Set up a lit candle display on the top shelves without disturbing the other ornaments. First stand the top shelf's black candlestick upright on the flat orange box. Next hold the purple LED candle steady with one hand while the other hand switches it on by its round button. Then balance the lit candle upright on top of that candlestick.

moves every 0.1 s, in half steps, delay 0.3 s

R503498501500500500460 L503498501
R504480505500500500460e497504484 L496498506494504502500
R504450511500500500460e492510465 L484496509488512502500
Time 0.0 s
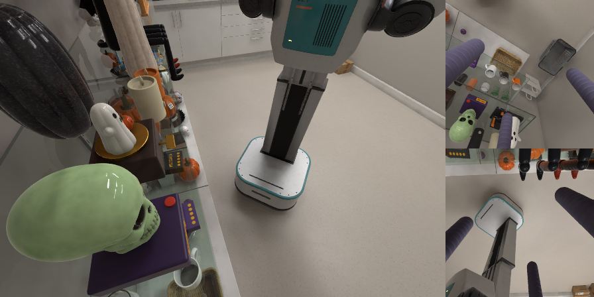C548 R453537492500600500412500547116e541450455 L575507302500600500588500453116e638459377

R504422518500500500465e484514453 L473494513482518502500
R504408520501498497500e475516449 L465492516476522504500
R504402520e467516452 L464490518474524504500
R504398520e459516459 L464490518474524504500
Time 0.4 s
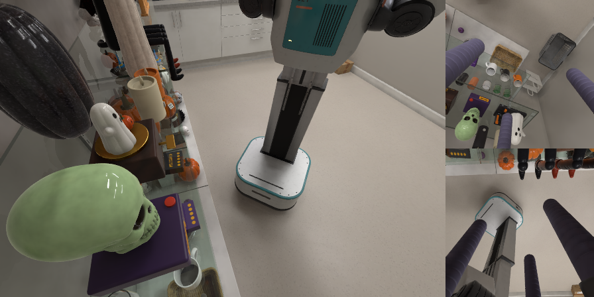C548 R453527494500600500412500547074e540452449 L572506303499600492584497446116e639457380

R506398517e453514467 L461492517474524504500
R504398513501498497500e465506489 L461492517474524504500
R505400503503496497500e485494513 L461492517474524504500e519496513
R506400487503496497500e497490524 L462490519476524504500e527502499
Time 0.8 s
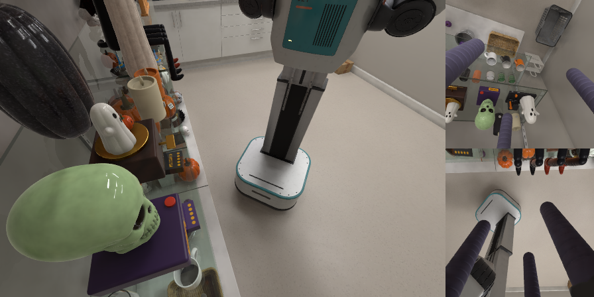C548 R454505498501600501411500546074e532455441 L563505307493596473573487433116e643454387

R507408464503496495500e504492518 L464490518477524506500e530506490
R506424441503496495500e507496508 L465492516475524506500e531510485
R503446419504496494500e509502497 L463492515474524504500e529512480
R502466406504494494500e513506487 L461492517474524504500e526514477
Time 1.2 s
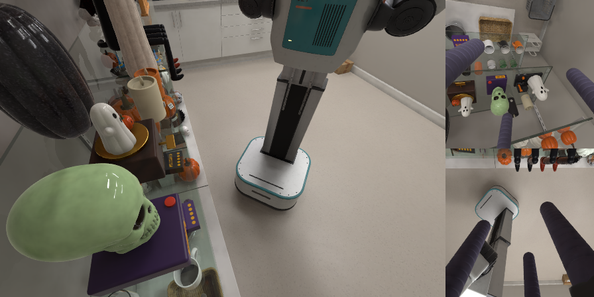C548 R454484494503600503410501543074e531454444 L554503311484589458561475424116e648454388

R501482401503494495500e513508483 L460490518474524504500e523514475
R501494401503494495500e513508481 L460488520476524504500e521516474
R501502403503494495500e516500497 L463488521477524506500e518516471
R502504404503496495500e515494514 L463490523477524506500e517518469
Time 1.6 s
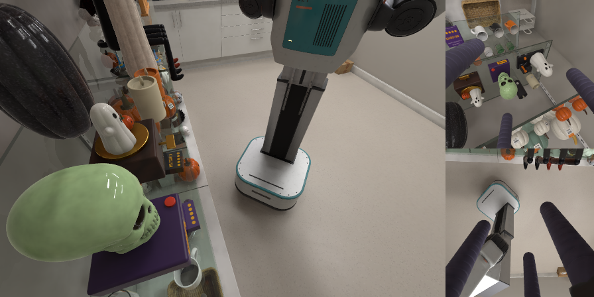C548 R455475475506600508408503540074e534455441 L545502314473579445547461421116e654457384

R502502406503496495500e508490525 L463490523476522504500e512522466
R502502404503494495500e498492520 L463490521476522504500e509522463
R499502410503494495500e488496508 L462490519477522506500e507522464
R499502420501496496500e482494510 L467490515480520504500e506522466
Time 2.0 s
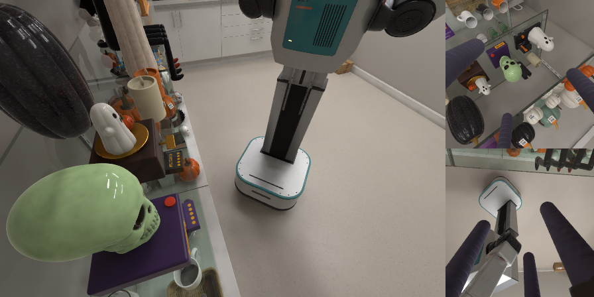C548 R455476453510599512407505536074e537455443 L536500318461567438534448422116e658460378

R500502430501498496500e479488530 L473492515482518504500e502522468
R501500441501498497500e473482547 L478492516484516503500e502518474
R503500451499498498500e466482556 L480492517486512503500e499512484
R503498465497498499500e467486547 L485494513490508501500e497506491
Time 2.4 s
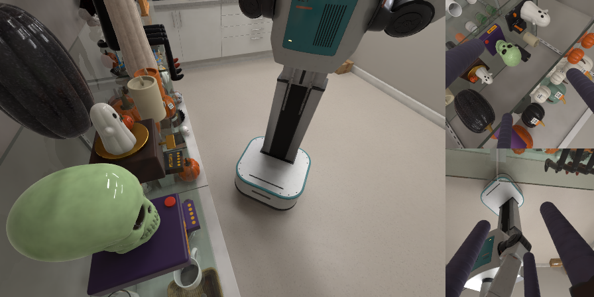C548 R454476433513598516406507533074e534453446 L528498321448555435523435427116e659465371

R501498485497498499500e479494524 L494496506494504502500e498504494
Re489498506 Le499502496
hold
hold
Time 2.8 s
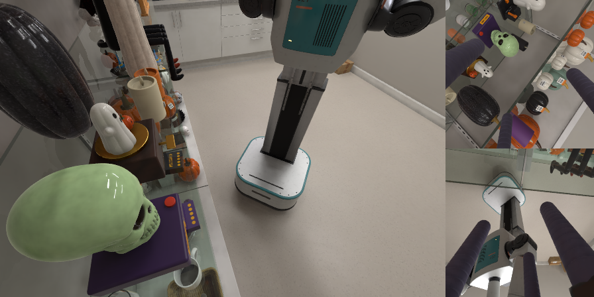C548 R454476427514598516406508532074e529450456 L525497323444551434520431430116e659466369

L503498503
hold
R504498505 L504496507
R504498505
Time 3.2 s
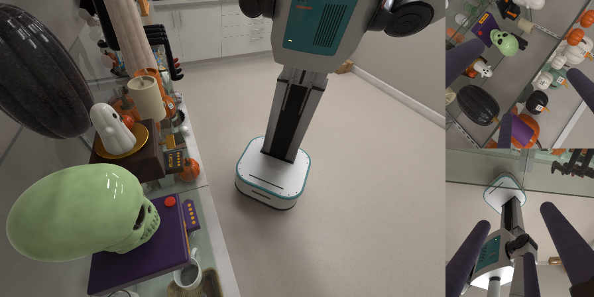C548 R454476426514598515406508532074e529450456 L525497323444550434520431430116e659466369

L503496503
hold
hold
hold
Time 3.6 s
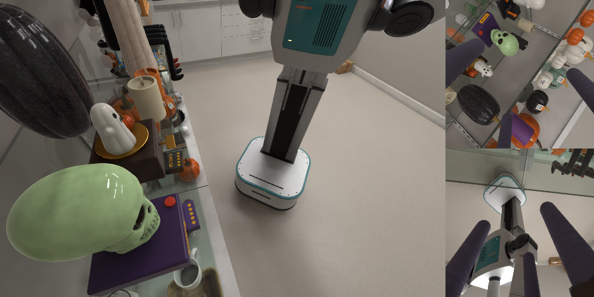C548 R455476427514598515406508532074e529450456 L526497324444550434520431430116e659466370

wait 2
R501496502499500503500
R500494500499500504500
R497494499497500505500e497500499
R495492497498498507500e498500501
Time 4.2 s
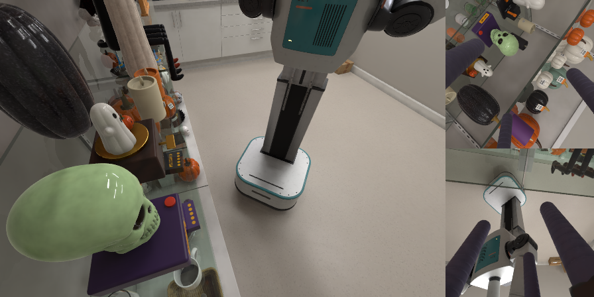C548 R455476427514598515405508532074e529450456 L526497323444550434520431430116e659466370

R491490499496498508500
R491488499495498510500
R487488498496498512500
R484486497497498516500
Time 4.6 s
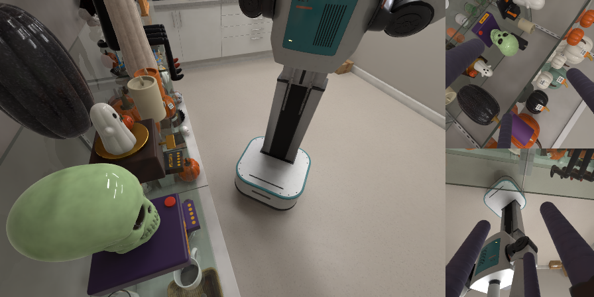C548 R453475426509599514405504531074e530450456 L526497323444550434520431430116e659466370

R478482497497496518500e505502496
R474478498498494520500
R471476501497494522500
R467474503497494524500
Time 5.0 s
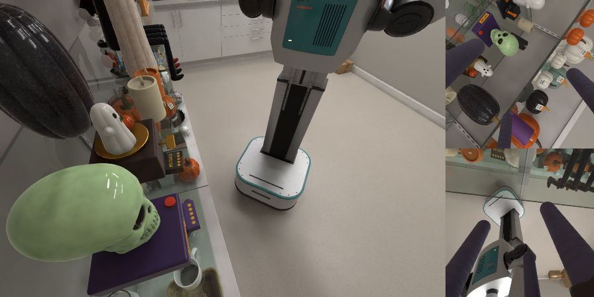C548 R449472425499599511404496529074e531450455 L526497323444550434520431430116e659466370

R463468504501492527500
R460462505502490531500
R456456506504488532500
R454452509507488534500
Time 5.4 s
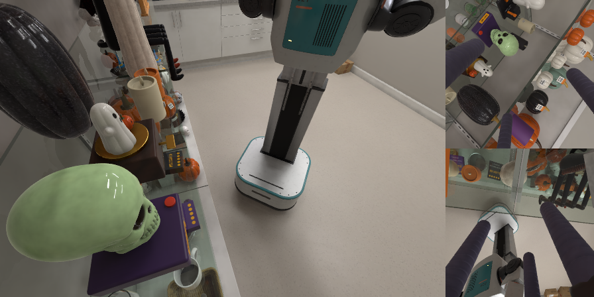C548 R441466425480597509405478524074e533450454 L526497323444550434520431430116e659466370

R456446513509486535500
R456440515512486536500
R457434516514486535500
R461430517516486537500
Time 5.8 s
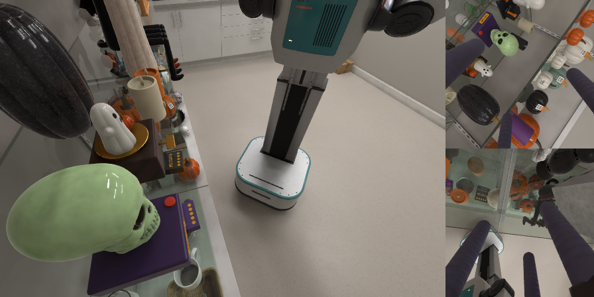C548 R432458426459591510411458515074e536451453 L526497323444550434520431430116e659466370

R464426518518486536500
R470422516520488535500
R474422517522488535500
R480424515523488532500
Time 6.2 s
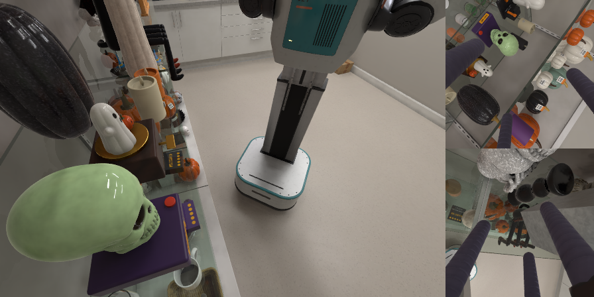C548 R422443429436575514424435500074e538451452 L526497323444550434520431430116e659466370

R484424516523490530500
R488426515522492527500
R492432513521494525500
R495438510520494523500
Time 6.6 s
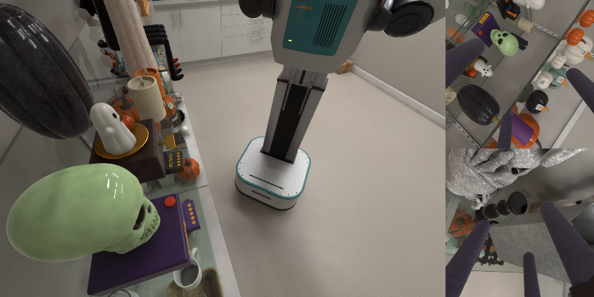C548 R417427432419555518442421481074e540451452 L526497323444550434520431430116e659466370

R499446509519494519500
R501452508516496516500
R503460508513498515500
R502470506510498511500
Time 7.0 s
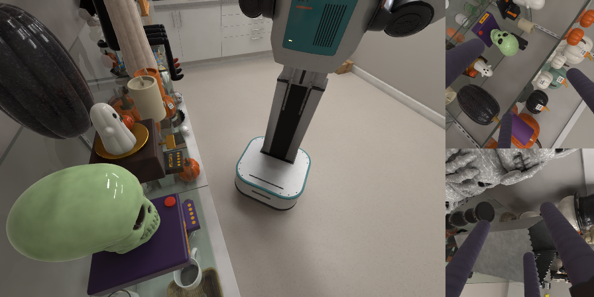C548 R414412434410537521457416466074e541452451 L526497323444550434520431430116e659466370

R503480503506498506500
R501490504503500503500
R501496504501500502500
hold
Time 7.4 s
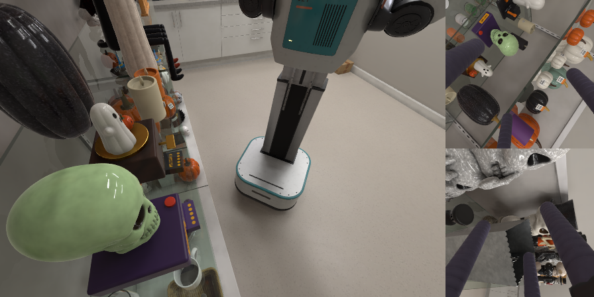C548 R415405435406527522466416457074e542452451 L526497323444550434520431430116e659466370

hold
hold
R501502504 L501500504
R501510504e498512494 L501508504e499514498
R501520504e496526495 L501520502e499526496
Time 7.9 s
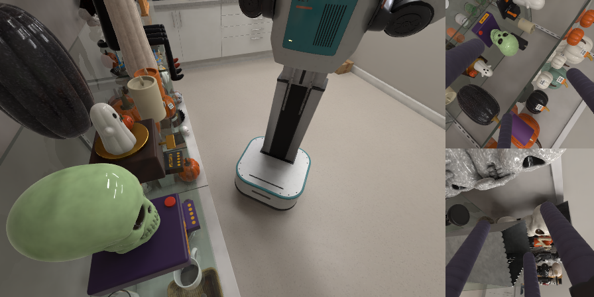C548 R415404435406526522467416456074e542452451 L526497323444550434520431430116e659466370

R503530501e495536497 L503532501e499536498
R501538502e497540499 L503538501e499540498
R501548504e503542497 L501546502e499542498
R503548503e507544496 L501548504e499542496
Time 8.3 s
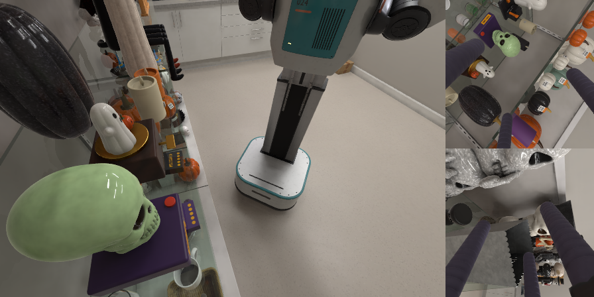C548 R415409435406526522467416456074e543456451 L526501323444550434520431430116e659471370

R503542503e501542496 L501542504e499542498
R503540503e499542498 L503540501e499542498
R501538504e495542497 L501538502e499542498
R501538504e495542497 L501536502e499542498
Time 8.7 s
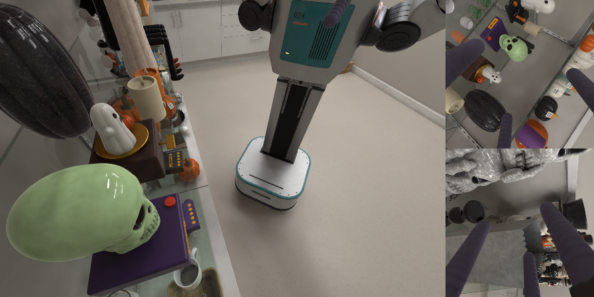C548 R415419435406526522467416456074e544466451 L526512324444550434520431430116e660480369

R501540504e497542497 L501538502e499542498
R501542502e499542498 L501540502e499542496
R501540502e497540497 L501540504e499542496
R501536504e495540497 L501536504e499540498
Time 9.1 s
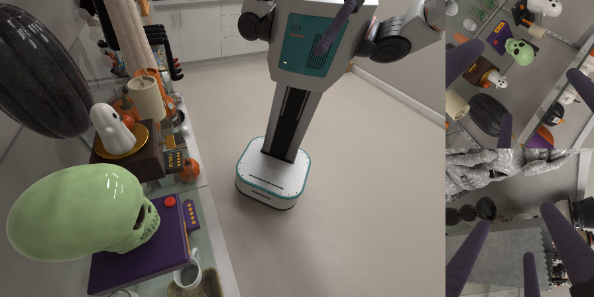C548 R415428435406526522467416456074e544475451 L526521323444550434520431430116e660489370

R503536503e497540497 L503536501e499540498
R501536504e497540497 L503536501e499540498
R501538504e497540497 L501538502e499540498
R501538502e497540499 L501538502e497540499
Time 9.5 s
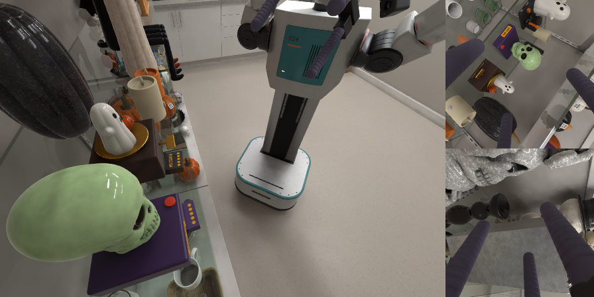C548 R415437435406526522467416456074e544484451 L526530323444550434520431430116e660498369

R503536501e497540499 L501536502e499540498
R501538504e497540499 L501536504e499540498
R501538504e497540497 L501538504e499542498
R503538503e497540497 L501536502e499542498
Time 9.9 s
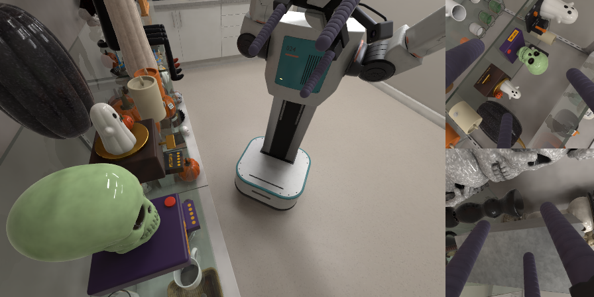C548 R415446435406526522467416456074e544492451 L526539323444550434520431430116e659506369

R503538503e497542497 L501536502e499542498
R501534502e493542498 L501534502e499542498
R501526502e487540498 L501528502e499540498
R501518504e489528499 L501518502e499530498
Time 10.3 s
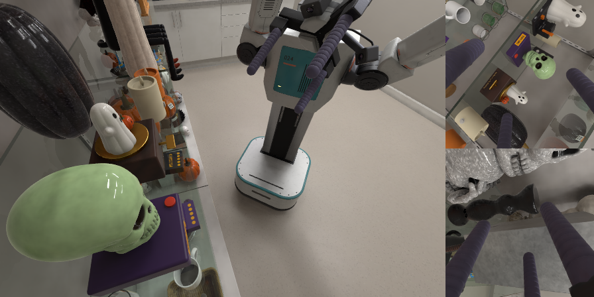C548 R415455435406526522467416456074e544501451 L526547323444550434520431430116e659515369

R501508504e496514499 Le499514498
L503500503
hold
hold
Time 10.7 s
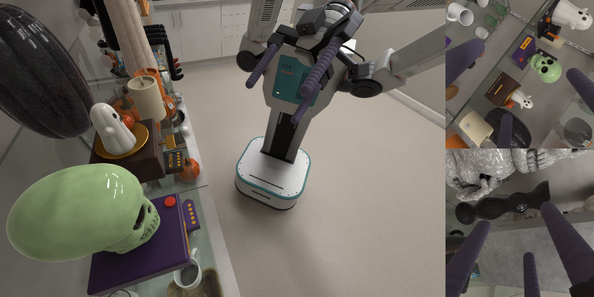C548 R415459435406526522467416456074e542507451 L526552323444550434520431430116e659521369

hold
R473510507
R443518513
R430524517
R432520516501500502500
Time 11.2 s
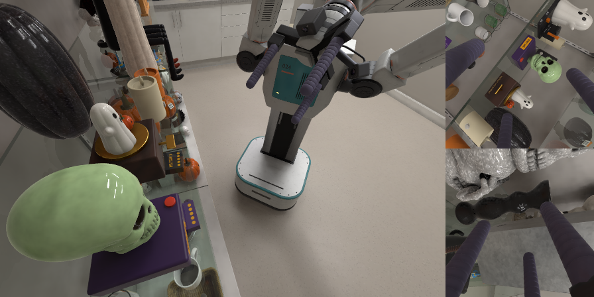C548 R414459435406526522467416456074e541507451 L526552323444550434520431430116e659521369

R442514517
R453512516
R460510513
R467508509
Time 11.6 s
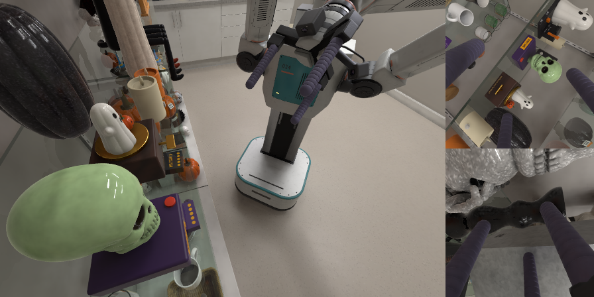C548 R399464438406526522467416456074e532506451 L526552323444550434520431430116e660521369

R481504506 L501498502
hold
hold
R505498503500500500460
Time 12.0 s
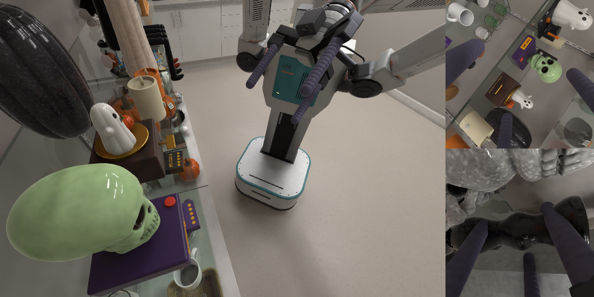C548 R390466440406526522467416456074e526506452 L526552324444550434520431430116e660521370

R503498503500500500460
R501500502500500500460
R501500502500500500460
R501500502500500500490
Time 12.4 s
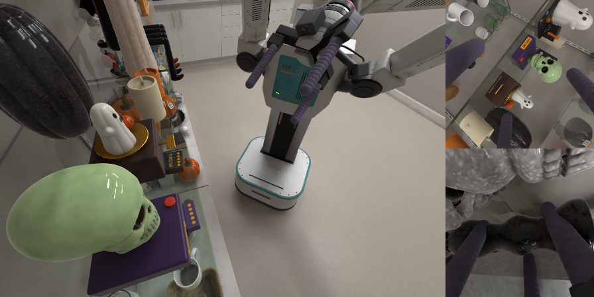C548 R390466440406526522467416456074e526506452 L526552324444550434520431430116e659521370

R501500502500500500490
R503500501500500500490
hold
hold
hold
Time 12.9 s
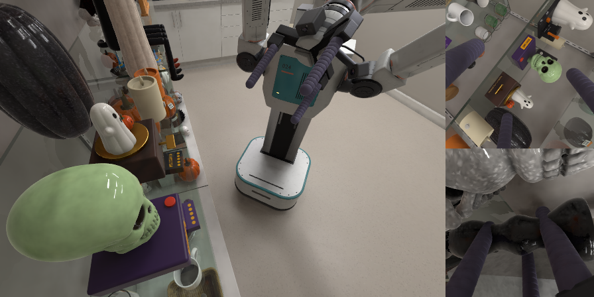C548 R390466440406526522467416456060e526506452 L526552324444550434520431430116e659521370

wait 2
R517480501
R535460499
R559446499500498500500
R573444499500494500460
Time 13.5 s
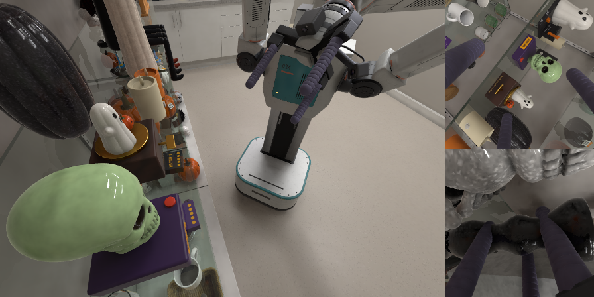C548 R391465440406526522467416456060e526506452 L525552324444551434520431430116e659521370

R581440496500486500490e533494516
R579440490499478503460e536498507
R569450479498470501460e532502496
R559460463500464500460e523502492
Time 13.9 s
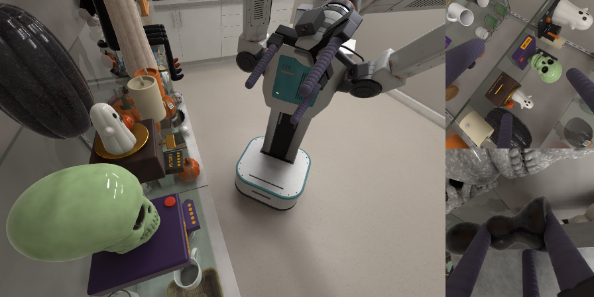C548 R405454439405526517469417454063e531505455 L526552324444550434520431430116e659521370

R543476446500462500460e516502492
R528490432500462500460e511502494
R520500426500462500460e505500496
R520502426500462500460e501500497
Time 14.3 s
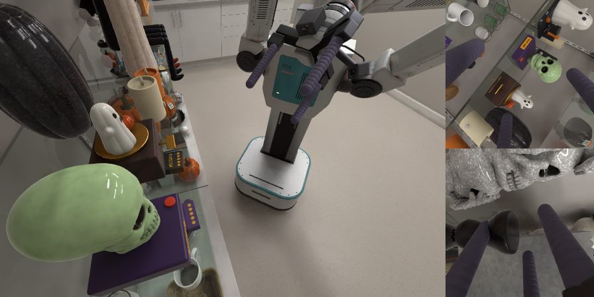C548 R418445431404525493482416448068e538506454 L526552324444550434520431430116e659521370

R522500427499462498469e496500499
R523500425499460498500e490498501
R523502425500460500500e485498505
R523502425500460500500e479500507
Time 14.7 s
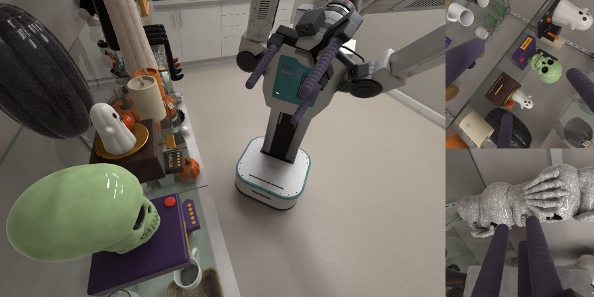C548 R422445414409526466497416445009e539506454 L526552323444550434520431430116e659521369

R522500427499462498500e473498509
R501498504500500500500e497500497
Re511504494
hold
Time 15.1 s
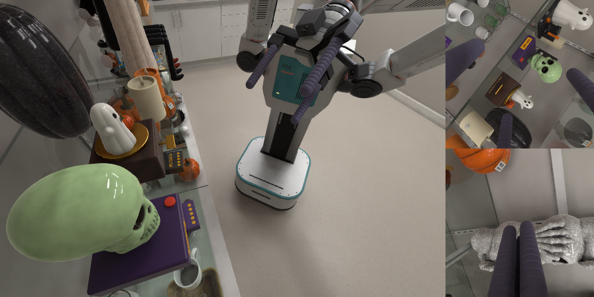C548 R428445397423526442513417446008e535505455 L526552323444550434520431430116e659521370

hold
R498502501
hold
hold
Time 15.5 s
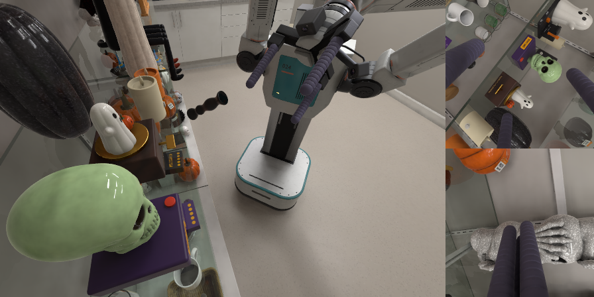C548 R427445401419525447510417445008e537505455 L526552324444550434520431430116e659521370

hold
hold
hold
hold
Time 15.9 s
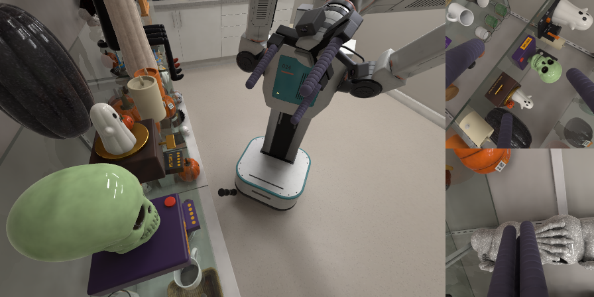C548 R427445401419526447509417445008e536505455 L526552323444550434520431430116e659521370

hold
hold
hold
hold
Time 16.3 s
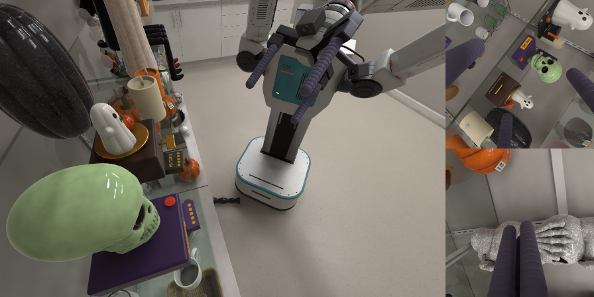C548 R427445401419526447509417445008e536505455 L526552323444550434520431430116e659521370

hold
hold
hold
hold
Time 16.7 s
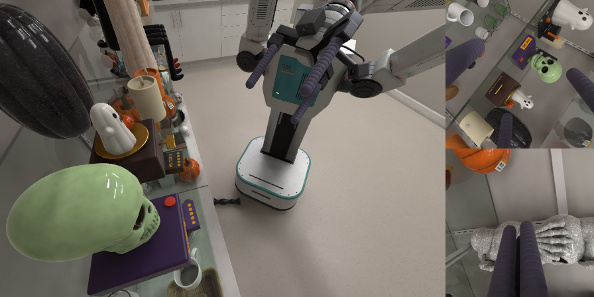C548 R427445401419526447509417445008e536505455 L526552324444550434520431430116e659521370

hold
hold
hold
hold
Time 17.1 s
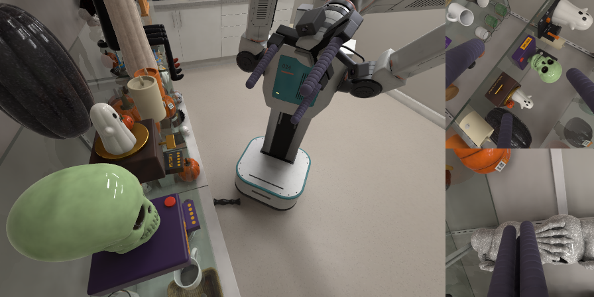C548 R427445401419526447509417445008e536505454 L526552323444550434520431430116e659521370

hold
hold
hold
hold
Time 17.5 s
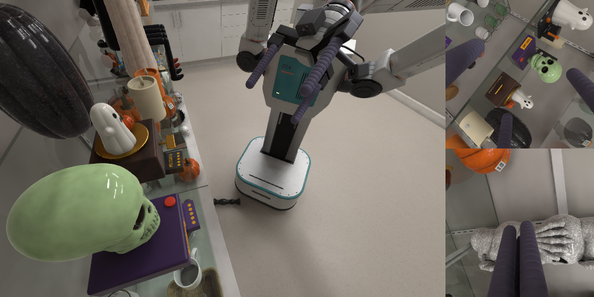C548 R427445401419526447509417445008e536505454 L526552324444550434520431430116e659521370

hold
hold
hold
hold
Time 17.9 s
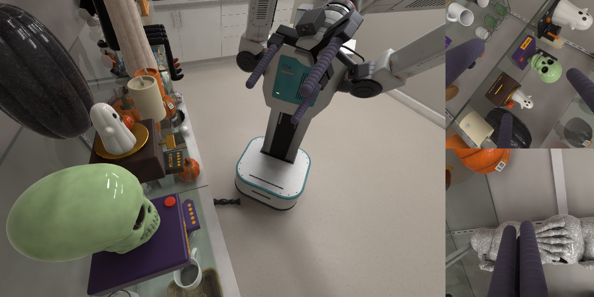C548 R427445401419526447509417445008e536505455 L526552324444550434520431430116e659521370

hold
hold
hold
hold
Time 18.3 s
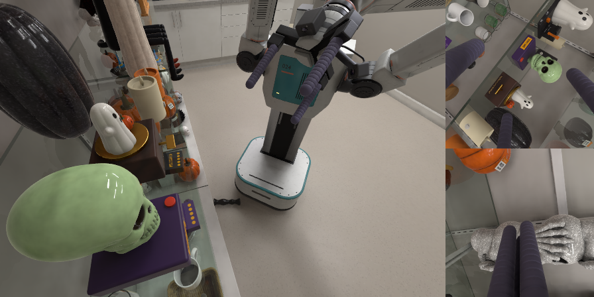C548 R427445401419526447509417445008e536505455 L526552324444550434520431430116e659521370

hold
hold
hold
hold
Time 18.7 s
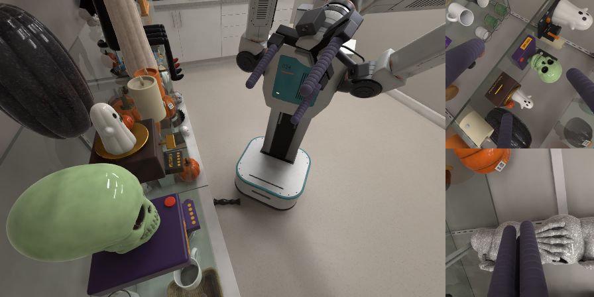C548 R427445401419526447509417445008e536505455 L526552324444550434520431430116e659521370

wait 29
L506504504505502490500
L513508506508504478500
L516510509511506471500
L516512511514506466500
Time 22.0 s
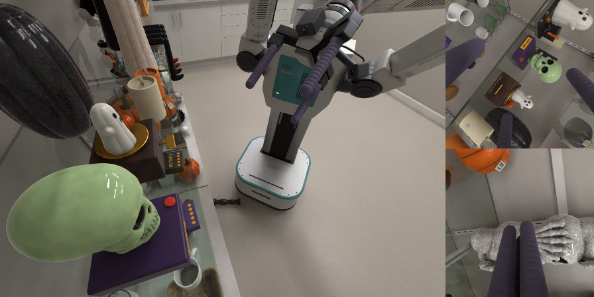C548 R427445401419526447509417445008e536505455 L526552324445551434519431430116e659521370

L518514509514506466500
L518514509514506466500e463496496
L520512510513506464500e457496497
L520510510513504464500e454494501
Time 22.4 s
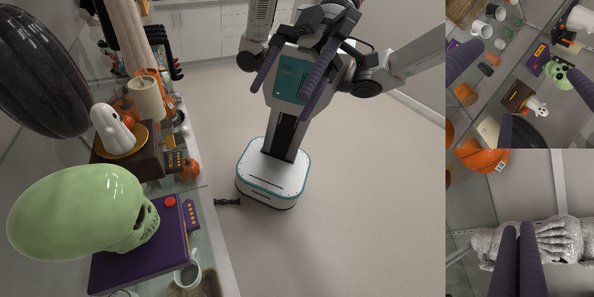C548 R427445401419526447509417445008e537505454 L529555325455568442501436423116e654520370

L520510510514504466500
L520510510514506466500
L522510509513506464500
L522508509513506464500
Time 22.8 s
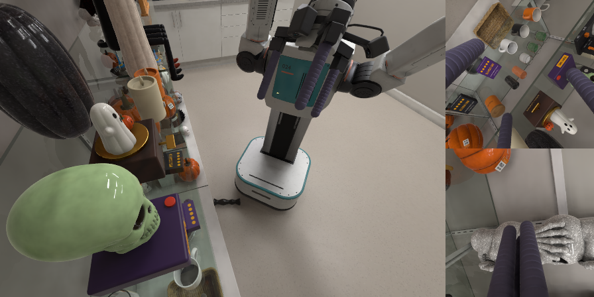C548 R426445401419526447509417445008e537505454 L533558327473584452482447417116e645519370

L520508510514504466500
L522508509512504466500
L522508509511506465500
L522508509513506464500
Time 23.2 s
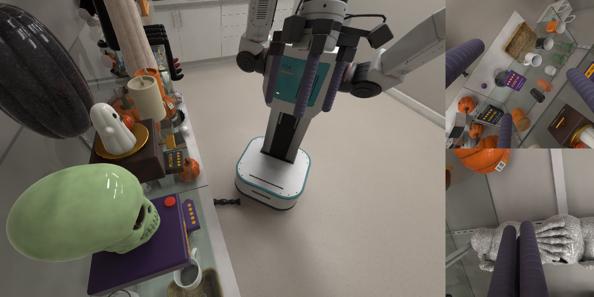C548 R426445401419526447509417445008e537505455 L538560329495592462465463414116e635517372

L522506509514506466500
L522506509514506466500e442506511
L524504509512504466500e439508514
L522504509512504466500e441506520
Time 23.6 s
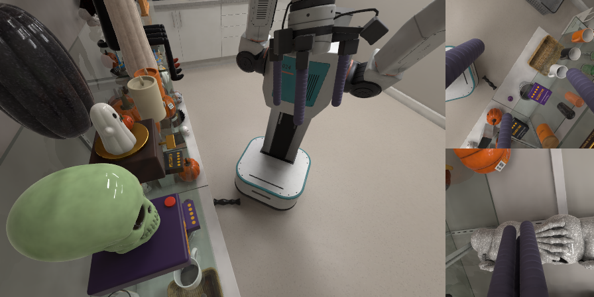C548 R426445401419526447509417445008e537505455 L542562331518594472454483413116e623517375

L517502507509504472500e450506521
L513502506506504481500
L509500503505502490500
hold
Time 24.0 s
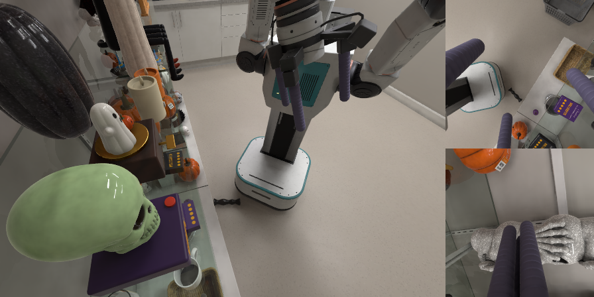C548 R426445401419526447509417445008e537505455 L546563332540589480449503414116e612517379

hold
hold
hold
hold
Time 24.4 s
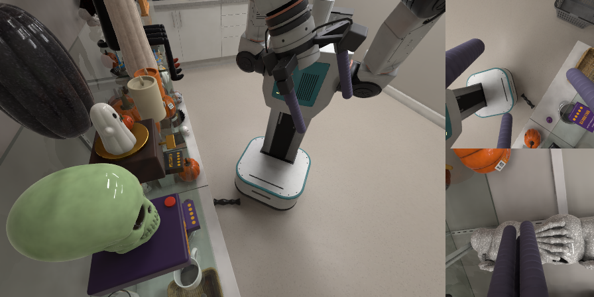C548 R426446401419526447509417445008e537505455 L547564333546587482448509415116e609518381

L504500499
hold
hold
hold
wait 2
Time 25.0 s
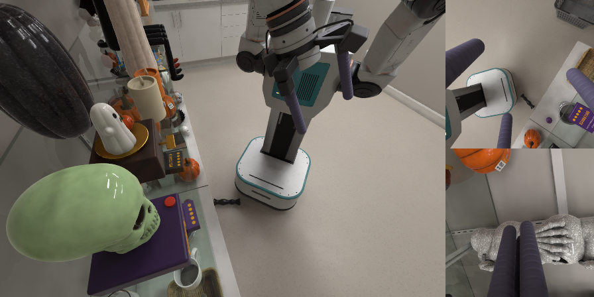C548 R426446401419526447509417445008e537505455 L547564332546587482448509415116e609518380

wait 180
R508500497500500500540 L504498501498500501500
R521508476501498497540 L516496492497506509500
R541518453504494492540 L528492482494510519500
R558526432505492490540 L540490474491514524500
R564530426505492490530 L542488473491516528500e606506458
R559532425504492488500 L542486473489518529500e611514459
R558534426504490488500 L540486474489518529500e610526457
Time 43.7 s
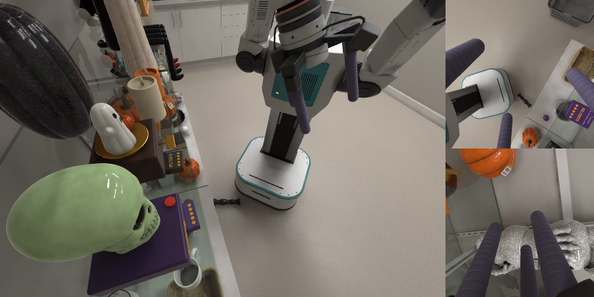C548 R431449394422530445508417444055e540506452 L551563330537590476443501418116e624517374

R558536426506490487500e503504489 L540486474491518530500e609538455
R563536422506490487500e496502495 L540486474491518530500e606548458
R565532423504488486500e491502491 L542484473489518531500
R565534423504488486500e487504487 L542484473489518531500
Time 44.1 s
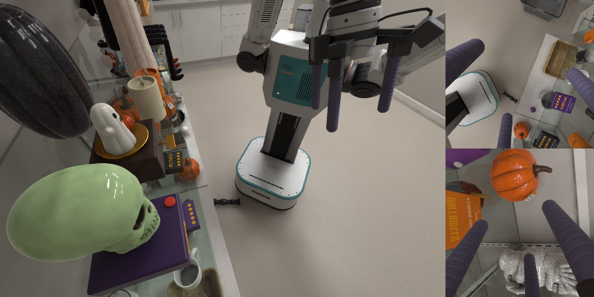C548 R444457377428538442504419442080e543508448 L560560323512593465435481427116e649522365

R565536423506486485500e485504482 L542484473489518531500
R566538425506482487500e484508476 L540484474489518531500
R571538428506478485500e482508477 L540482476489518531500
R574538431508476485500e480508477 L540482476489518529500e582570500
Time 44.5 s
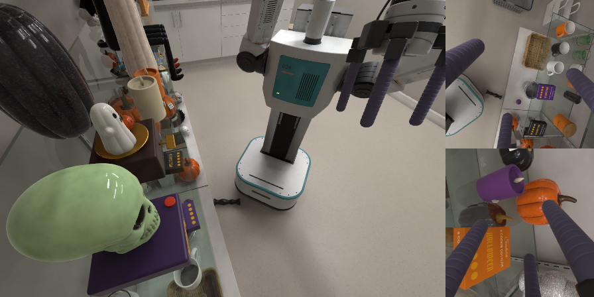C548 R459464359437547438501421439080e542509446 L569557317485589458432459439116e672536359

R576538437508472485500e478506478 L540480476489518529500
R578538442507470483500 L541480478489518531500
R578534449505466484500 L539480478489518531500
R574532456505464484500 L539480478489516529500
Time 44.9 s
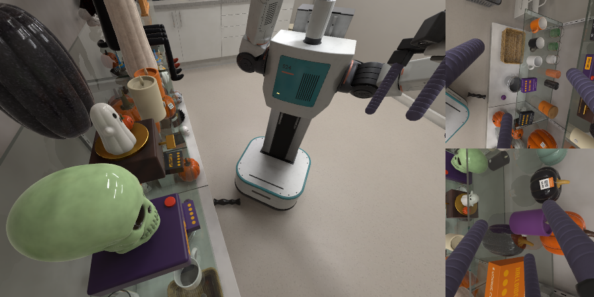C548 R478474340456558431504425434080e539510441 L579553310456577454437437454116e691552358

R570528468506464485500 L534482482491514524500
R566526476504464486500 L525484487494512521500
R565524480504464486500 L513490494496508512500
R563522485504464486500 L504494501497502505500
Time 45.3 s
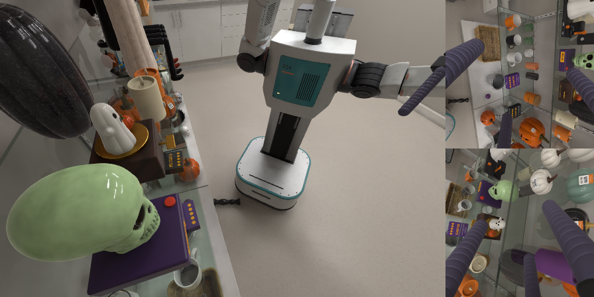C548 R493481331478564427512427433080e535511439 L587550305437563455447423466116e704567361

R559522489504464488500
R560524490504464488500
R563526492506464485500
R563530494508466485500
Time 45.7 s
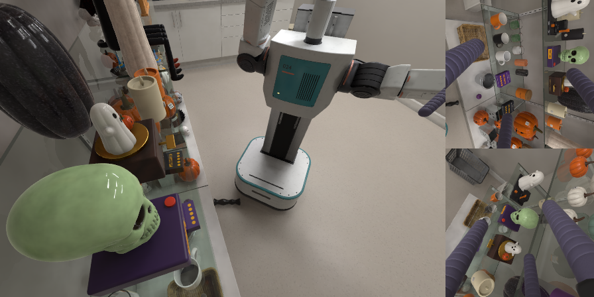C548 R507486326504568426523428435080e531512438 L590548304430557456451418470116e706571362

R561540499510466486500e491512480
R563552504512466485500e502506487
R561566513516470484500e509500501
R558580523520474485500e514496510
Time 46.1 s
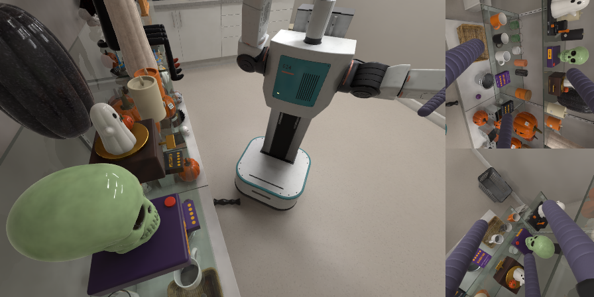C548 R521493323529570434532428438080e527513435 L590549304431557456451418470116e706571362

R546590531523482488500 L499498504
R535594537524490490500
R525596542525496494500
R513598546528502495500
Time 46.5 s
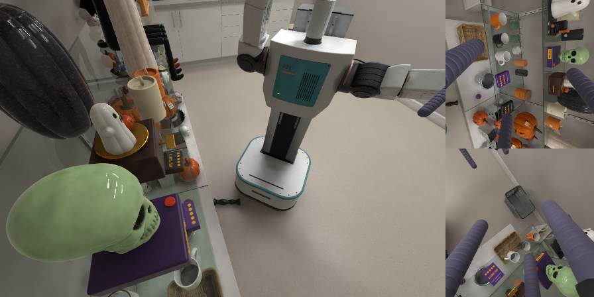C548 R534509326549573452538432437080e532511438 L590549304431557456451418470116e706571362

R505596547528506497500e511490526
R499596549527510499500e494488532
R494584546526512502500e481490532
R492570540522512503500e458490531
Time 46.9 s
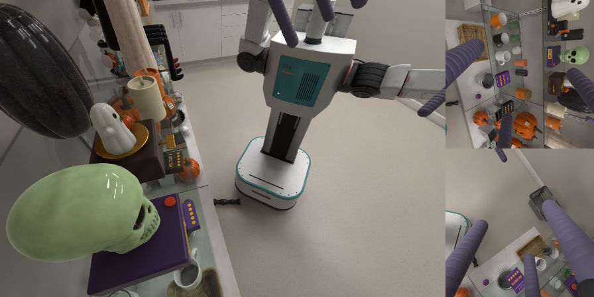C548 R539530334553578467535444425080e537508446 L590549304431557456451418470116e706571362

R493562536518510503500e441492530
R492568540520512502500e438496529
R489582548524516503500e443498525
R488590552527518504500e454500520
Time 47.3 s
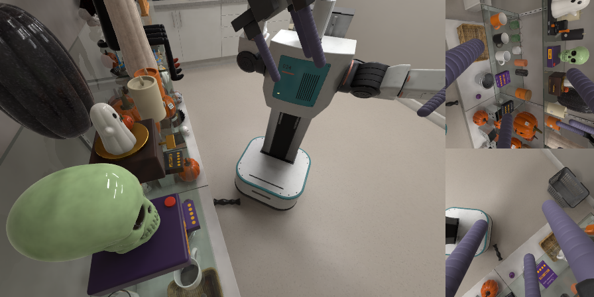C548 R539549343550583476528458413080e529506454 L590549304431557456451418470116e706571362

R488592552527516504500e466502511
R490594552527516504500e478502505
R488594552527518506500e491502499
R489592554527518506500e504502492
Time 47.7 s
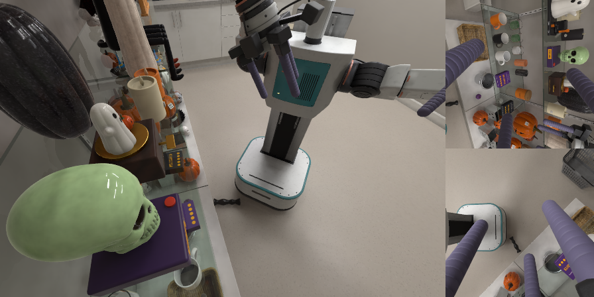C548 R536567353547587486518475405080e519505460 L590549304431557456451418470116e706571362

R489592554527518504500e512502485
R489592554527518504500e514502478
R488592552527518504500e514504472
R490592552527518504500e514506466
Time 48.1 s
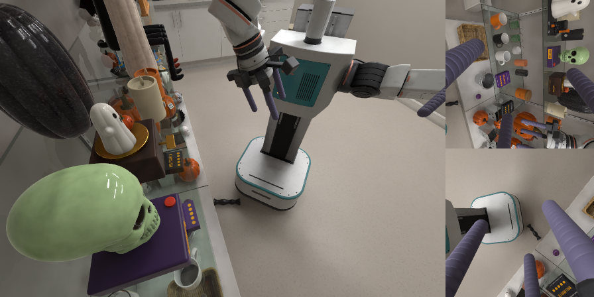C548 R534588364543590498505496400080e519505460 L590549304431557456451418470116e706571362

R490592552527518504500e510510461
R491590554527516504500e508512455
R489592554527518504500e506516449
R490590552527518504500e504520444
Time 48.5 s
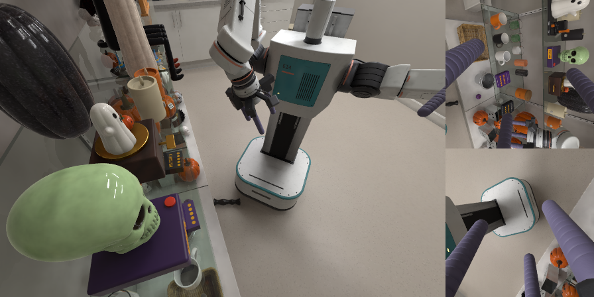C548 R532609375541590511490516402080e521507453 L590549304431557456451418470116e706571362

R490590552527518504500e501524441
R490590552525518504500e498528437
R490588552525516504500e495532434
R493574542522514503500e493534441
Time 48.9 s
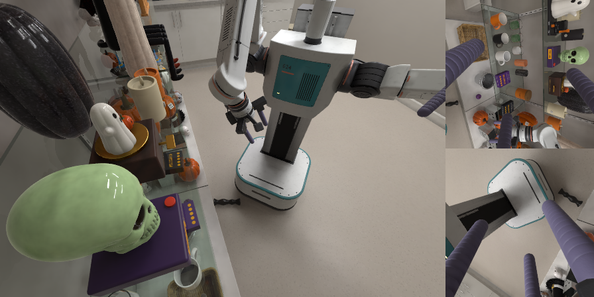C548 R530630386541588524477536409080e522511442 L590549304431557456451418470116e706571362

R494558534516512503500e492530452
R495534523509506501500e496518470
R497512511503502501500e499508485
hold
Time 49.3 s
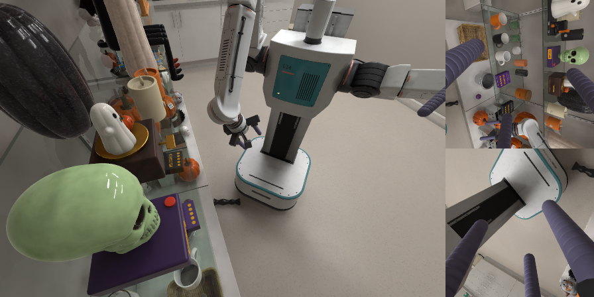C548 R528648396543583535466551421080e520517430 L590549304431557456451418470116e706571362

hold
R499500503500500500500
hold
hold
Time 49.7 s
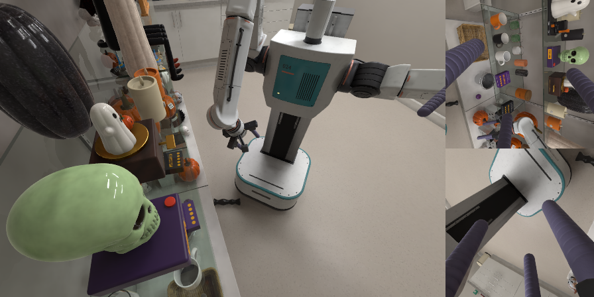C548 R528651398543583536464552423080e520518429 L590549304431557456451418470116e706571362

R501498502 L495496504
hold
hold
R499498503 L497498505
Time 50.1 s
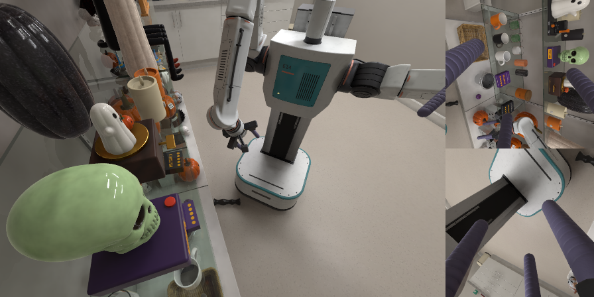C548 R527651398543583536464552423080e520518428 L590549304431557456451418470116e706571362

hold
hold
R499506503e501510497 L499504503e497508497
R501520502e501524497 L499518503e497522497
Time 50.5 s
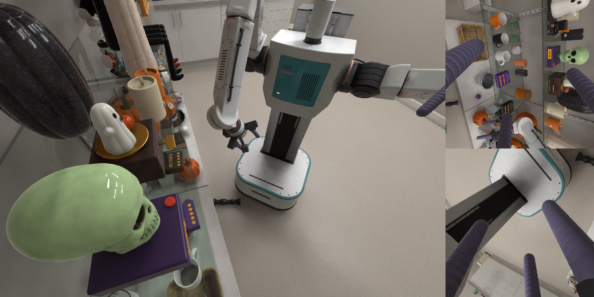C548 R528651398543583536464552423080e520518428 L589549304431557456451418470116e706571362

R501534502e499538496 L501534502e499536498
R499546503e496546493 L499546503e502544499
R499550503e494548489 L499550503e502546499
R499544503e497544492 L499544504e500542500
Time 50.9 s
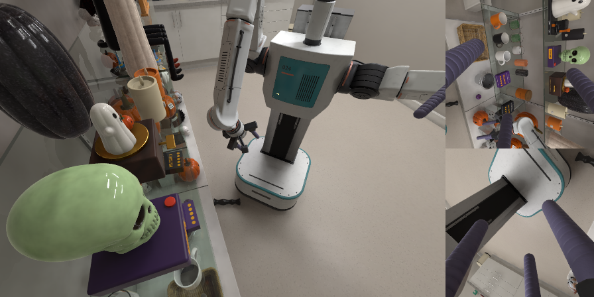C548 R528654398543583536464552423080e520522428 L589552304431557456451418470116e706575362

R500538500e499542496 L499536504e500538500
R501536502e499540498 L499534504e497538499
R499536503e499540498 L499534503e497538497
R499534503e500540500 L501534502e497536497
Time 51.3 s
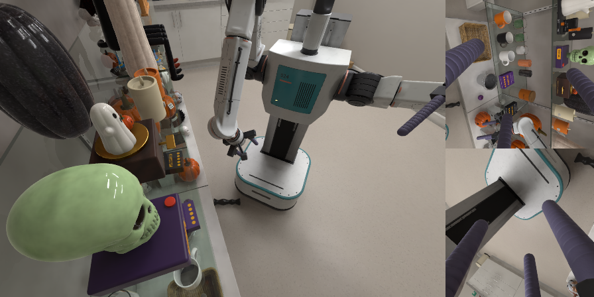C548 R528666398543583536464553423080e520532427 L589563304431557456451418470116e707585362

R499526503e504536507 L499524503e495532497
R501510502e504520505 L499508504e495518497
hold
hold
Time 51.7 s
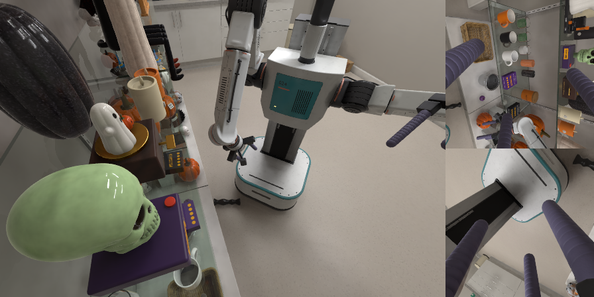C548 R528673398543583536464552423080e520540428 L590570304431557456451418470116e706593362

hold
hold
R495532504497496503500
R492566507493492504500 L499498503
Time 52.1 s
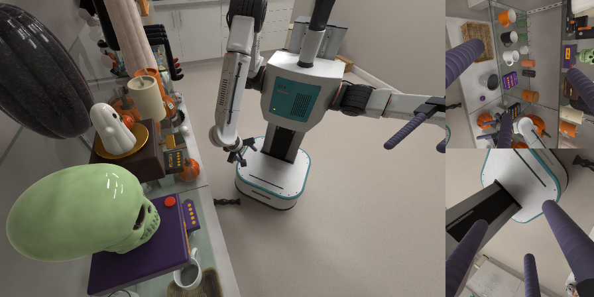C548 R528673398543583536464552423080e520540429 L590571304431557456451418470116e706593362

R491590509491492505500e491542448
R489600510490490508500
R489604510490488508500
R490602508488488508500
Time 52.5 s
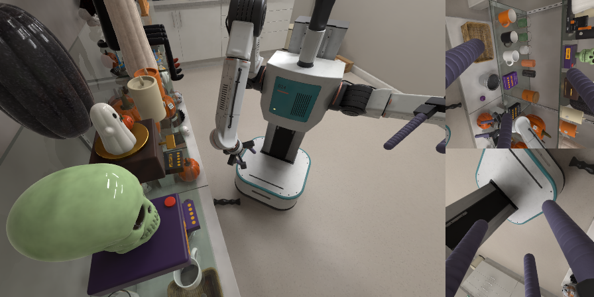C548 R527683398540585535466549420080e519546421 L590571304431557456451418470116e706593362

R487602506488490508500e489562447
R488604508488490508500e489568447
R488604508488488508500e484572451
R488604508486488509500e480576454
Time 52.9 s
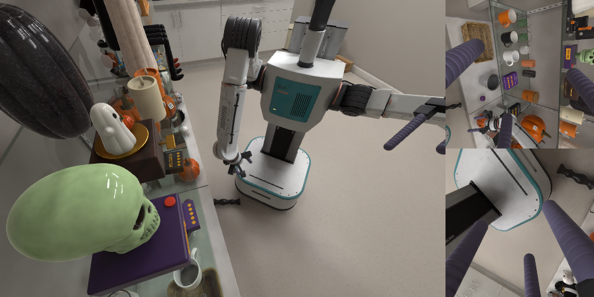C548 R524706400533589532471542414080e515559409 L589571304431557456451418470116e706593362

R487604506486490509500
R490602508488490508500
R489602506488488508500
R489602506488488508500
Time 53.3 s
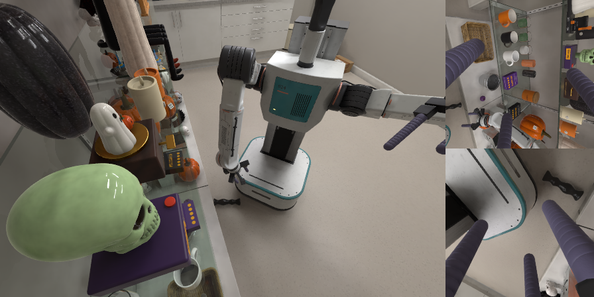C548 R522730402526593527477533409080e510576399 L589571304431557456451418470116e706593362

R488602508488490508500
R488602508488490508500
R489602506488490508500
R489602506488488508500
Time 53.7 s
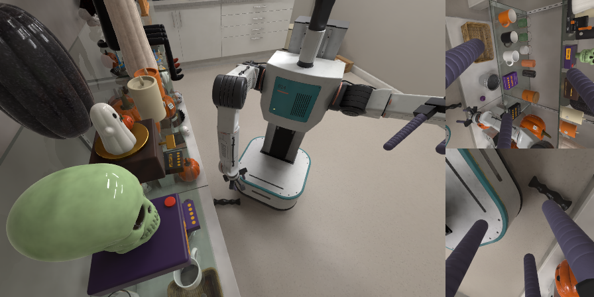C548 R520753403519596522483525405080e505597393 L589571304431557456451418470116e706593362

R487602506488488508500
R490602508488490508500
R491600511490492508500
R490600514490492508500
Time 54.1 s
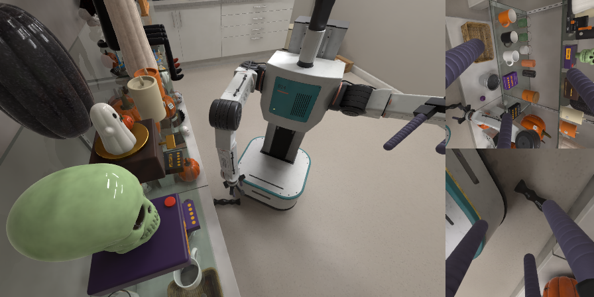C548 R517776405512598516491517402080e503619391 L589571304431557456451418470116e706593362

R491600516491494505500
R491600518493494504500
R490598520493494504500e501598535
R492592522495496504500e503592539
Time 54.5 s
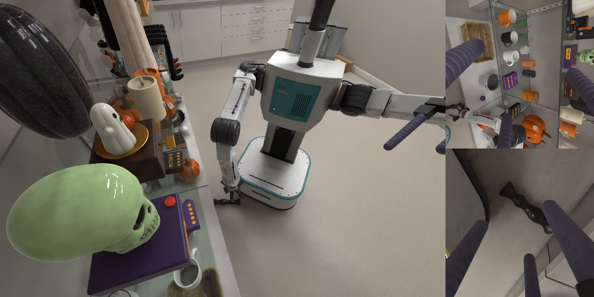C548 R515799407507599510497510401080e503641394 L589571304431557456451418470116e706593362

R494574519495498504500e507576534
R496554512
R496528506498498501500
R499508503
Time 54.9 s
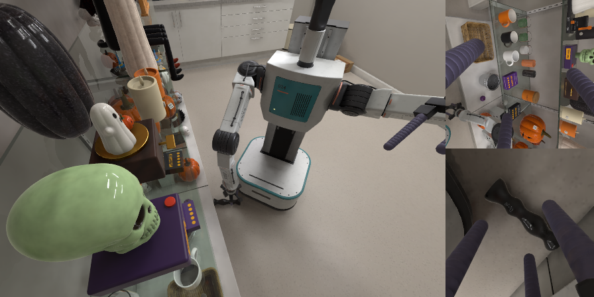C548 R513820411504600507500507400080e504661402 L589571304431557456451418470116e706593362

hold
hold
hold
hold
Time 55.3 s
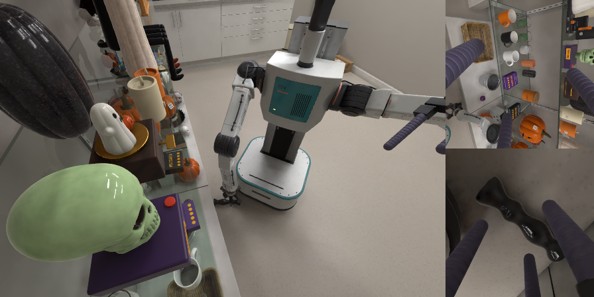C548 R513826413503600506501506400080e505665404 L589571304431557456451418470116e706593362

R499498498
R497498497
hold
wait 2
R507526502
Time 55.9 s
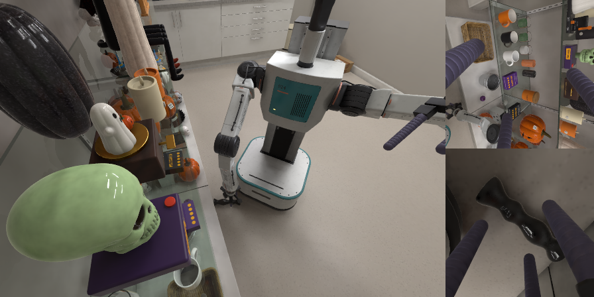C548 R512826412503600506501506400080e505664404 L589571304431557456451418470116e706593362

R512554504498500501500
R513564506
R506562504
R503554501
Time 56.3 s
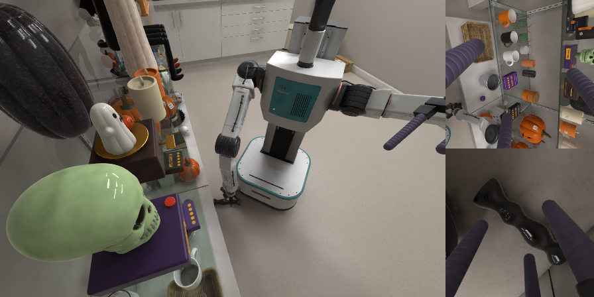C548 R514832413503600506501506400080e507670407 L589571304431557456451418470116e706593362

R503544501
R503534501
R501526502
R500514500
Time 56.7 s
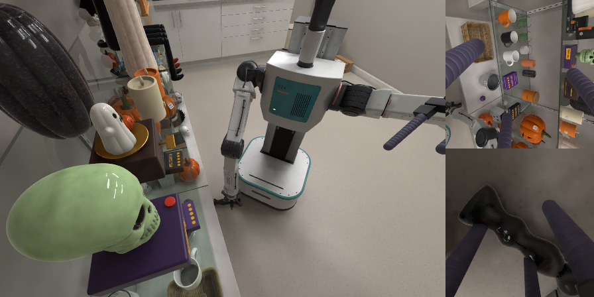C548 R515844413503600505501505400080e514683415 L589571304431557456451418470116e706593362

hold
hold
R500498500500500500460
R500498500500500500460
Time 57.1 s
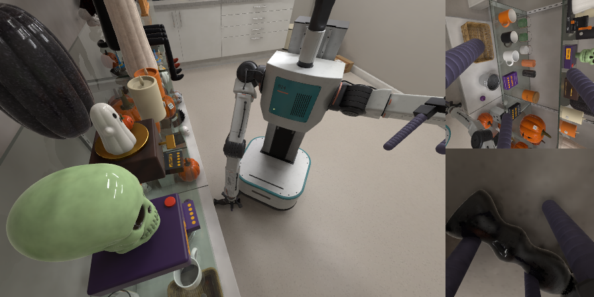C548 R515848414503600505501505400080e516687419 L589571304431557456451418470116e706593362

R500500500500500500460
R500500500497500499460
R500500500497500499490
R500500500500500500490
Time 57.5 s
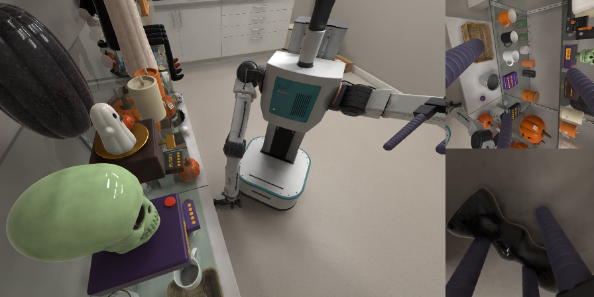C548 R515848414503600506501506400059e516687419 L589571304431557456451418470116e706593362

R500500500500500500490
hold
hold
hold
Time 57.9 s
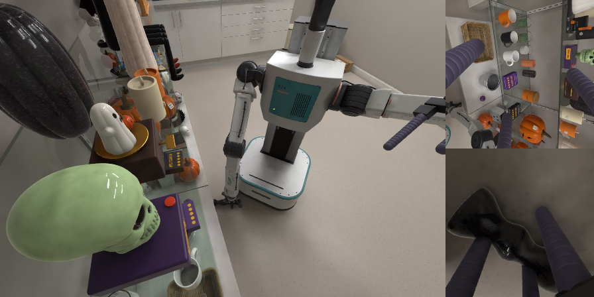C548 R515848414503600505501505400059e516687419 L589571304431557456451418470116e706593362

hold
R512478492
R525456481
R530438471
R536428469
R531416466500500500500
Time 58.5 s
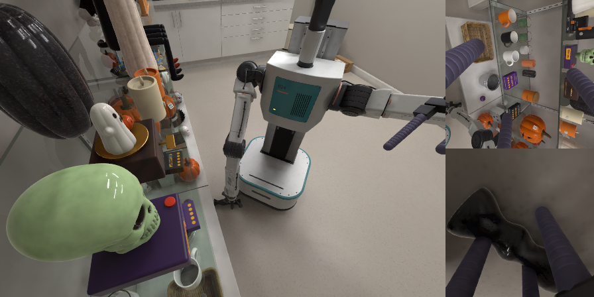C548 R517845412503600504501504400059e515682414 L589571304431557456451418470116e706593362

R524408471498502501500
R518400473494502500500e481406449
R515396476492502501500e472404459
R511394475492502501500
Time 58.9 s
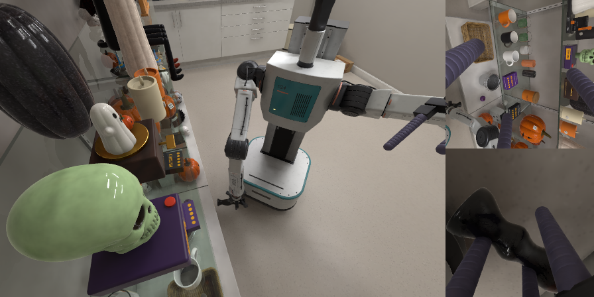C548 R524829405503600504501504400059e517664400 L589571304431557456451418470116e706593362

R509394476492502501500
R509396472489502499500
R510396467487504500500
R508398460485504501500e486410490
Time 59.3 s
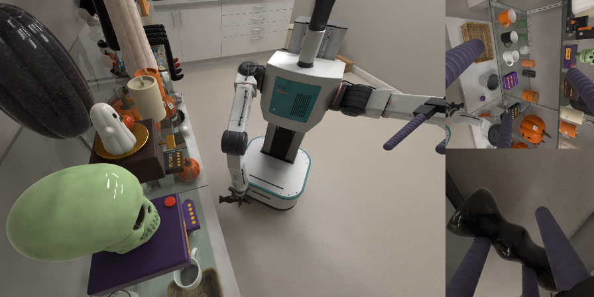C548 R527806400503600497499497400059e511642392 L589571304431557456451418470116e706593362

R508400455482506502500e488416496
R508402449480506503500e487418500 Le500500500
R507402445477506501500e489420504
R508404441473506503500e494428506
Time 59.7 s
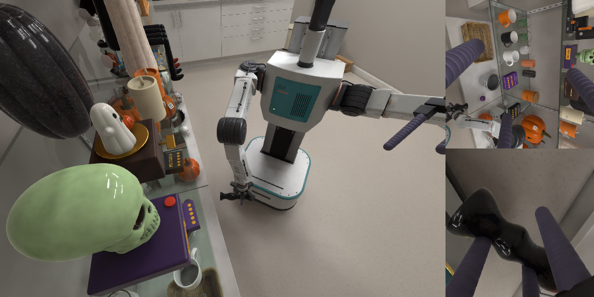C548 R529783392502599487496487401059e508622390 L589571304431557456451418470116e706593362

R506406435472508503500
R506408435472508503500
R505406433470508504500
R505406433470506504500e504444511
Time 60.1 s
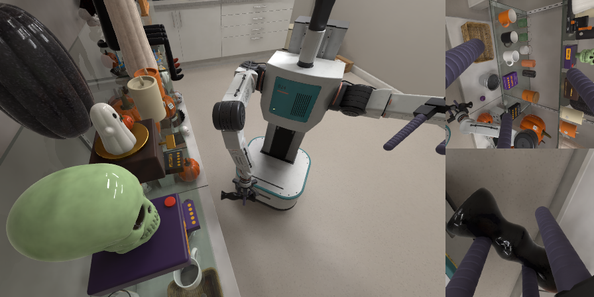C548 R531762379499595469492469405059e506605391 L589571304431557456451418470116e706593362

R505406433469506502500
R505406433469508502500
R505406433470508504500
R506404435472508503500e522450514
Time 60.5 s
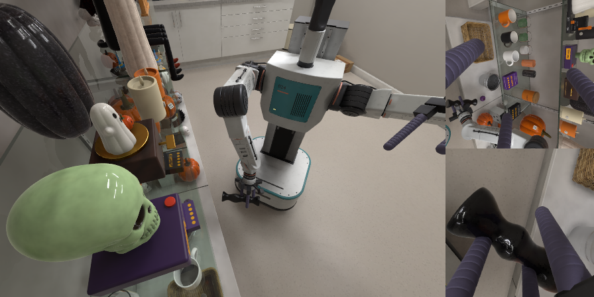C548 R532742364495586449487449415059e507591394 L590571304431557456451418470116e706593362

R506404435470508504500e518454515
R504404435470508504500e522458514
R504402435470508504500e520462515
R506402435470508504500e494474515
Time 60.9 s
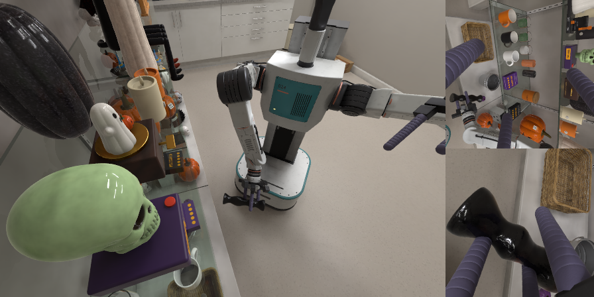C548 R534721349490572432483431430059e512580397 L590571304431557456451418470116e706593362

R506402437470508504500e494476515
R502402436470506504500e513474513
R504402437470506504500e527474510
R505402439470508504500e530476507
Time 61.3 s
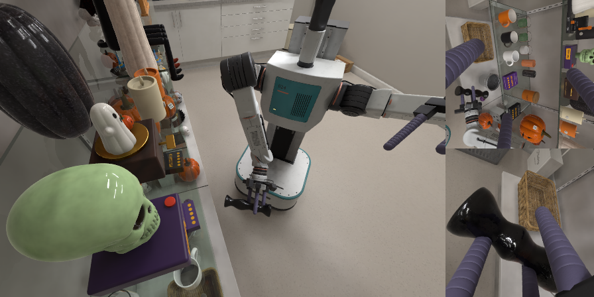C548 R535700334484555418481417448059e513572400 L590571304431557456451418470116e706593362

R504408444472508503500e525482506
R503424453475506502500e497496503
R501442466482504502500e485504501
R501466483e496504499
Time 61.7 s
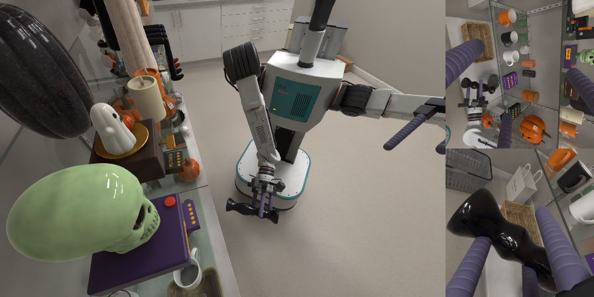C548 R536679320478535409481407468059e518567403 L590571304431557456451418470116e706593362

R501488497496500501500e501502497
R501496502
R499498503
hold
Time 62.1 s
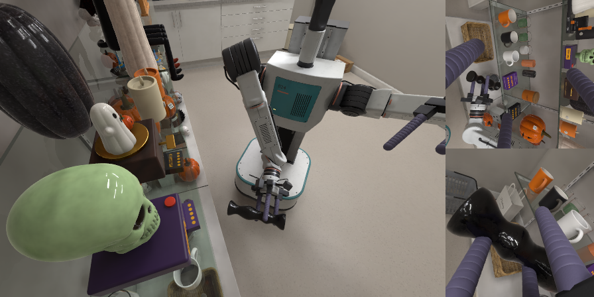C548 R537669314476526406481404479059e516567403 L589571304431557456451418470116e706593362

hold
R499496504
hold
R499496504
hold
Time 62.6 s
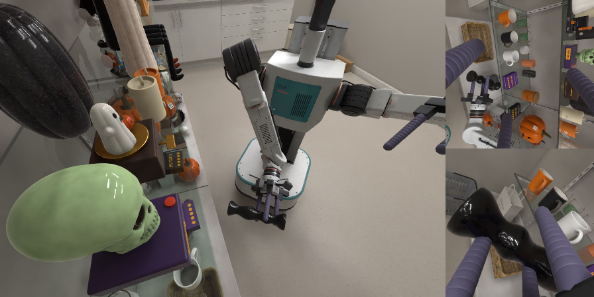C548 R537670314476525406481404479059e516567403 L589571304431557456451418470116e706593362

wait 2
R499496503 L499496504
R499490503 L499492504
R499482503e499488498 L499484503e499488498
R499476503e501482496 L499476503e499478498
R499470503e501476496 L499470504e500472500
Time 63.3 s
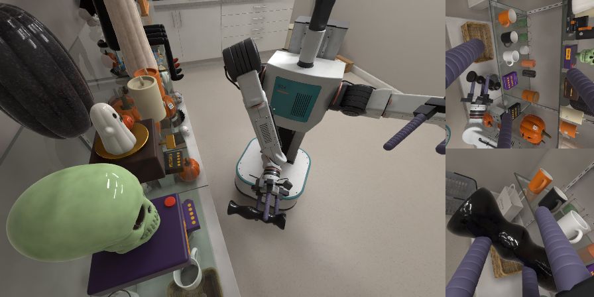C548 R537669314476525406481404479059e516566403 L589571304431557456451418470116e706593362

R501466502e501470497 L499466504e500468500
R501458502e502462499 L499458504e499462498
R499452503e500458500 L499452504e497458499
R499446503e497454503 L499448503e495454497
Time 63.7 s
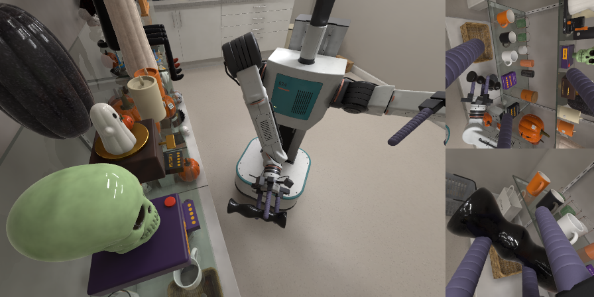C548 R537664314476525406481404479059e516560403 L589566304431557456451418470116e706587362

R499446503e497454503 L499448503e495454497
R499450503e501456502 L499450503e497456499
R501456502e502460499 L501456504e499460498
R501458504e501462497 L501458504e499460498
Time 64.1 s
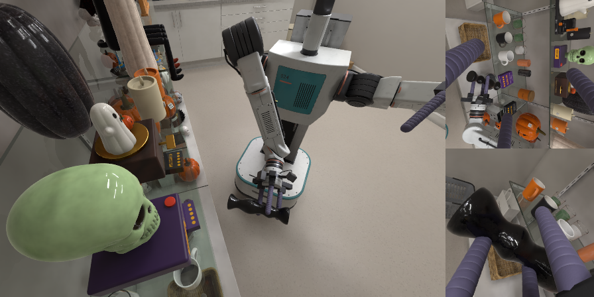C548 R537654314476525406481404479059e515550404 L589555304431557456451418470116e705577362

R501456504e501462497 L499458503e500458500
R499454503e499460498 L499456503e497458499
R499454503e499460498 L499454504e497458499
R499456503e501462497 L499456504e499460498
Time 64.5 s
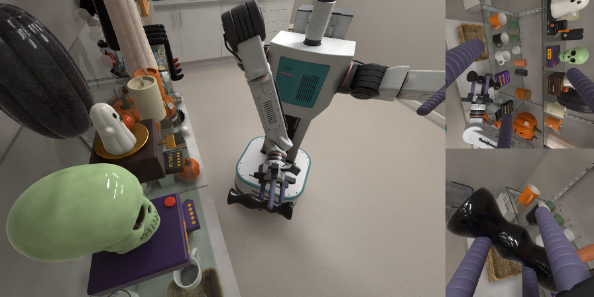C548 R537644314476525406481404479059e516541404 L590546304431557456451418470116e705568362

R501456502e501462497 L499456504e499460498
R501454502e500460500 L499454503e497458499
R499458503e499464498 L499458504e500460500
R499456504e499462498 L499458504e499460498
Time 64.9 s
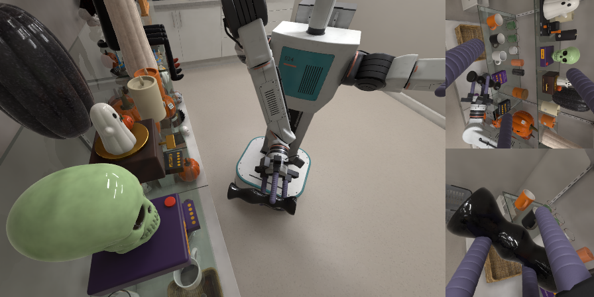C548 R537635314476525406481404479059e516531404 L589537304431557456451418470116e705558362

R499456503e501460497 L499458504e499460498
R499454503e502460499 L499456504e497458499
R499460504e501464497 L499460504e499462498
R499456504e499462498 L499456503e497460499
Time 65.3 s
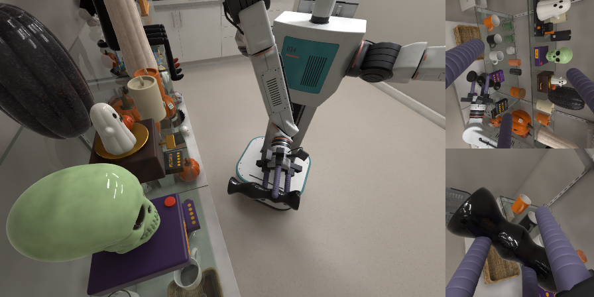C548 R537626314476525406481404479059e515522404 L590527304431557456451418470116e705549362

R499456503e499462498 L499456503e499458498
R499454503e500460500 L499454504e497458499
R499460503e501464497 L499460504e499462498
R501458502e501464497 L499460504e499462498
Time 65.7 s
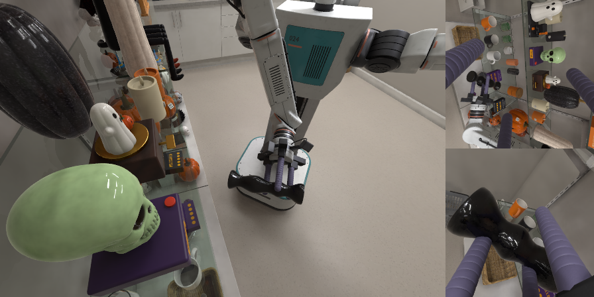C548 R537617314476525406481404479059e515513404 L590518304431557456451418470116e705540362

R501458502e501464497 L499460504e499460498
R499456504e499462498 L499456504e497460499
R499454504e499460498 L499454504e497458499
R499454503e499460498 L497456505e499458498
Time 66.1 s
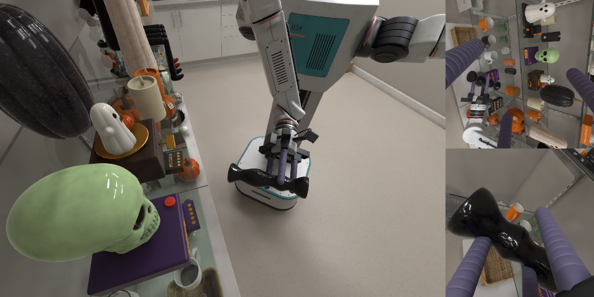C548 R537608314476525406481404479059e516505404 L590510304431557456451418470116e705532362

R499454503e499460498 L497456505e497458499
R499456504e499460498 L499456503e499458498
R499454504e501460497 L499456504e499458498
R499454503e501460497 L499454504e499458498
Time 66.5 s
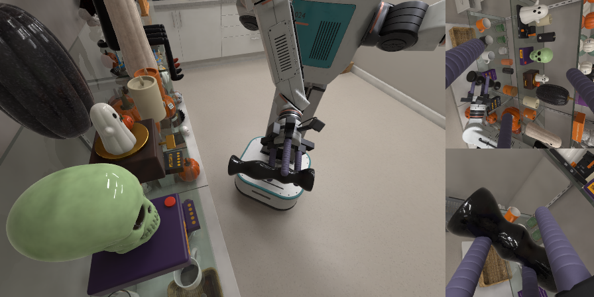C548 R537599314476525406481404479059e515495404 L589501304431557456451418470116e705522362

R499452503e501460497 L499454504e497456499
R499454504e499460498 L499454504e499456498
R499454504e499460498 L499454504e499456498
R499456503e501462497 L499458504e500458500
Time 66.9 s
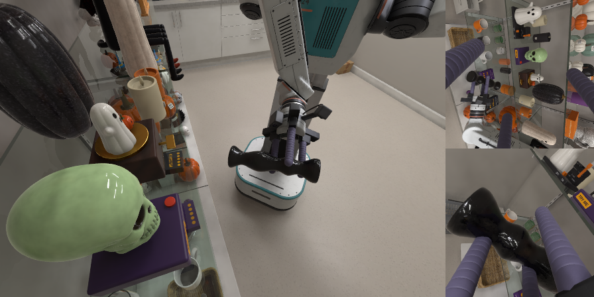C548 R537590314476525406481404479059e516486404 L589491304431557456451418470116e705513362

R499462503e503466495 L499464504e500462500
R499470504e502474493 L499470504e502468499
R499476504e501482496 L499476504e499478498
R499482503e501490497 L499484504e499486498
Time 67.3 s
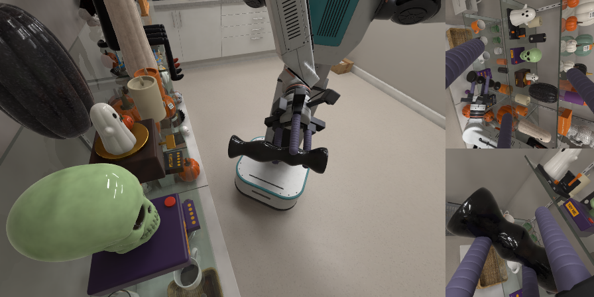C548 R536580314476525406481404479059e516477404 L589482304431557456451418470116e706504362

hold
L497494505
hold
hold
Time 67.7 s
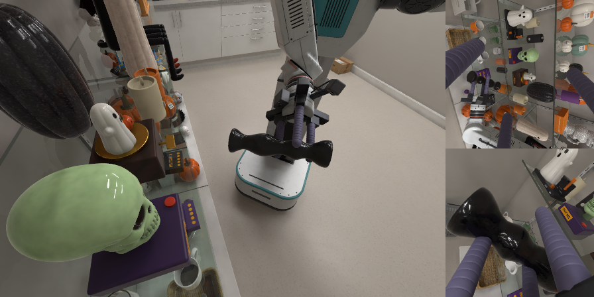C548 R537577314476525406481404479059e516474403 L590478304431557456451418470116e706500362

L499496504
R499494504
R491474509496508499500 L496496506
R479446520492516494500 L490496508499502503500
R469424527486522490500e492464528 L485496511497504505500
R462410532483528487500e490460533 L481496513498504507500
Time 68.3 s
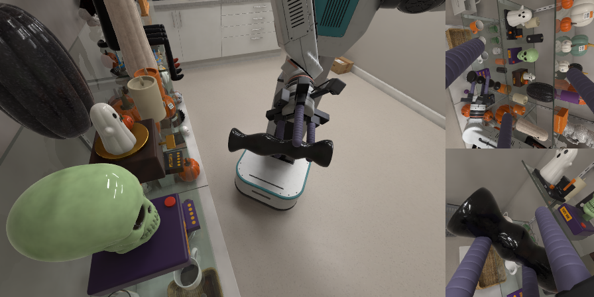C548 R536576314475525406481404480059e516473404 L589478304431557456451418470116e706500362

R460404532482532485500e494458538 L477494512496504508500
R460402532481532487500e494458540 L477494512496506508500
R459402535481532487500 L475496513497506509500
R459404535480530485500 L473496513497506511500
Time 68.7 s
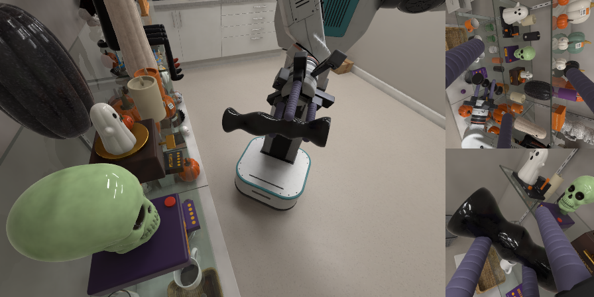C548 R529560320460519410469405494059e514463412 L586478305427554457454416472116e706501362

R459404535480530485500 L473494513495506510500
R458402537480530485500 L473494513495506510500
R456400538480530484500e477470552 L472494516497506509500
R454400539479528482500 L471496514497506509500
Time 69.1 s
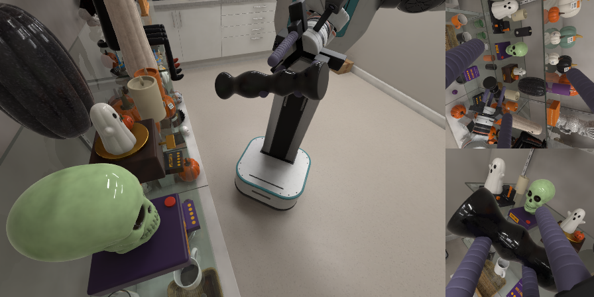C548 R521539326442513420460410515059e512454423 L580478307422547459459412476116e706502361

R451402537479526482500 L471496514495506510500
R451402537479524482500 L473496513495506510500
R452404539478520480500 L473494515497506511500
R450404540478518478500e456488563 L473494513497506511500
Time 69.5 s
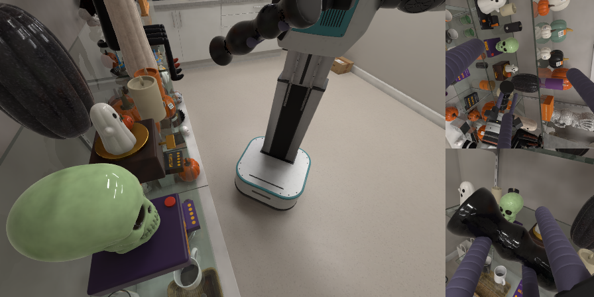C548 R511518334428511432453420537059e507447436 L574477309417541462464409481116e706503361

R448406540478518478500e453494562 L473496513495506510500
R448408539478516478500e459498560 L471496514495506510500
R448410539476514479500e460502562 L473496515497506509500
R448410539476512479500 L473494515497506509500
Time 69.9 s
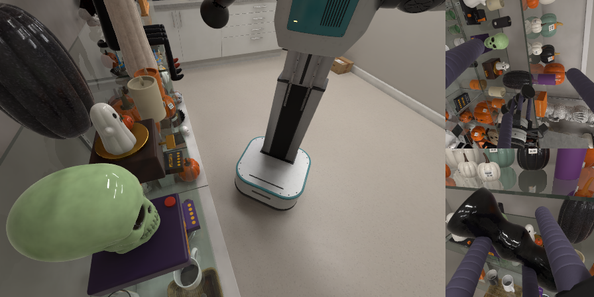C548 R500497342420514442448435556059e497443451 L568476311413533464471406485116e705503360

R448410539475510477500e453516556 L473494515497506509500
R446410539475510477500e441528545 L473494513497506509500
R444412540473510477500e448528540 L473496513495506510500
R445414537473510477500e460524537 L471496514495506510500
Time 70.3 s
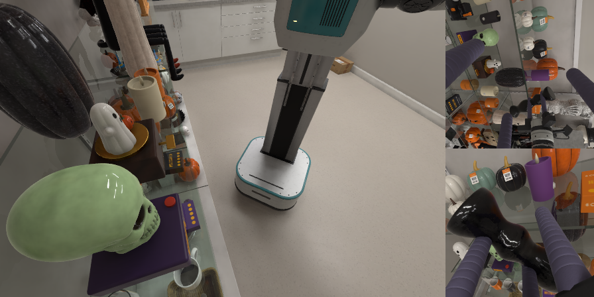C548 R489478349417519447445456571059e487445466 L562476313409526468477403488116e704504359

R448412539474510479500e461528528 L473496515497506509500
R446412539476510479500e466524524 L475496515497506509500
R436420540476512485500e475518527 L477496512497504509500
R426430544475516494500e473522522 L479494511497504509500
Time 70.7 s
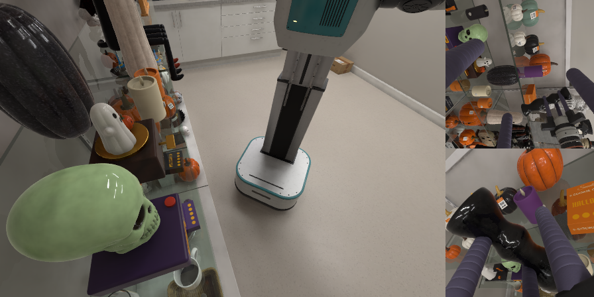C548 R477459357418524449444481581059e476451474 L556475316406518471484402492116e703504357

R416450545479518507500e470526518 L481496513496504508500
R409472543485520520500e473524520 L480498511496504508500
R412490540490522527500e473528513 L482498510498504507500
R422500537491522530500e476526510 L486496509499504504500
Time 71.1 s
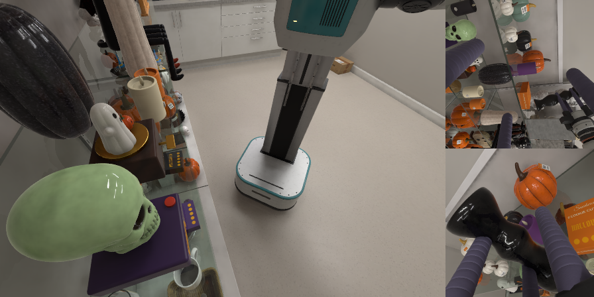C548 R462443366415523453452502587059e470456480 L551475317404511474490401495116e701504356

R438504529494520527500 L490496508497502505500
R455500523496514520500 L492496507497502505500
R478498516498508513500
R494498508 L501496504
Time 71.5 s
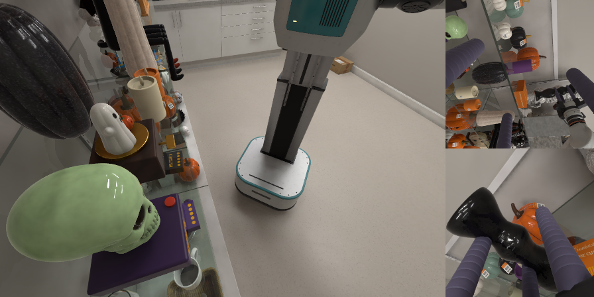C548 R442442373406502466466501594059e465462484 L547475319403507477494400497116e700504354

hold
hold
hold
hold
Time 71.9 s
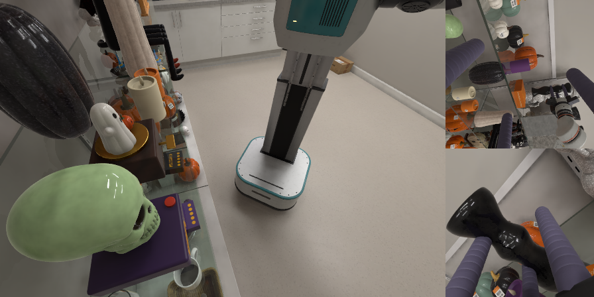C548 R437442375405494471471499596059e465462485 L546475319403505477496400497116e699503354

L501498504
R504496505 L504498505
hold
hold
hold
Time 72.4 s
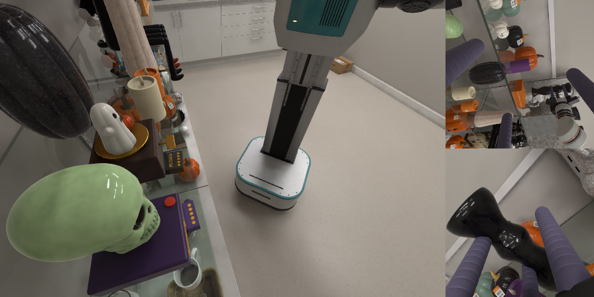C548 R438442375405494471471499596059e465462485 L546475319403505477496400497116e699504354

L501498502
R501504502e495506491
R501528502e480522485
R501546502e477526487
R499546503
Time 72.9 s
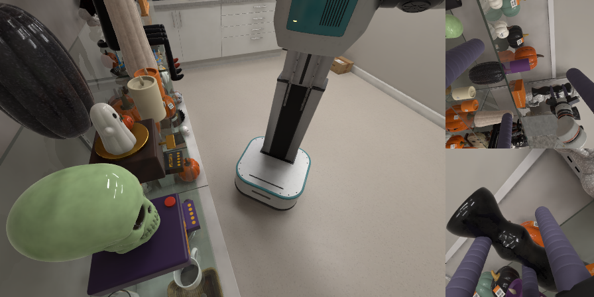C548 R438442375405494471471499596059e464462485 L547475319403505477496400497116e699504354

R499534503
R501522504
R503512503
R503504503499500498500
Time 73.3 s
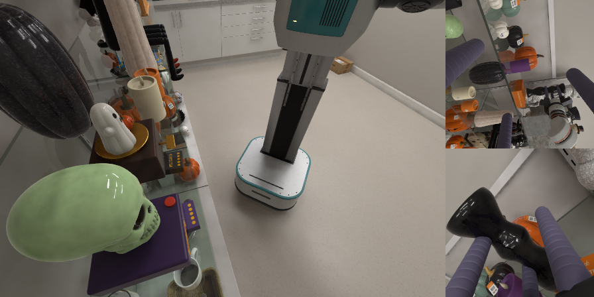C548 R438452375405494470470499596059e461466484 L546475319403505477495400497116e699504354

hold
hold
R501500502500500500525 L469498508501502502490
R506500504 L437498515499502503500e452476470
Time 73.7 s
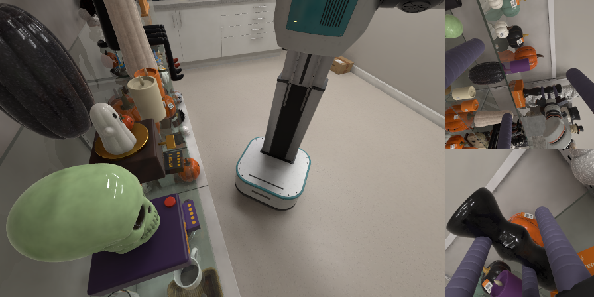C548 R438454375405495471471500596059e461467484 L547474319403505477496400497116e699504354

R525500513 L414498520499504503500e432468461
R551502525 L403498524499504504500e423466460
R575500530 L401496527e417474458
R586502530 L405496525499502504500e408490457
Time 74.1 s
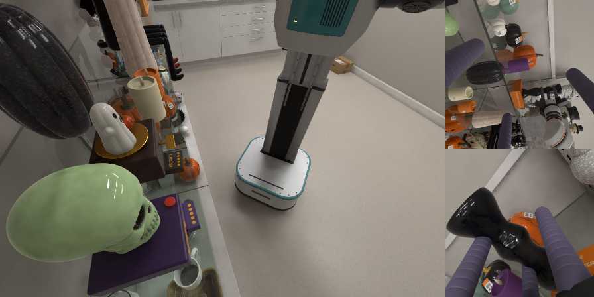C548 R439455375405495471471500596068e462466485 L538475321402504479496400498106e691499349

R576502525 L406496523497504505500e401502457
R557502519 L403500520497504505500
R528502509 L401504518499502504500
R508500504 L399506521499502504500
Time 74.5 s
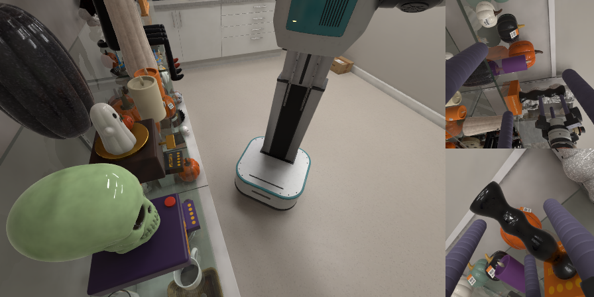C548 R455455381405494470470500595084e468458486 L515474325402501481499400498106e671495340

L400506523499502504500
L403506524499502504500
L405506523497502505500
L406508523497502505500
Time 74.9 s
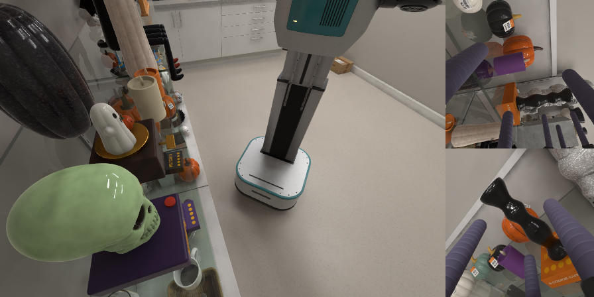C548 R460456382405495471471500596084e471456486 L493476329401499484501400499106e649498334

L408510520499502504500
R503498501 L413510518499502503500
L429508515499502503500
L449504513
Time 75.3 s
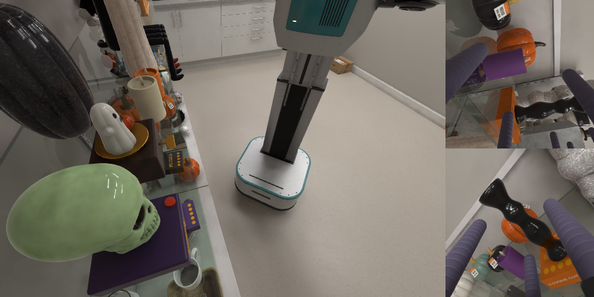C548 R460456383405495471471500596084e471456486 L471478334401496487504400500106e627502333

L477500508
L499496503
hold
hold
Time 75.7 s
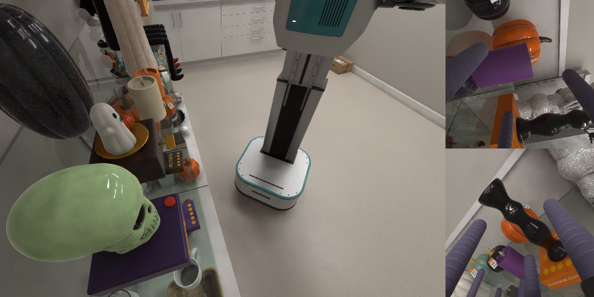C548 R459456383405495471471500596084e471456486 L456480337401495488505400500106e615504335

hold
hold
R503498501 L503498501
R504498501 L506498500
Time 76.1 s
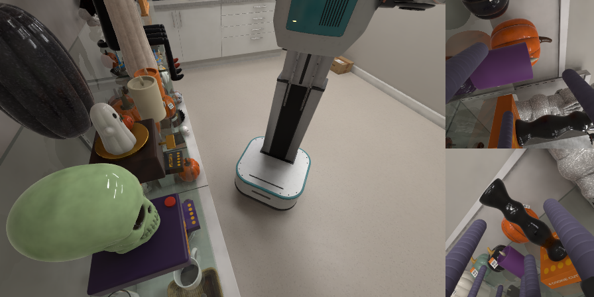C548 R460456383405495471471500596084e471456486 L456480337401495488505400500106e615504335

hold
hold
hold
hold
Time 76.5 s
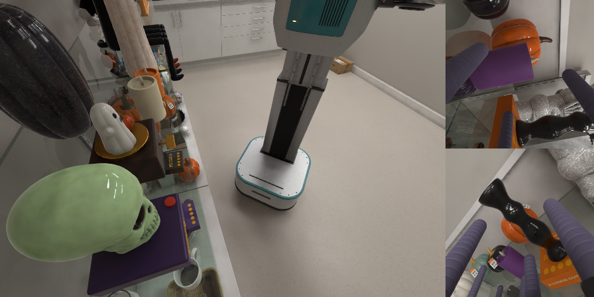C548 R460456383405495471471500596084e471456486 L456480337401495488505400500106e615505335

L472494499
L442490496
L430490498498502501500
L433494495
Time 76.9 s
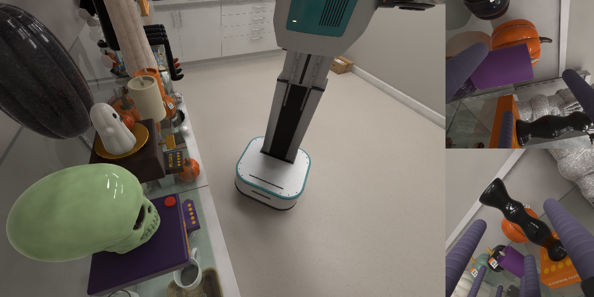C548 R460456383405495471471500596084e471456486 L454480336401495488505400500106e613504336

L441494494
L453494497501498502500
L477494499
hold
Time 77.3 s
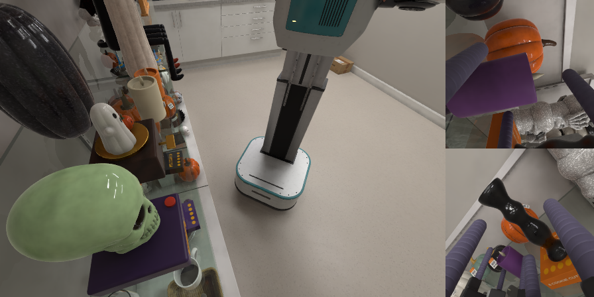C548 R459456383405495471471500596084e471456486 L438479334401495489505400501106e599499343

L506496500
L506496500500500500460
R504498501 L503498501500500500460
L501498504500500500460
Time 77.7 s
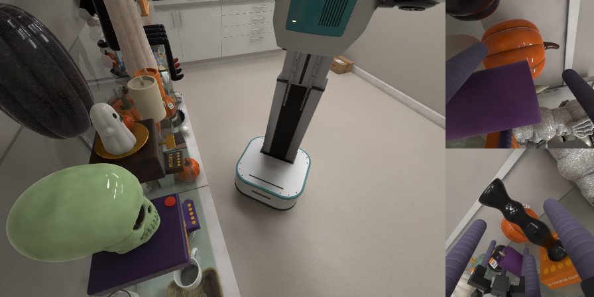C548 R460456383405495471471500596084e471456486 L435478334401494488506400501106e595499345

L503500503500500500460
L505498503500500500460
L504498501500500500460
L505498503500500500460
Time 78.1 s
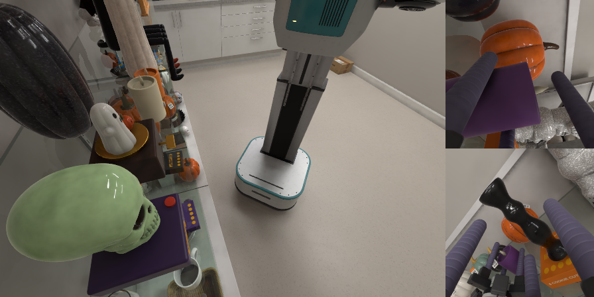C548 R460456383405495471471500596084e471456486 L434478334401494488506400501079e595498345

hold
hold
hold
hold
hold
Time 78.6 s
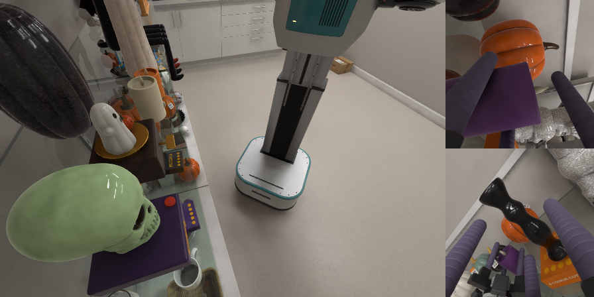C548 R460456383405495471471500596084e471456486 L434478334401494488506400500079e595498345

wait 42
L507498502
hold
hold
hold
hold
hold
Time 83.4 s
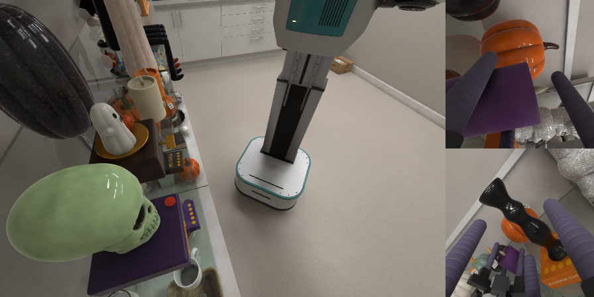C548 R460456383405495471471500596084e471456486 L435478334401495488505400500079e595498345

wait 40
R513492502497496497460 L509474503
R522488501496492493460 L515452506500502500500
R524486503495490491460 L521448512500506500500e513434521
R524486503495490491460 L523454518498510501500e517426526
R522488501496490493467 L523458518500512500500e516410541
R520490497496492493500 L523458513500512500500e513398557
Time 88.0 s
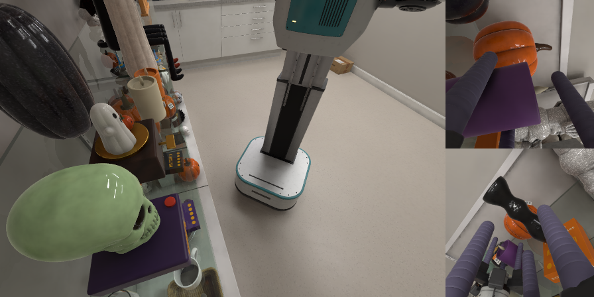C548 R463455383406498466466504594043e470457487 L436471335401494490506400500079e597490347

R520490496495490491500 L526454515500512500500e510400568
R521486493495490491500 L531444517500514500500e506412570
R523486494495490491500 L534446520499516498500
R527484487494486489500 L539442527499520498500
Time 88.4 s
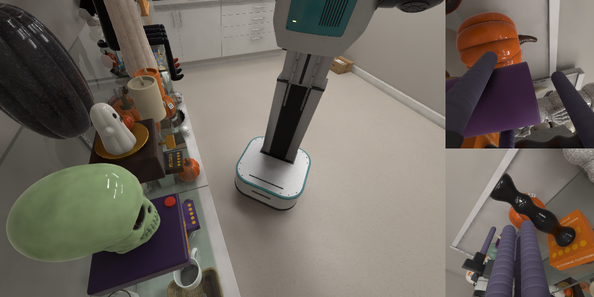C548 R467452382409503459460509591010e468459487 L440462338400494500506400500079e601471357

R530480475493482485500 L546430529500524500500
R526478470493482485500e482518470 L551426532500528500500
R521482470492484488500e482518470 L554428535500530500500
R509488472492488490500e484518476 L548438530498526501500
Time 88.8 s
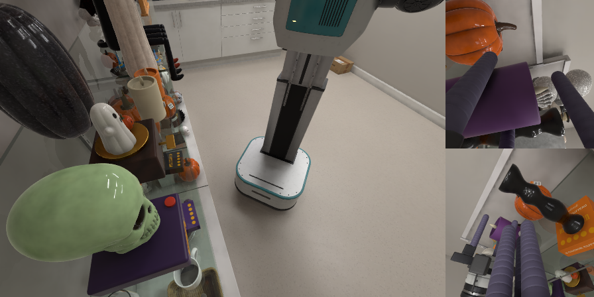C548 R471449379414509450452517586010e465461484 L448448343401494514505400499079e604458368

R495496478496492493500e482522485 L538452525498520501500
R490498489 L523470518500514500500
R495498497 L509486509
hold
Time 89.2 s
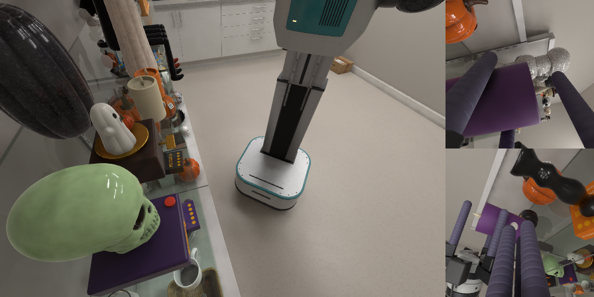C548 R473447372420514442446525581010e462465480 L458435349406495532505400499079e606454372

R506498500500498500500
hold
hold
hold
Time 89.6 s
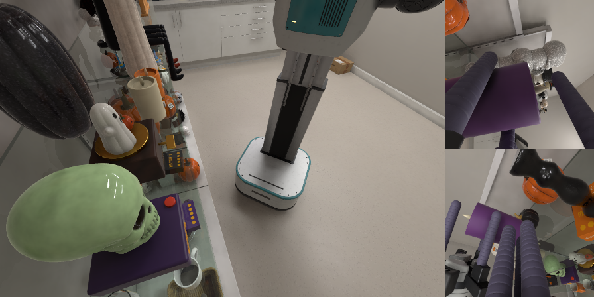C548 R472447372420514441446526580010e461466480 L458434350407495535505400498079e605454372

hold
R503498503
hold
hold
hold
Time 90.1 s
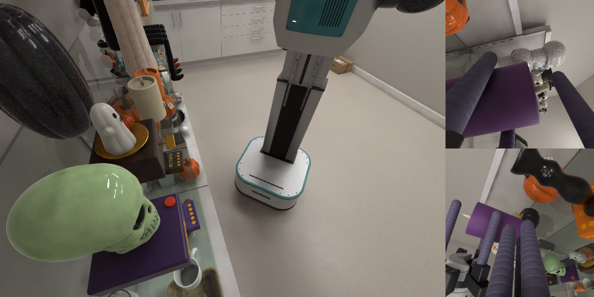C548 R472447372420514441446526580010e461466480 L459434350407495535505400498079e605455372

hold
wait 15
R494504481
R484508463
R480508458
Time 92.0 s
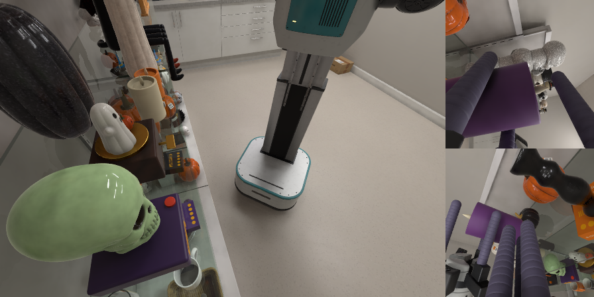C548 R472447372420514441446526580010e461466480 L459434350407495535505400498079e605455372

R481504462
R486500471
R492498482
R497496486
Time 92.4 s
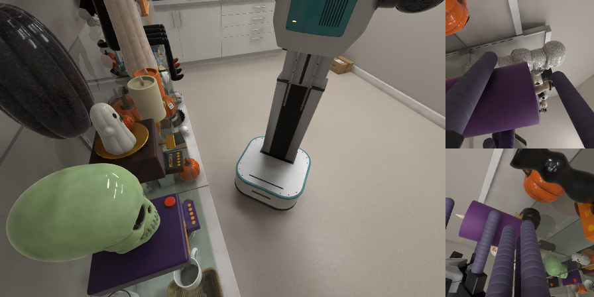C548 R467449364420514441446525580010e460467475 L459434350407495535505400498079e605455372

R501496489
hold
R504498501
R516498522
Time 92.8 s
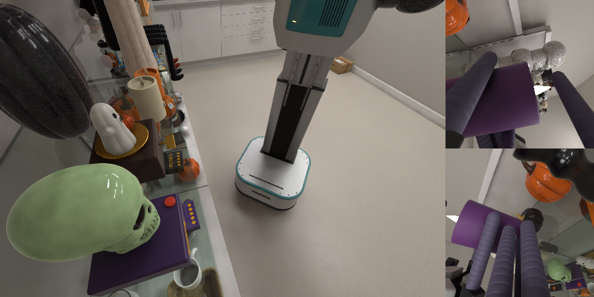C548 R465449359420514441446526580010e460467473 L459434350406495535505400499079e606455372

R529496543e497500518
R539492552e500496519
R539492546e506492517
R528494527
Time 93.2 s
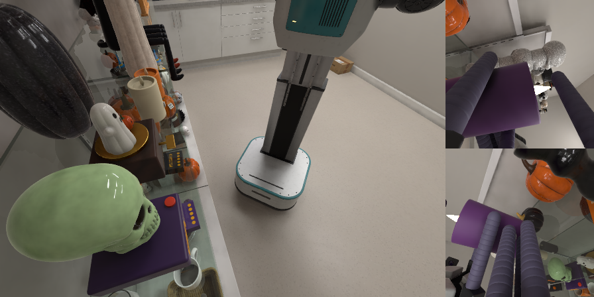C548 R467449362420514441446526580010e460467475 L459434350407495535505400498079e606454372

hold
hold
hold
R503498503
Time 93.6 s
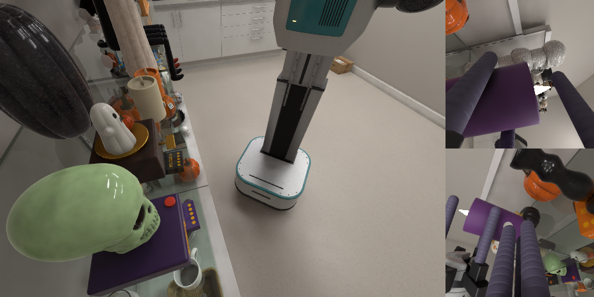C548 R473448370420514441445526580010e461466478 L459434351407495535505400498079e606454372

hold
hold
hold
hold
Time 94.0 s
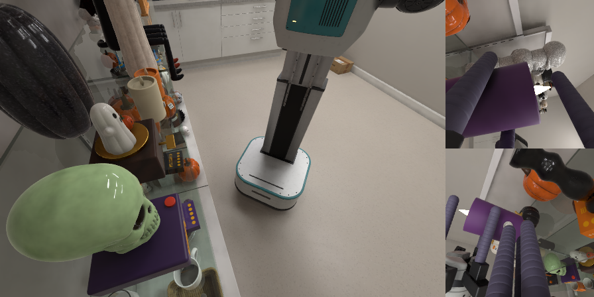C548 R472448369420514441446526580010e461466478 L458434350407495535505400498079e605454372

hold
hold
hold
hold
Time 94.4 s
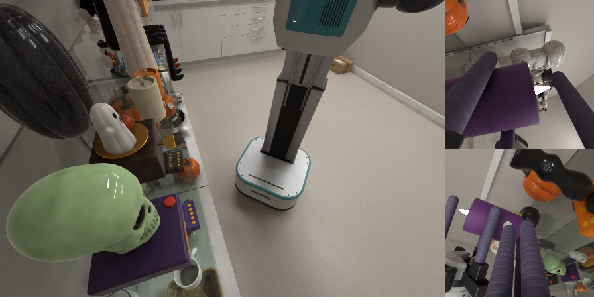C548 R472448370420514441446526580010e461466478 L459434350407495535505400498079e605454372

hold
hold
hold
hold
hold
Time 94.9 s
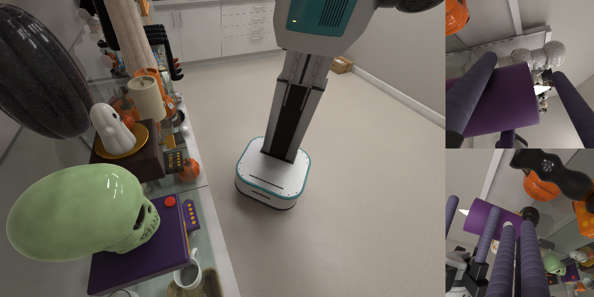C548 R472448370420514441446526580010e462466478 L459434350407495535505400498079e605454372

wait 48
R509506508 L501464508501492502500
R513514515 L492430515501486502500
R516518524 L487408525500480500500
R517520526 L482408529500478500500e468484555
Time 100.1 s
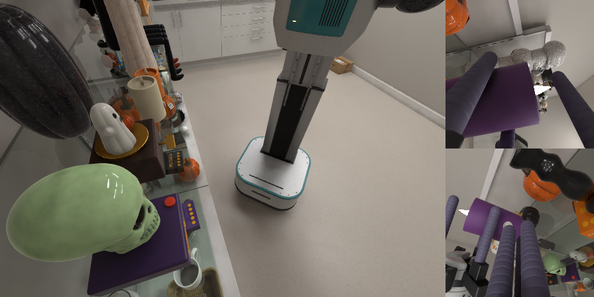C548 R473449370420514441446526580010e461466479 L458431350406494533505400498079e605454373

R511514515 L490440520498484501500e479498526
L499480504e494508494
Le501512477
Le501512477
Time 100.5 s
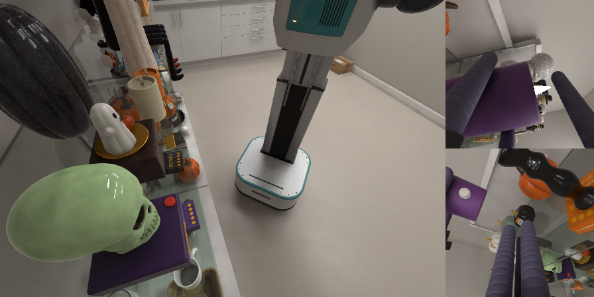C548 R475453375420514441445526580010e461466481 L454415356402495521505400500079e601450384

R506498500 Le497512480
R506498511498500501540 L499492517500498500500e494510489
R509508520498500501540 L477476546500490500500e478500522
R515518525500500500540 L453466568500482500500e456492559
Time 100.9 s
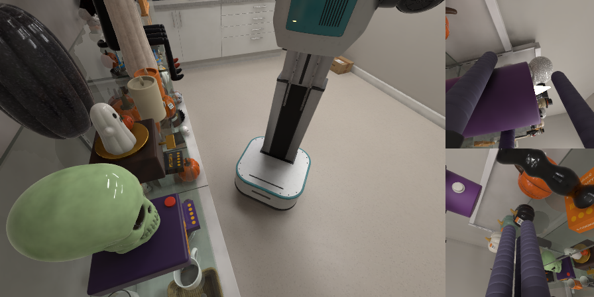C548 R475454372420514441446525580010e461466480 L454415353402495520505400499079e602451379

R515522527500500500540 L442478580500480500500e450494571
R513520521500500500540 L444498578501484502500
R512518511500500500540 L458516556501490502500
R512514504500500500540 L477524531500494500500
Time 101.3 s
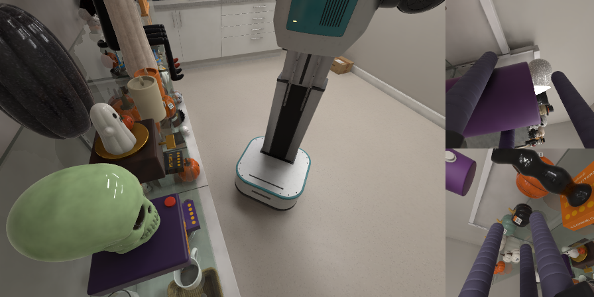C548 R477457377420513441445526580050e460467483 L445411366401495510505400500079e595450389

L496514512
hold
hold
hold
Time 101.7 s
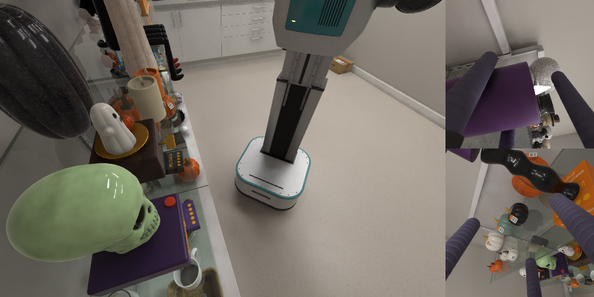C548 R478460379421513441445526579100e460467484 L437415374400495505505400499079e592449396

R504498505
L503498503
R504498501
hold
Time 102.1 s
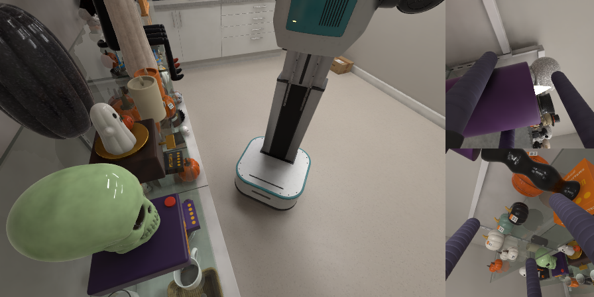C548 R478460379420513441445526580100e460467484 L438414375400495505505400500079e592449396

hold
hold
hold
hold
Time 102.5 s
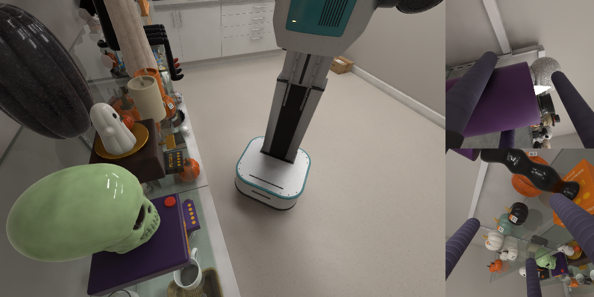C548 R478460379420513441445526580100e460467484 L438415374400495505505400500079e592449396

hold
hold
hold
hold
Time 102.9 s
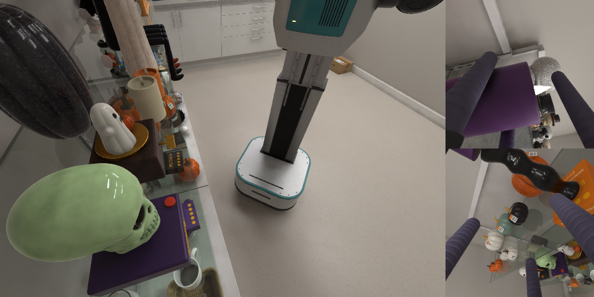C548 R478460379420513441445526580100e460467484 L437415375400495505505400500079e592450396

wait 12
L505502503
L503508503
L503510501
L503510501
L504506501
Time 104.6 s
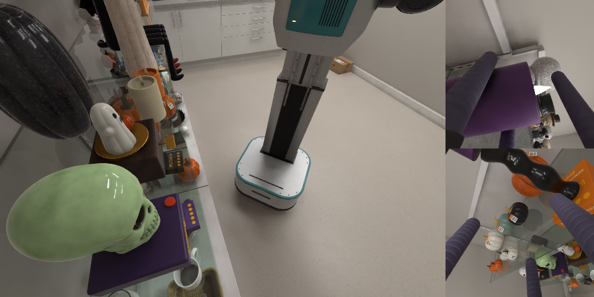C548 R478460379420513441445526580100e460467484 L437415375400495505505400500079e592449395

L505502503
hold
hold
L503502501500500500500
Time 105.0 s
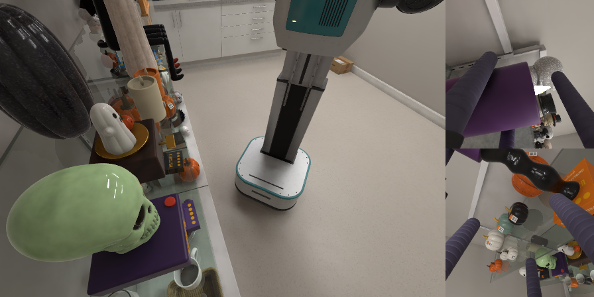C548 R478460379420513441445526580100e460467484 L437417375400495505505400499079e593449394

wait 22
L505502503500500500531
hold
hold
hold
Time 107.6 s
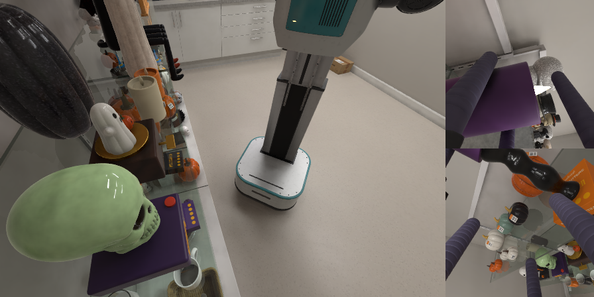C548 R478460379420513441445526580100e460467484 L437417375400494505506400499079e593449394

hold
hold
L515498499
L539500497
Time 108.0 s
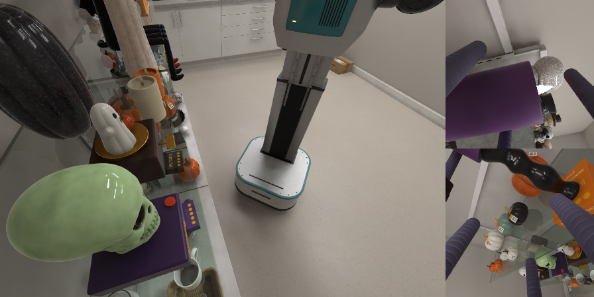C548 R478460379420513441445526580100e460467484 L437417375400495505505400499110e593449394

L566498497
L587494496
L596490497
L598486497
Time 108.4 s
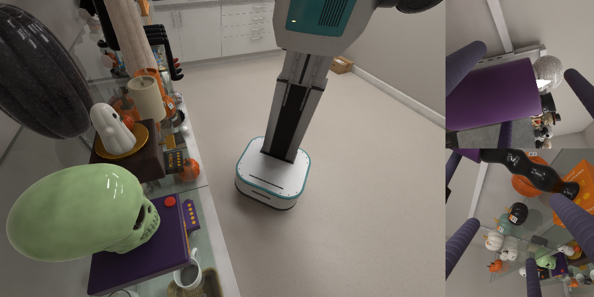C548 R478460379421513441445526580100e460467484 L444418374400494505506400499110e602446391

L590484497
L573484499
L552490499
L527494499
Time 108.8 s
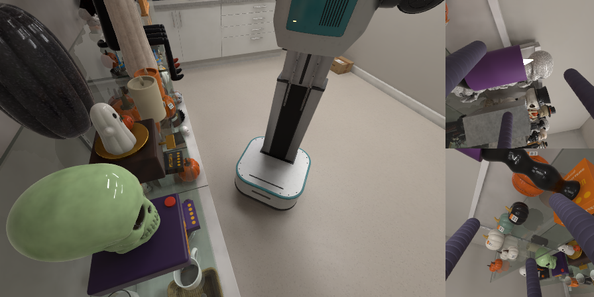C548 R479460379420513441445526580100e460467484 L465415373400494505506400499110e623440387

hold
hold
hold
hold
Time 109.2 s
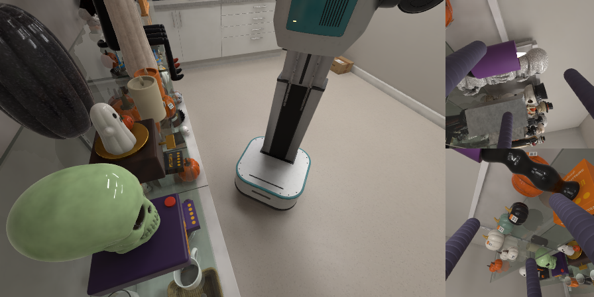C548 R478460379420513441445526580100e460468484 L471414373400494505506400499110e629439389

hold
L508496499
hold
hold
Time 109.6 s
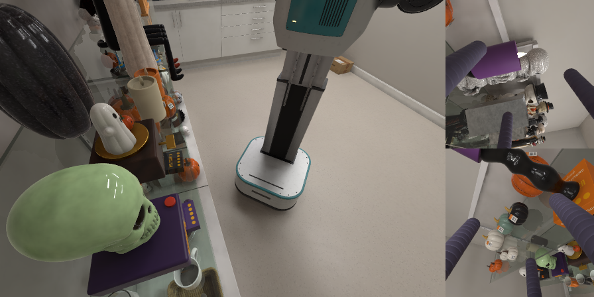C548 R478460379420513441445526580100e460468484 L471414373400495505505400499110e629439389

hold
hold
hold
hold
hold
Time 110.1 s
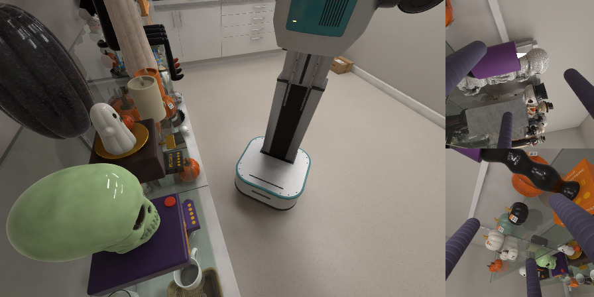C548 R478460379420513441445526580100e460468484 L471414373400495505505400499110e629439389

hold
hold
hold
hold
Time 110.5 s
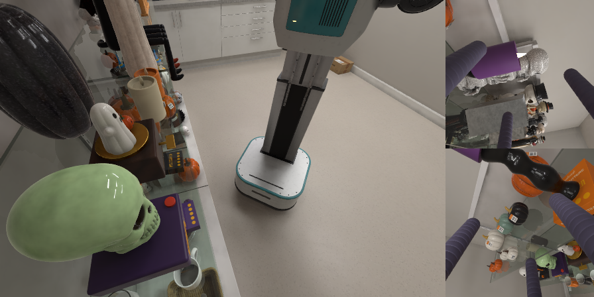C548 R478460379420513441445526580100e460468484 L471414373400495505505400499110e629439389

hold
hold
hold
hold
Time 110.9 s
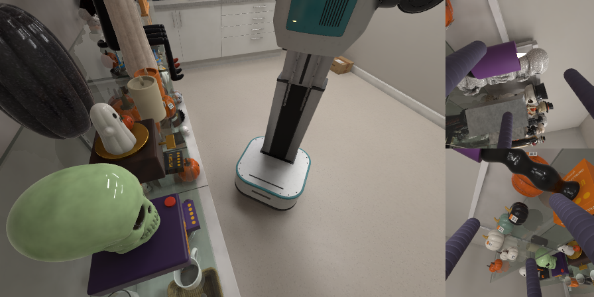C548 R478460379420513441445526580100e460468484 L471414373400495505505400499110e629439389

done
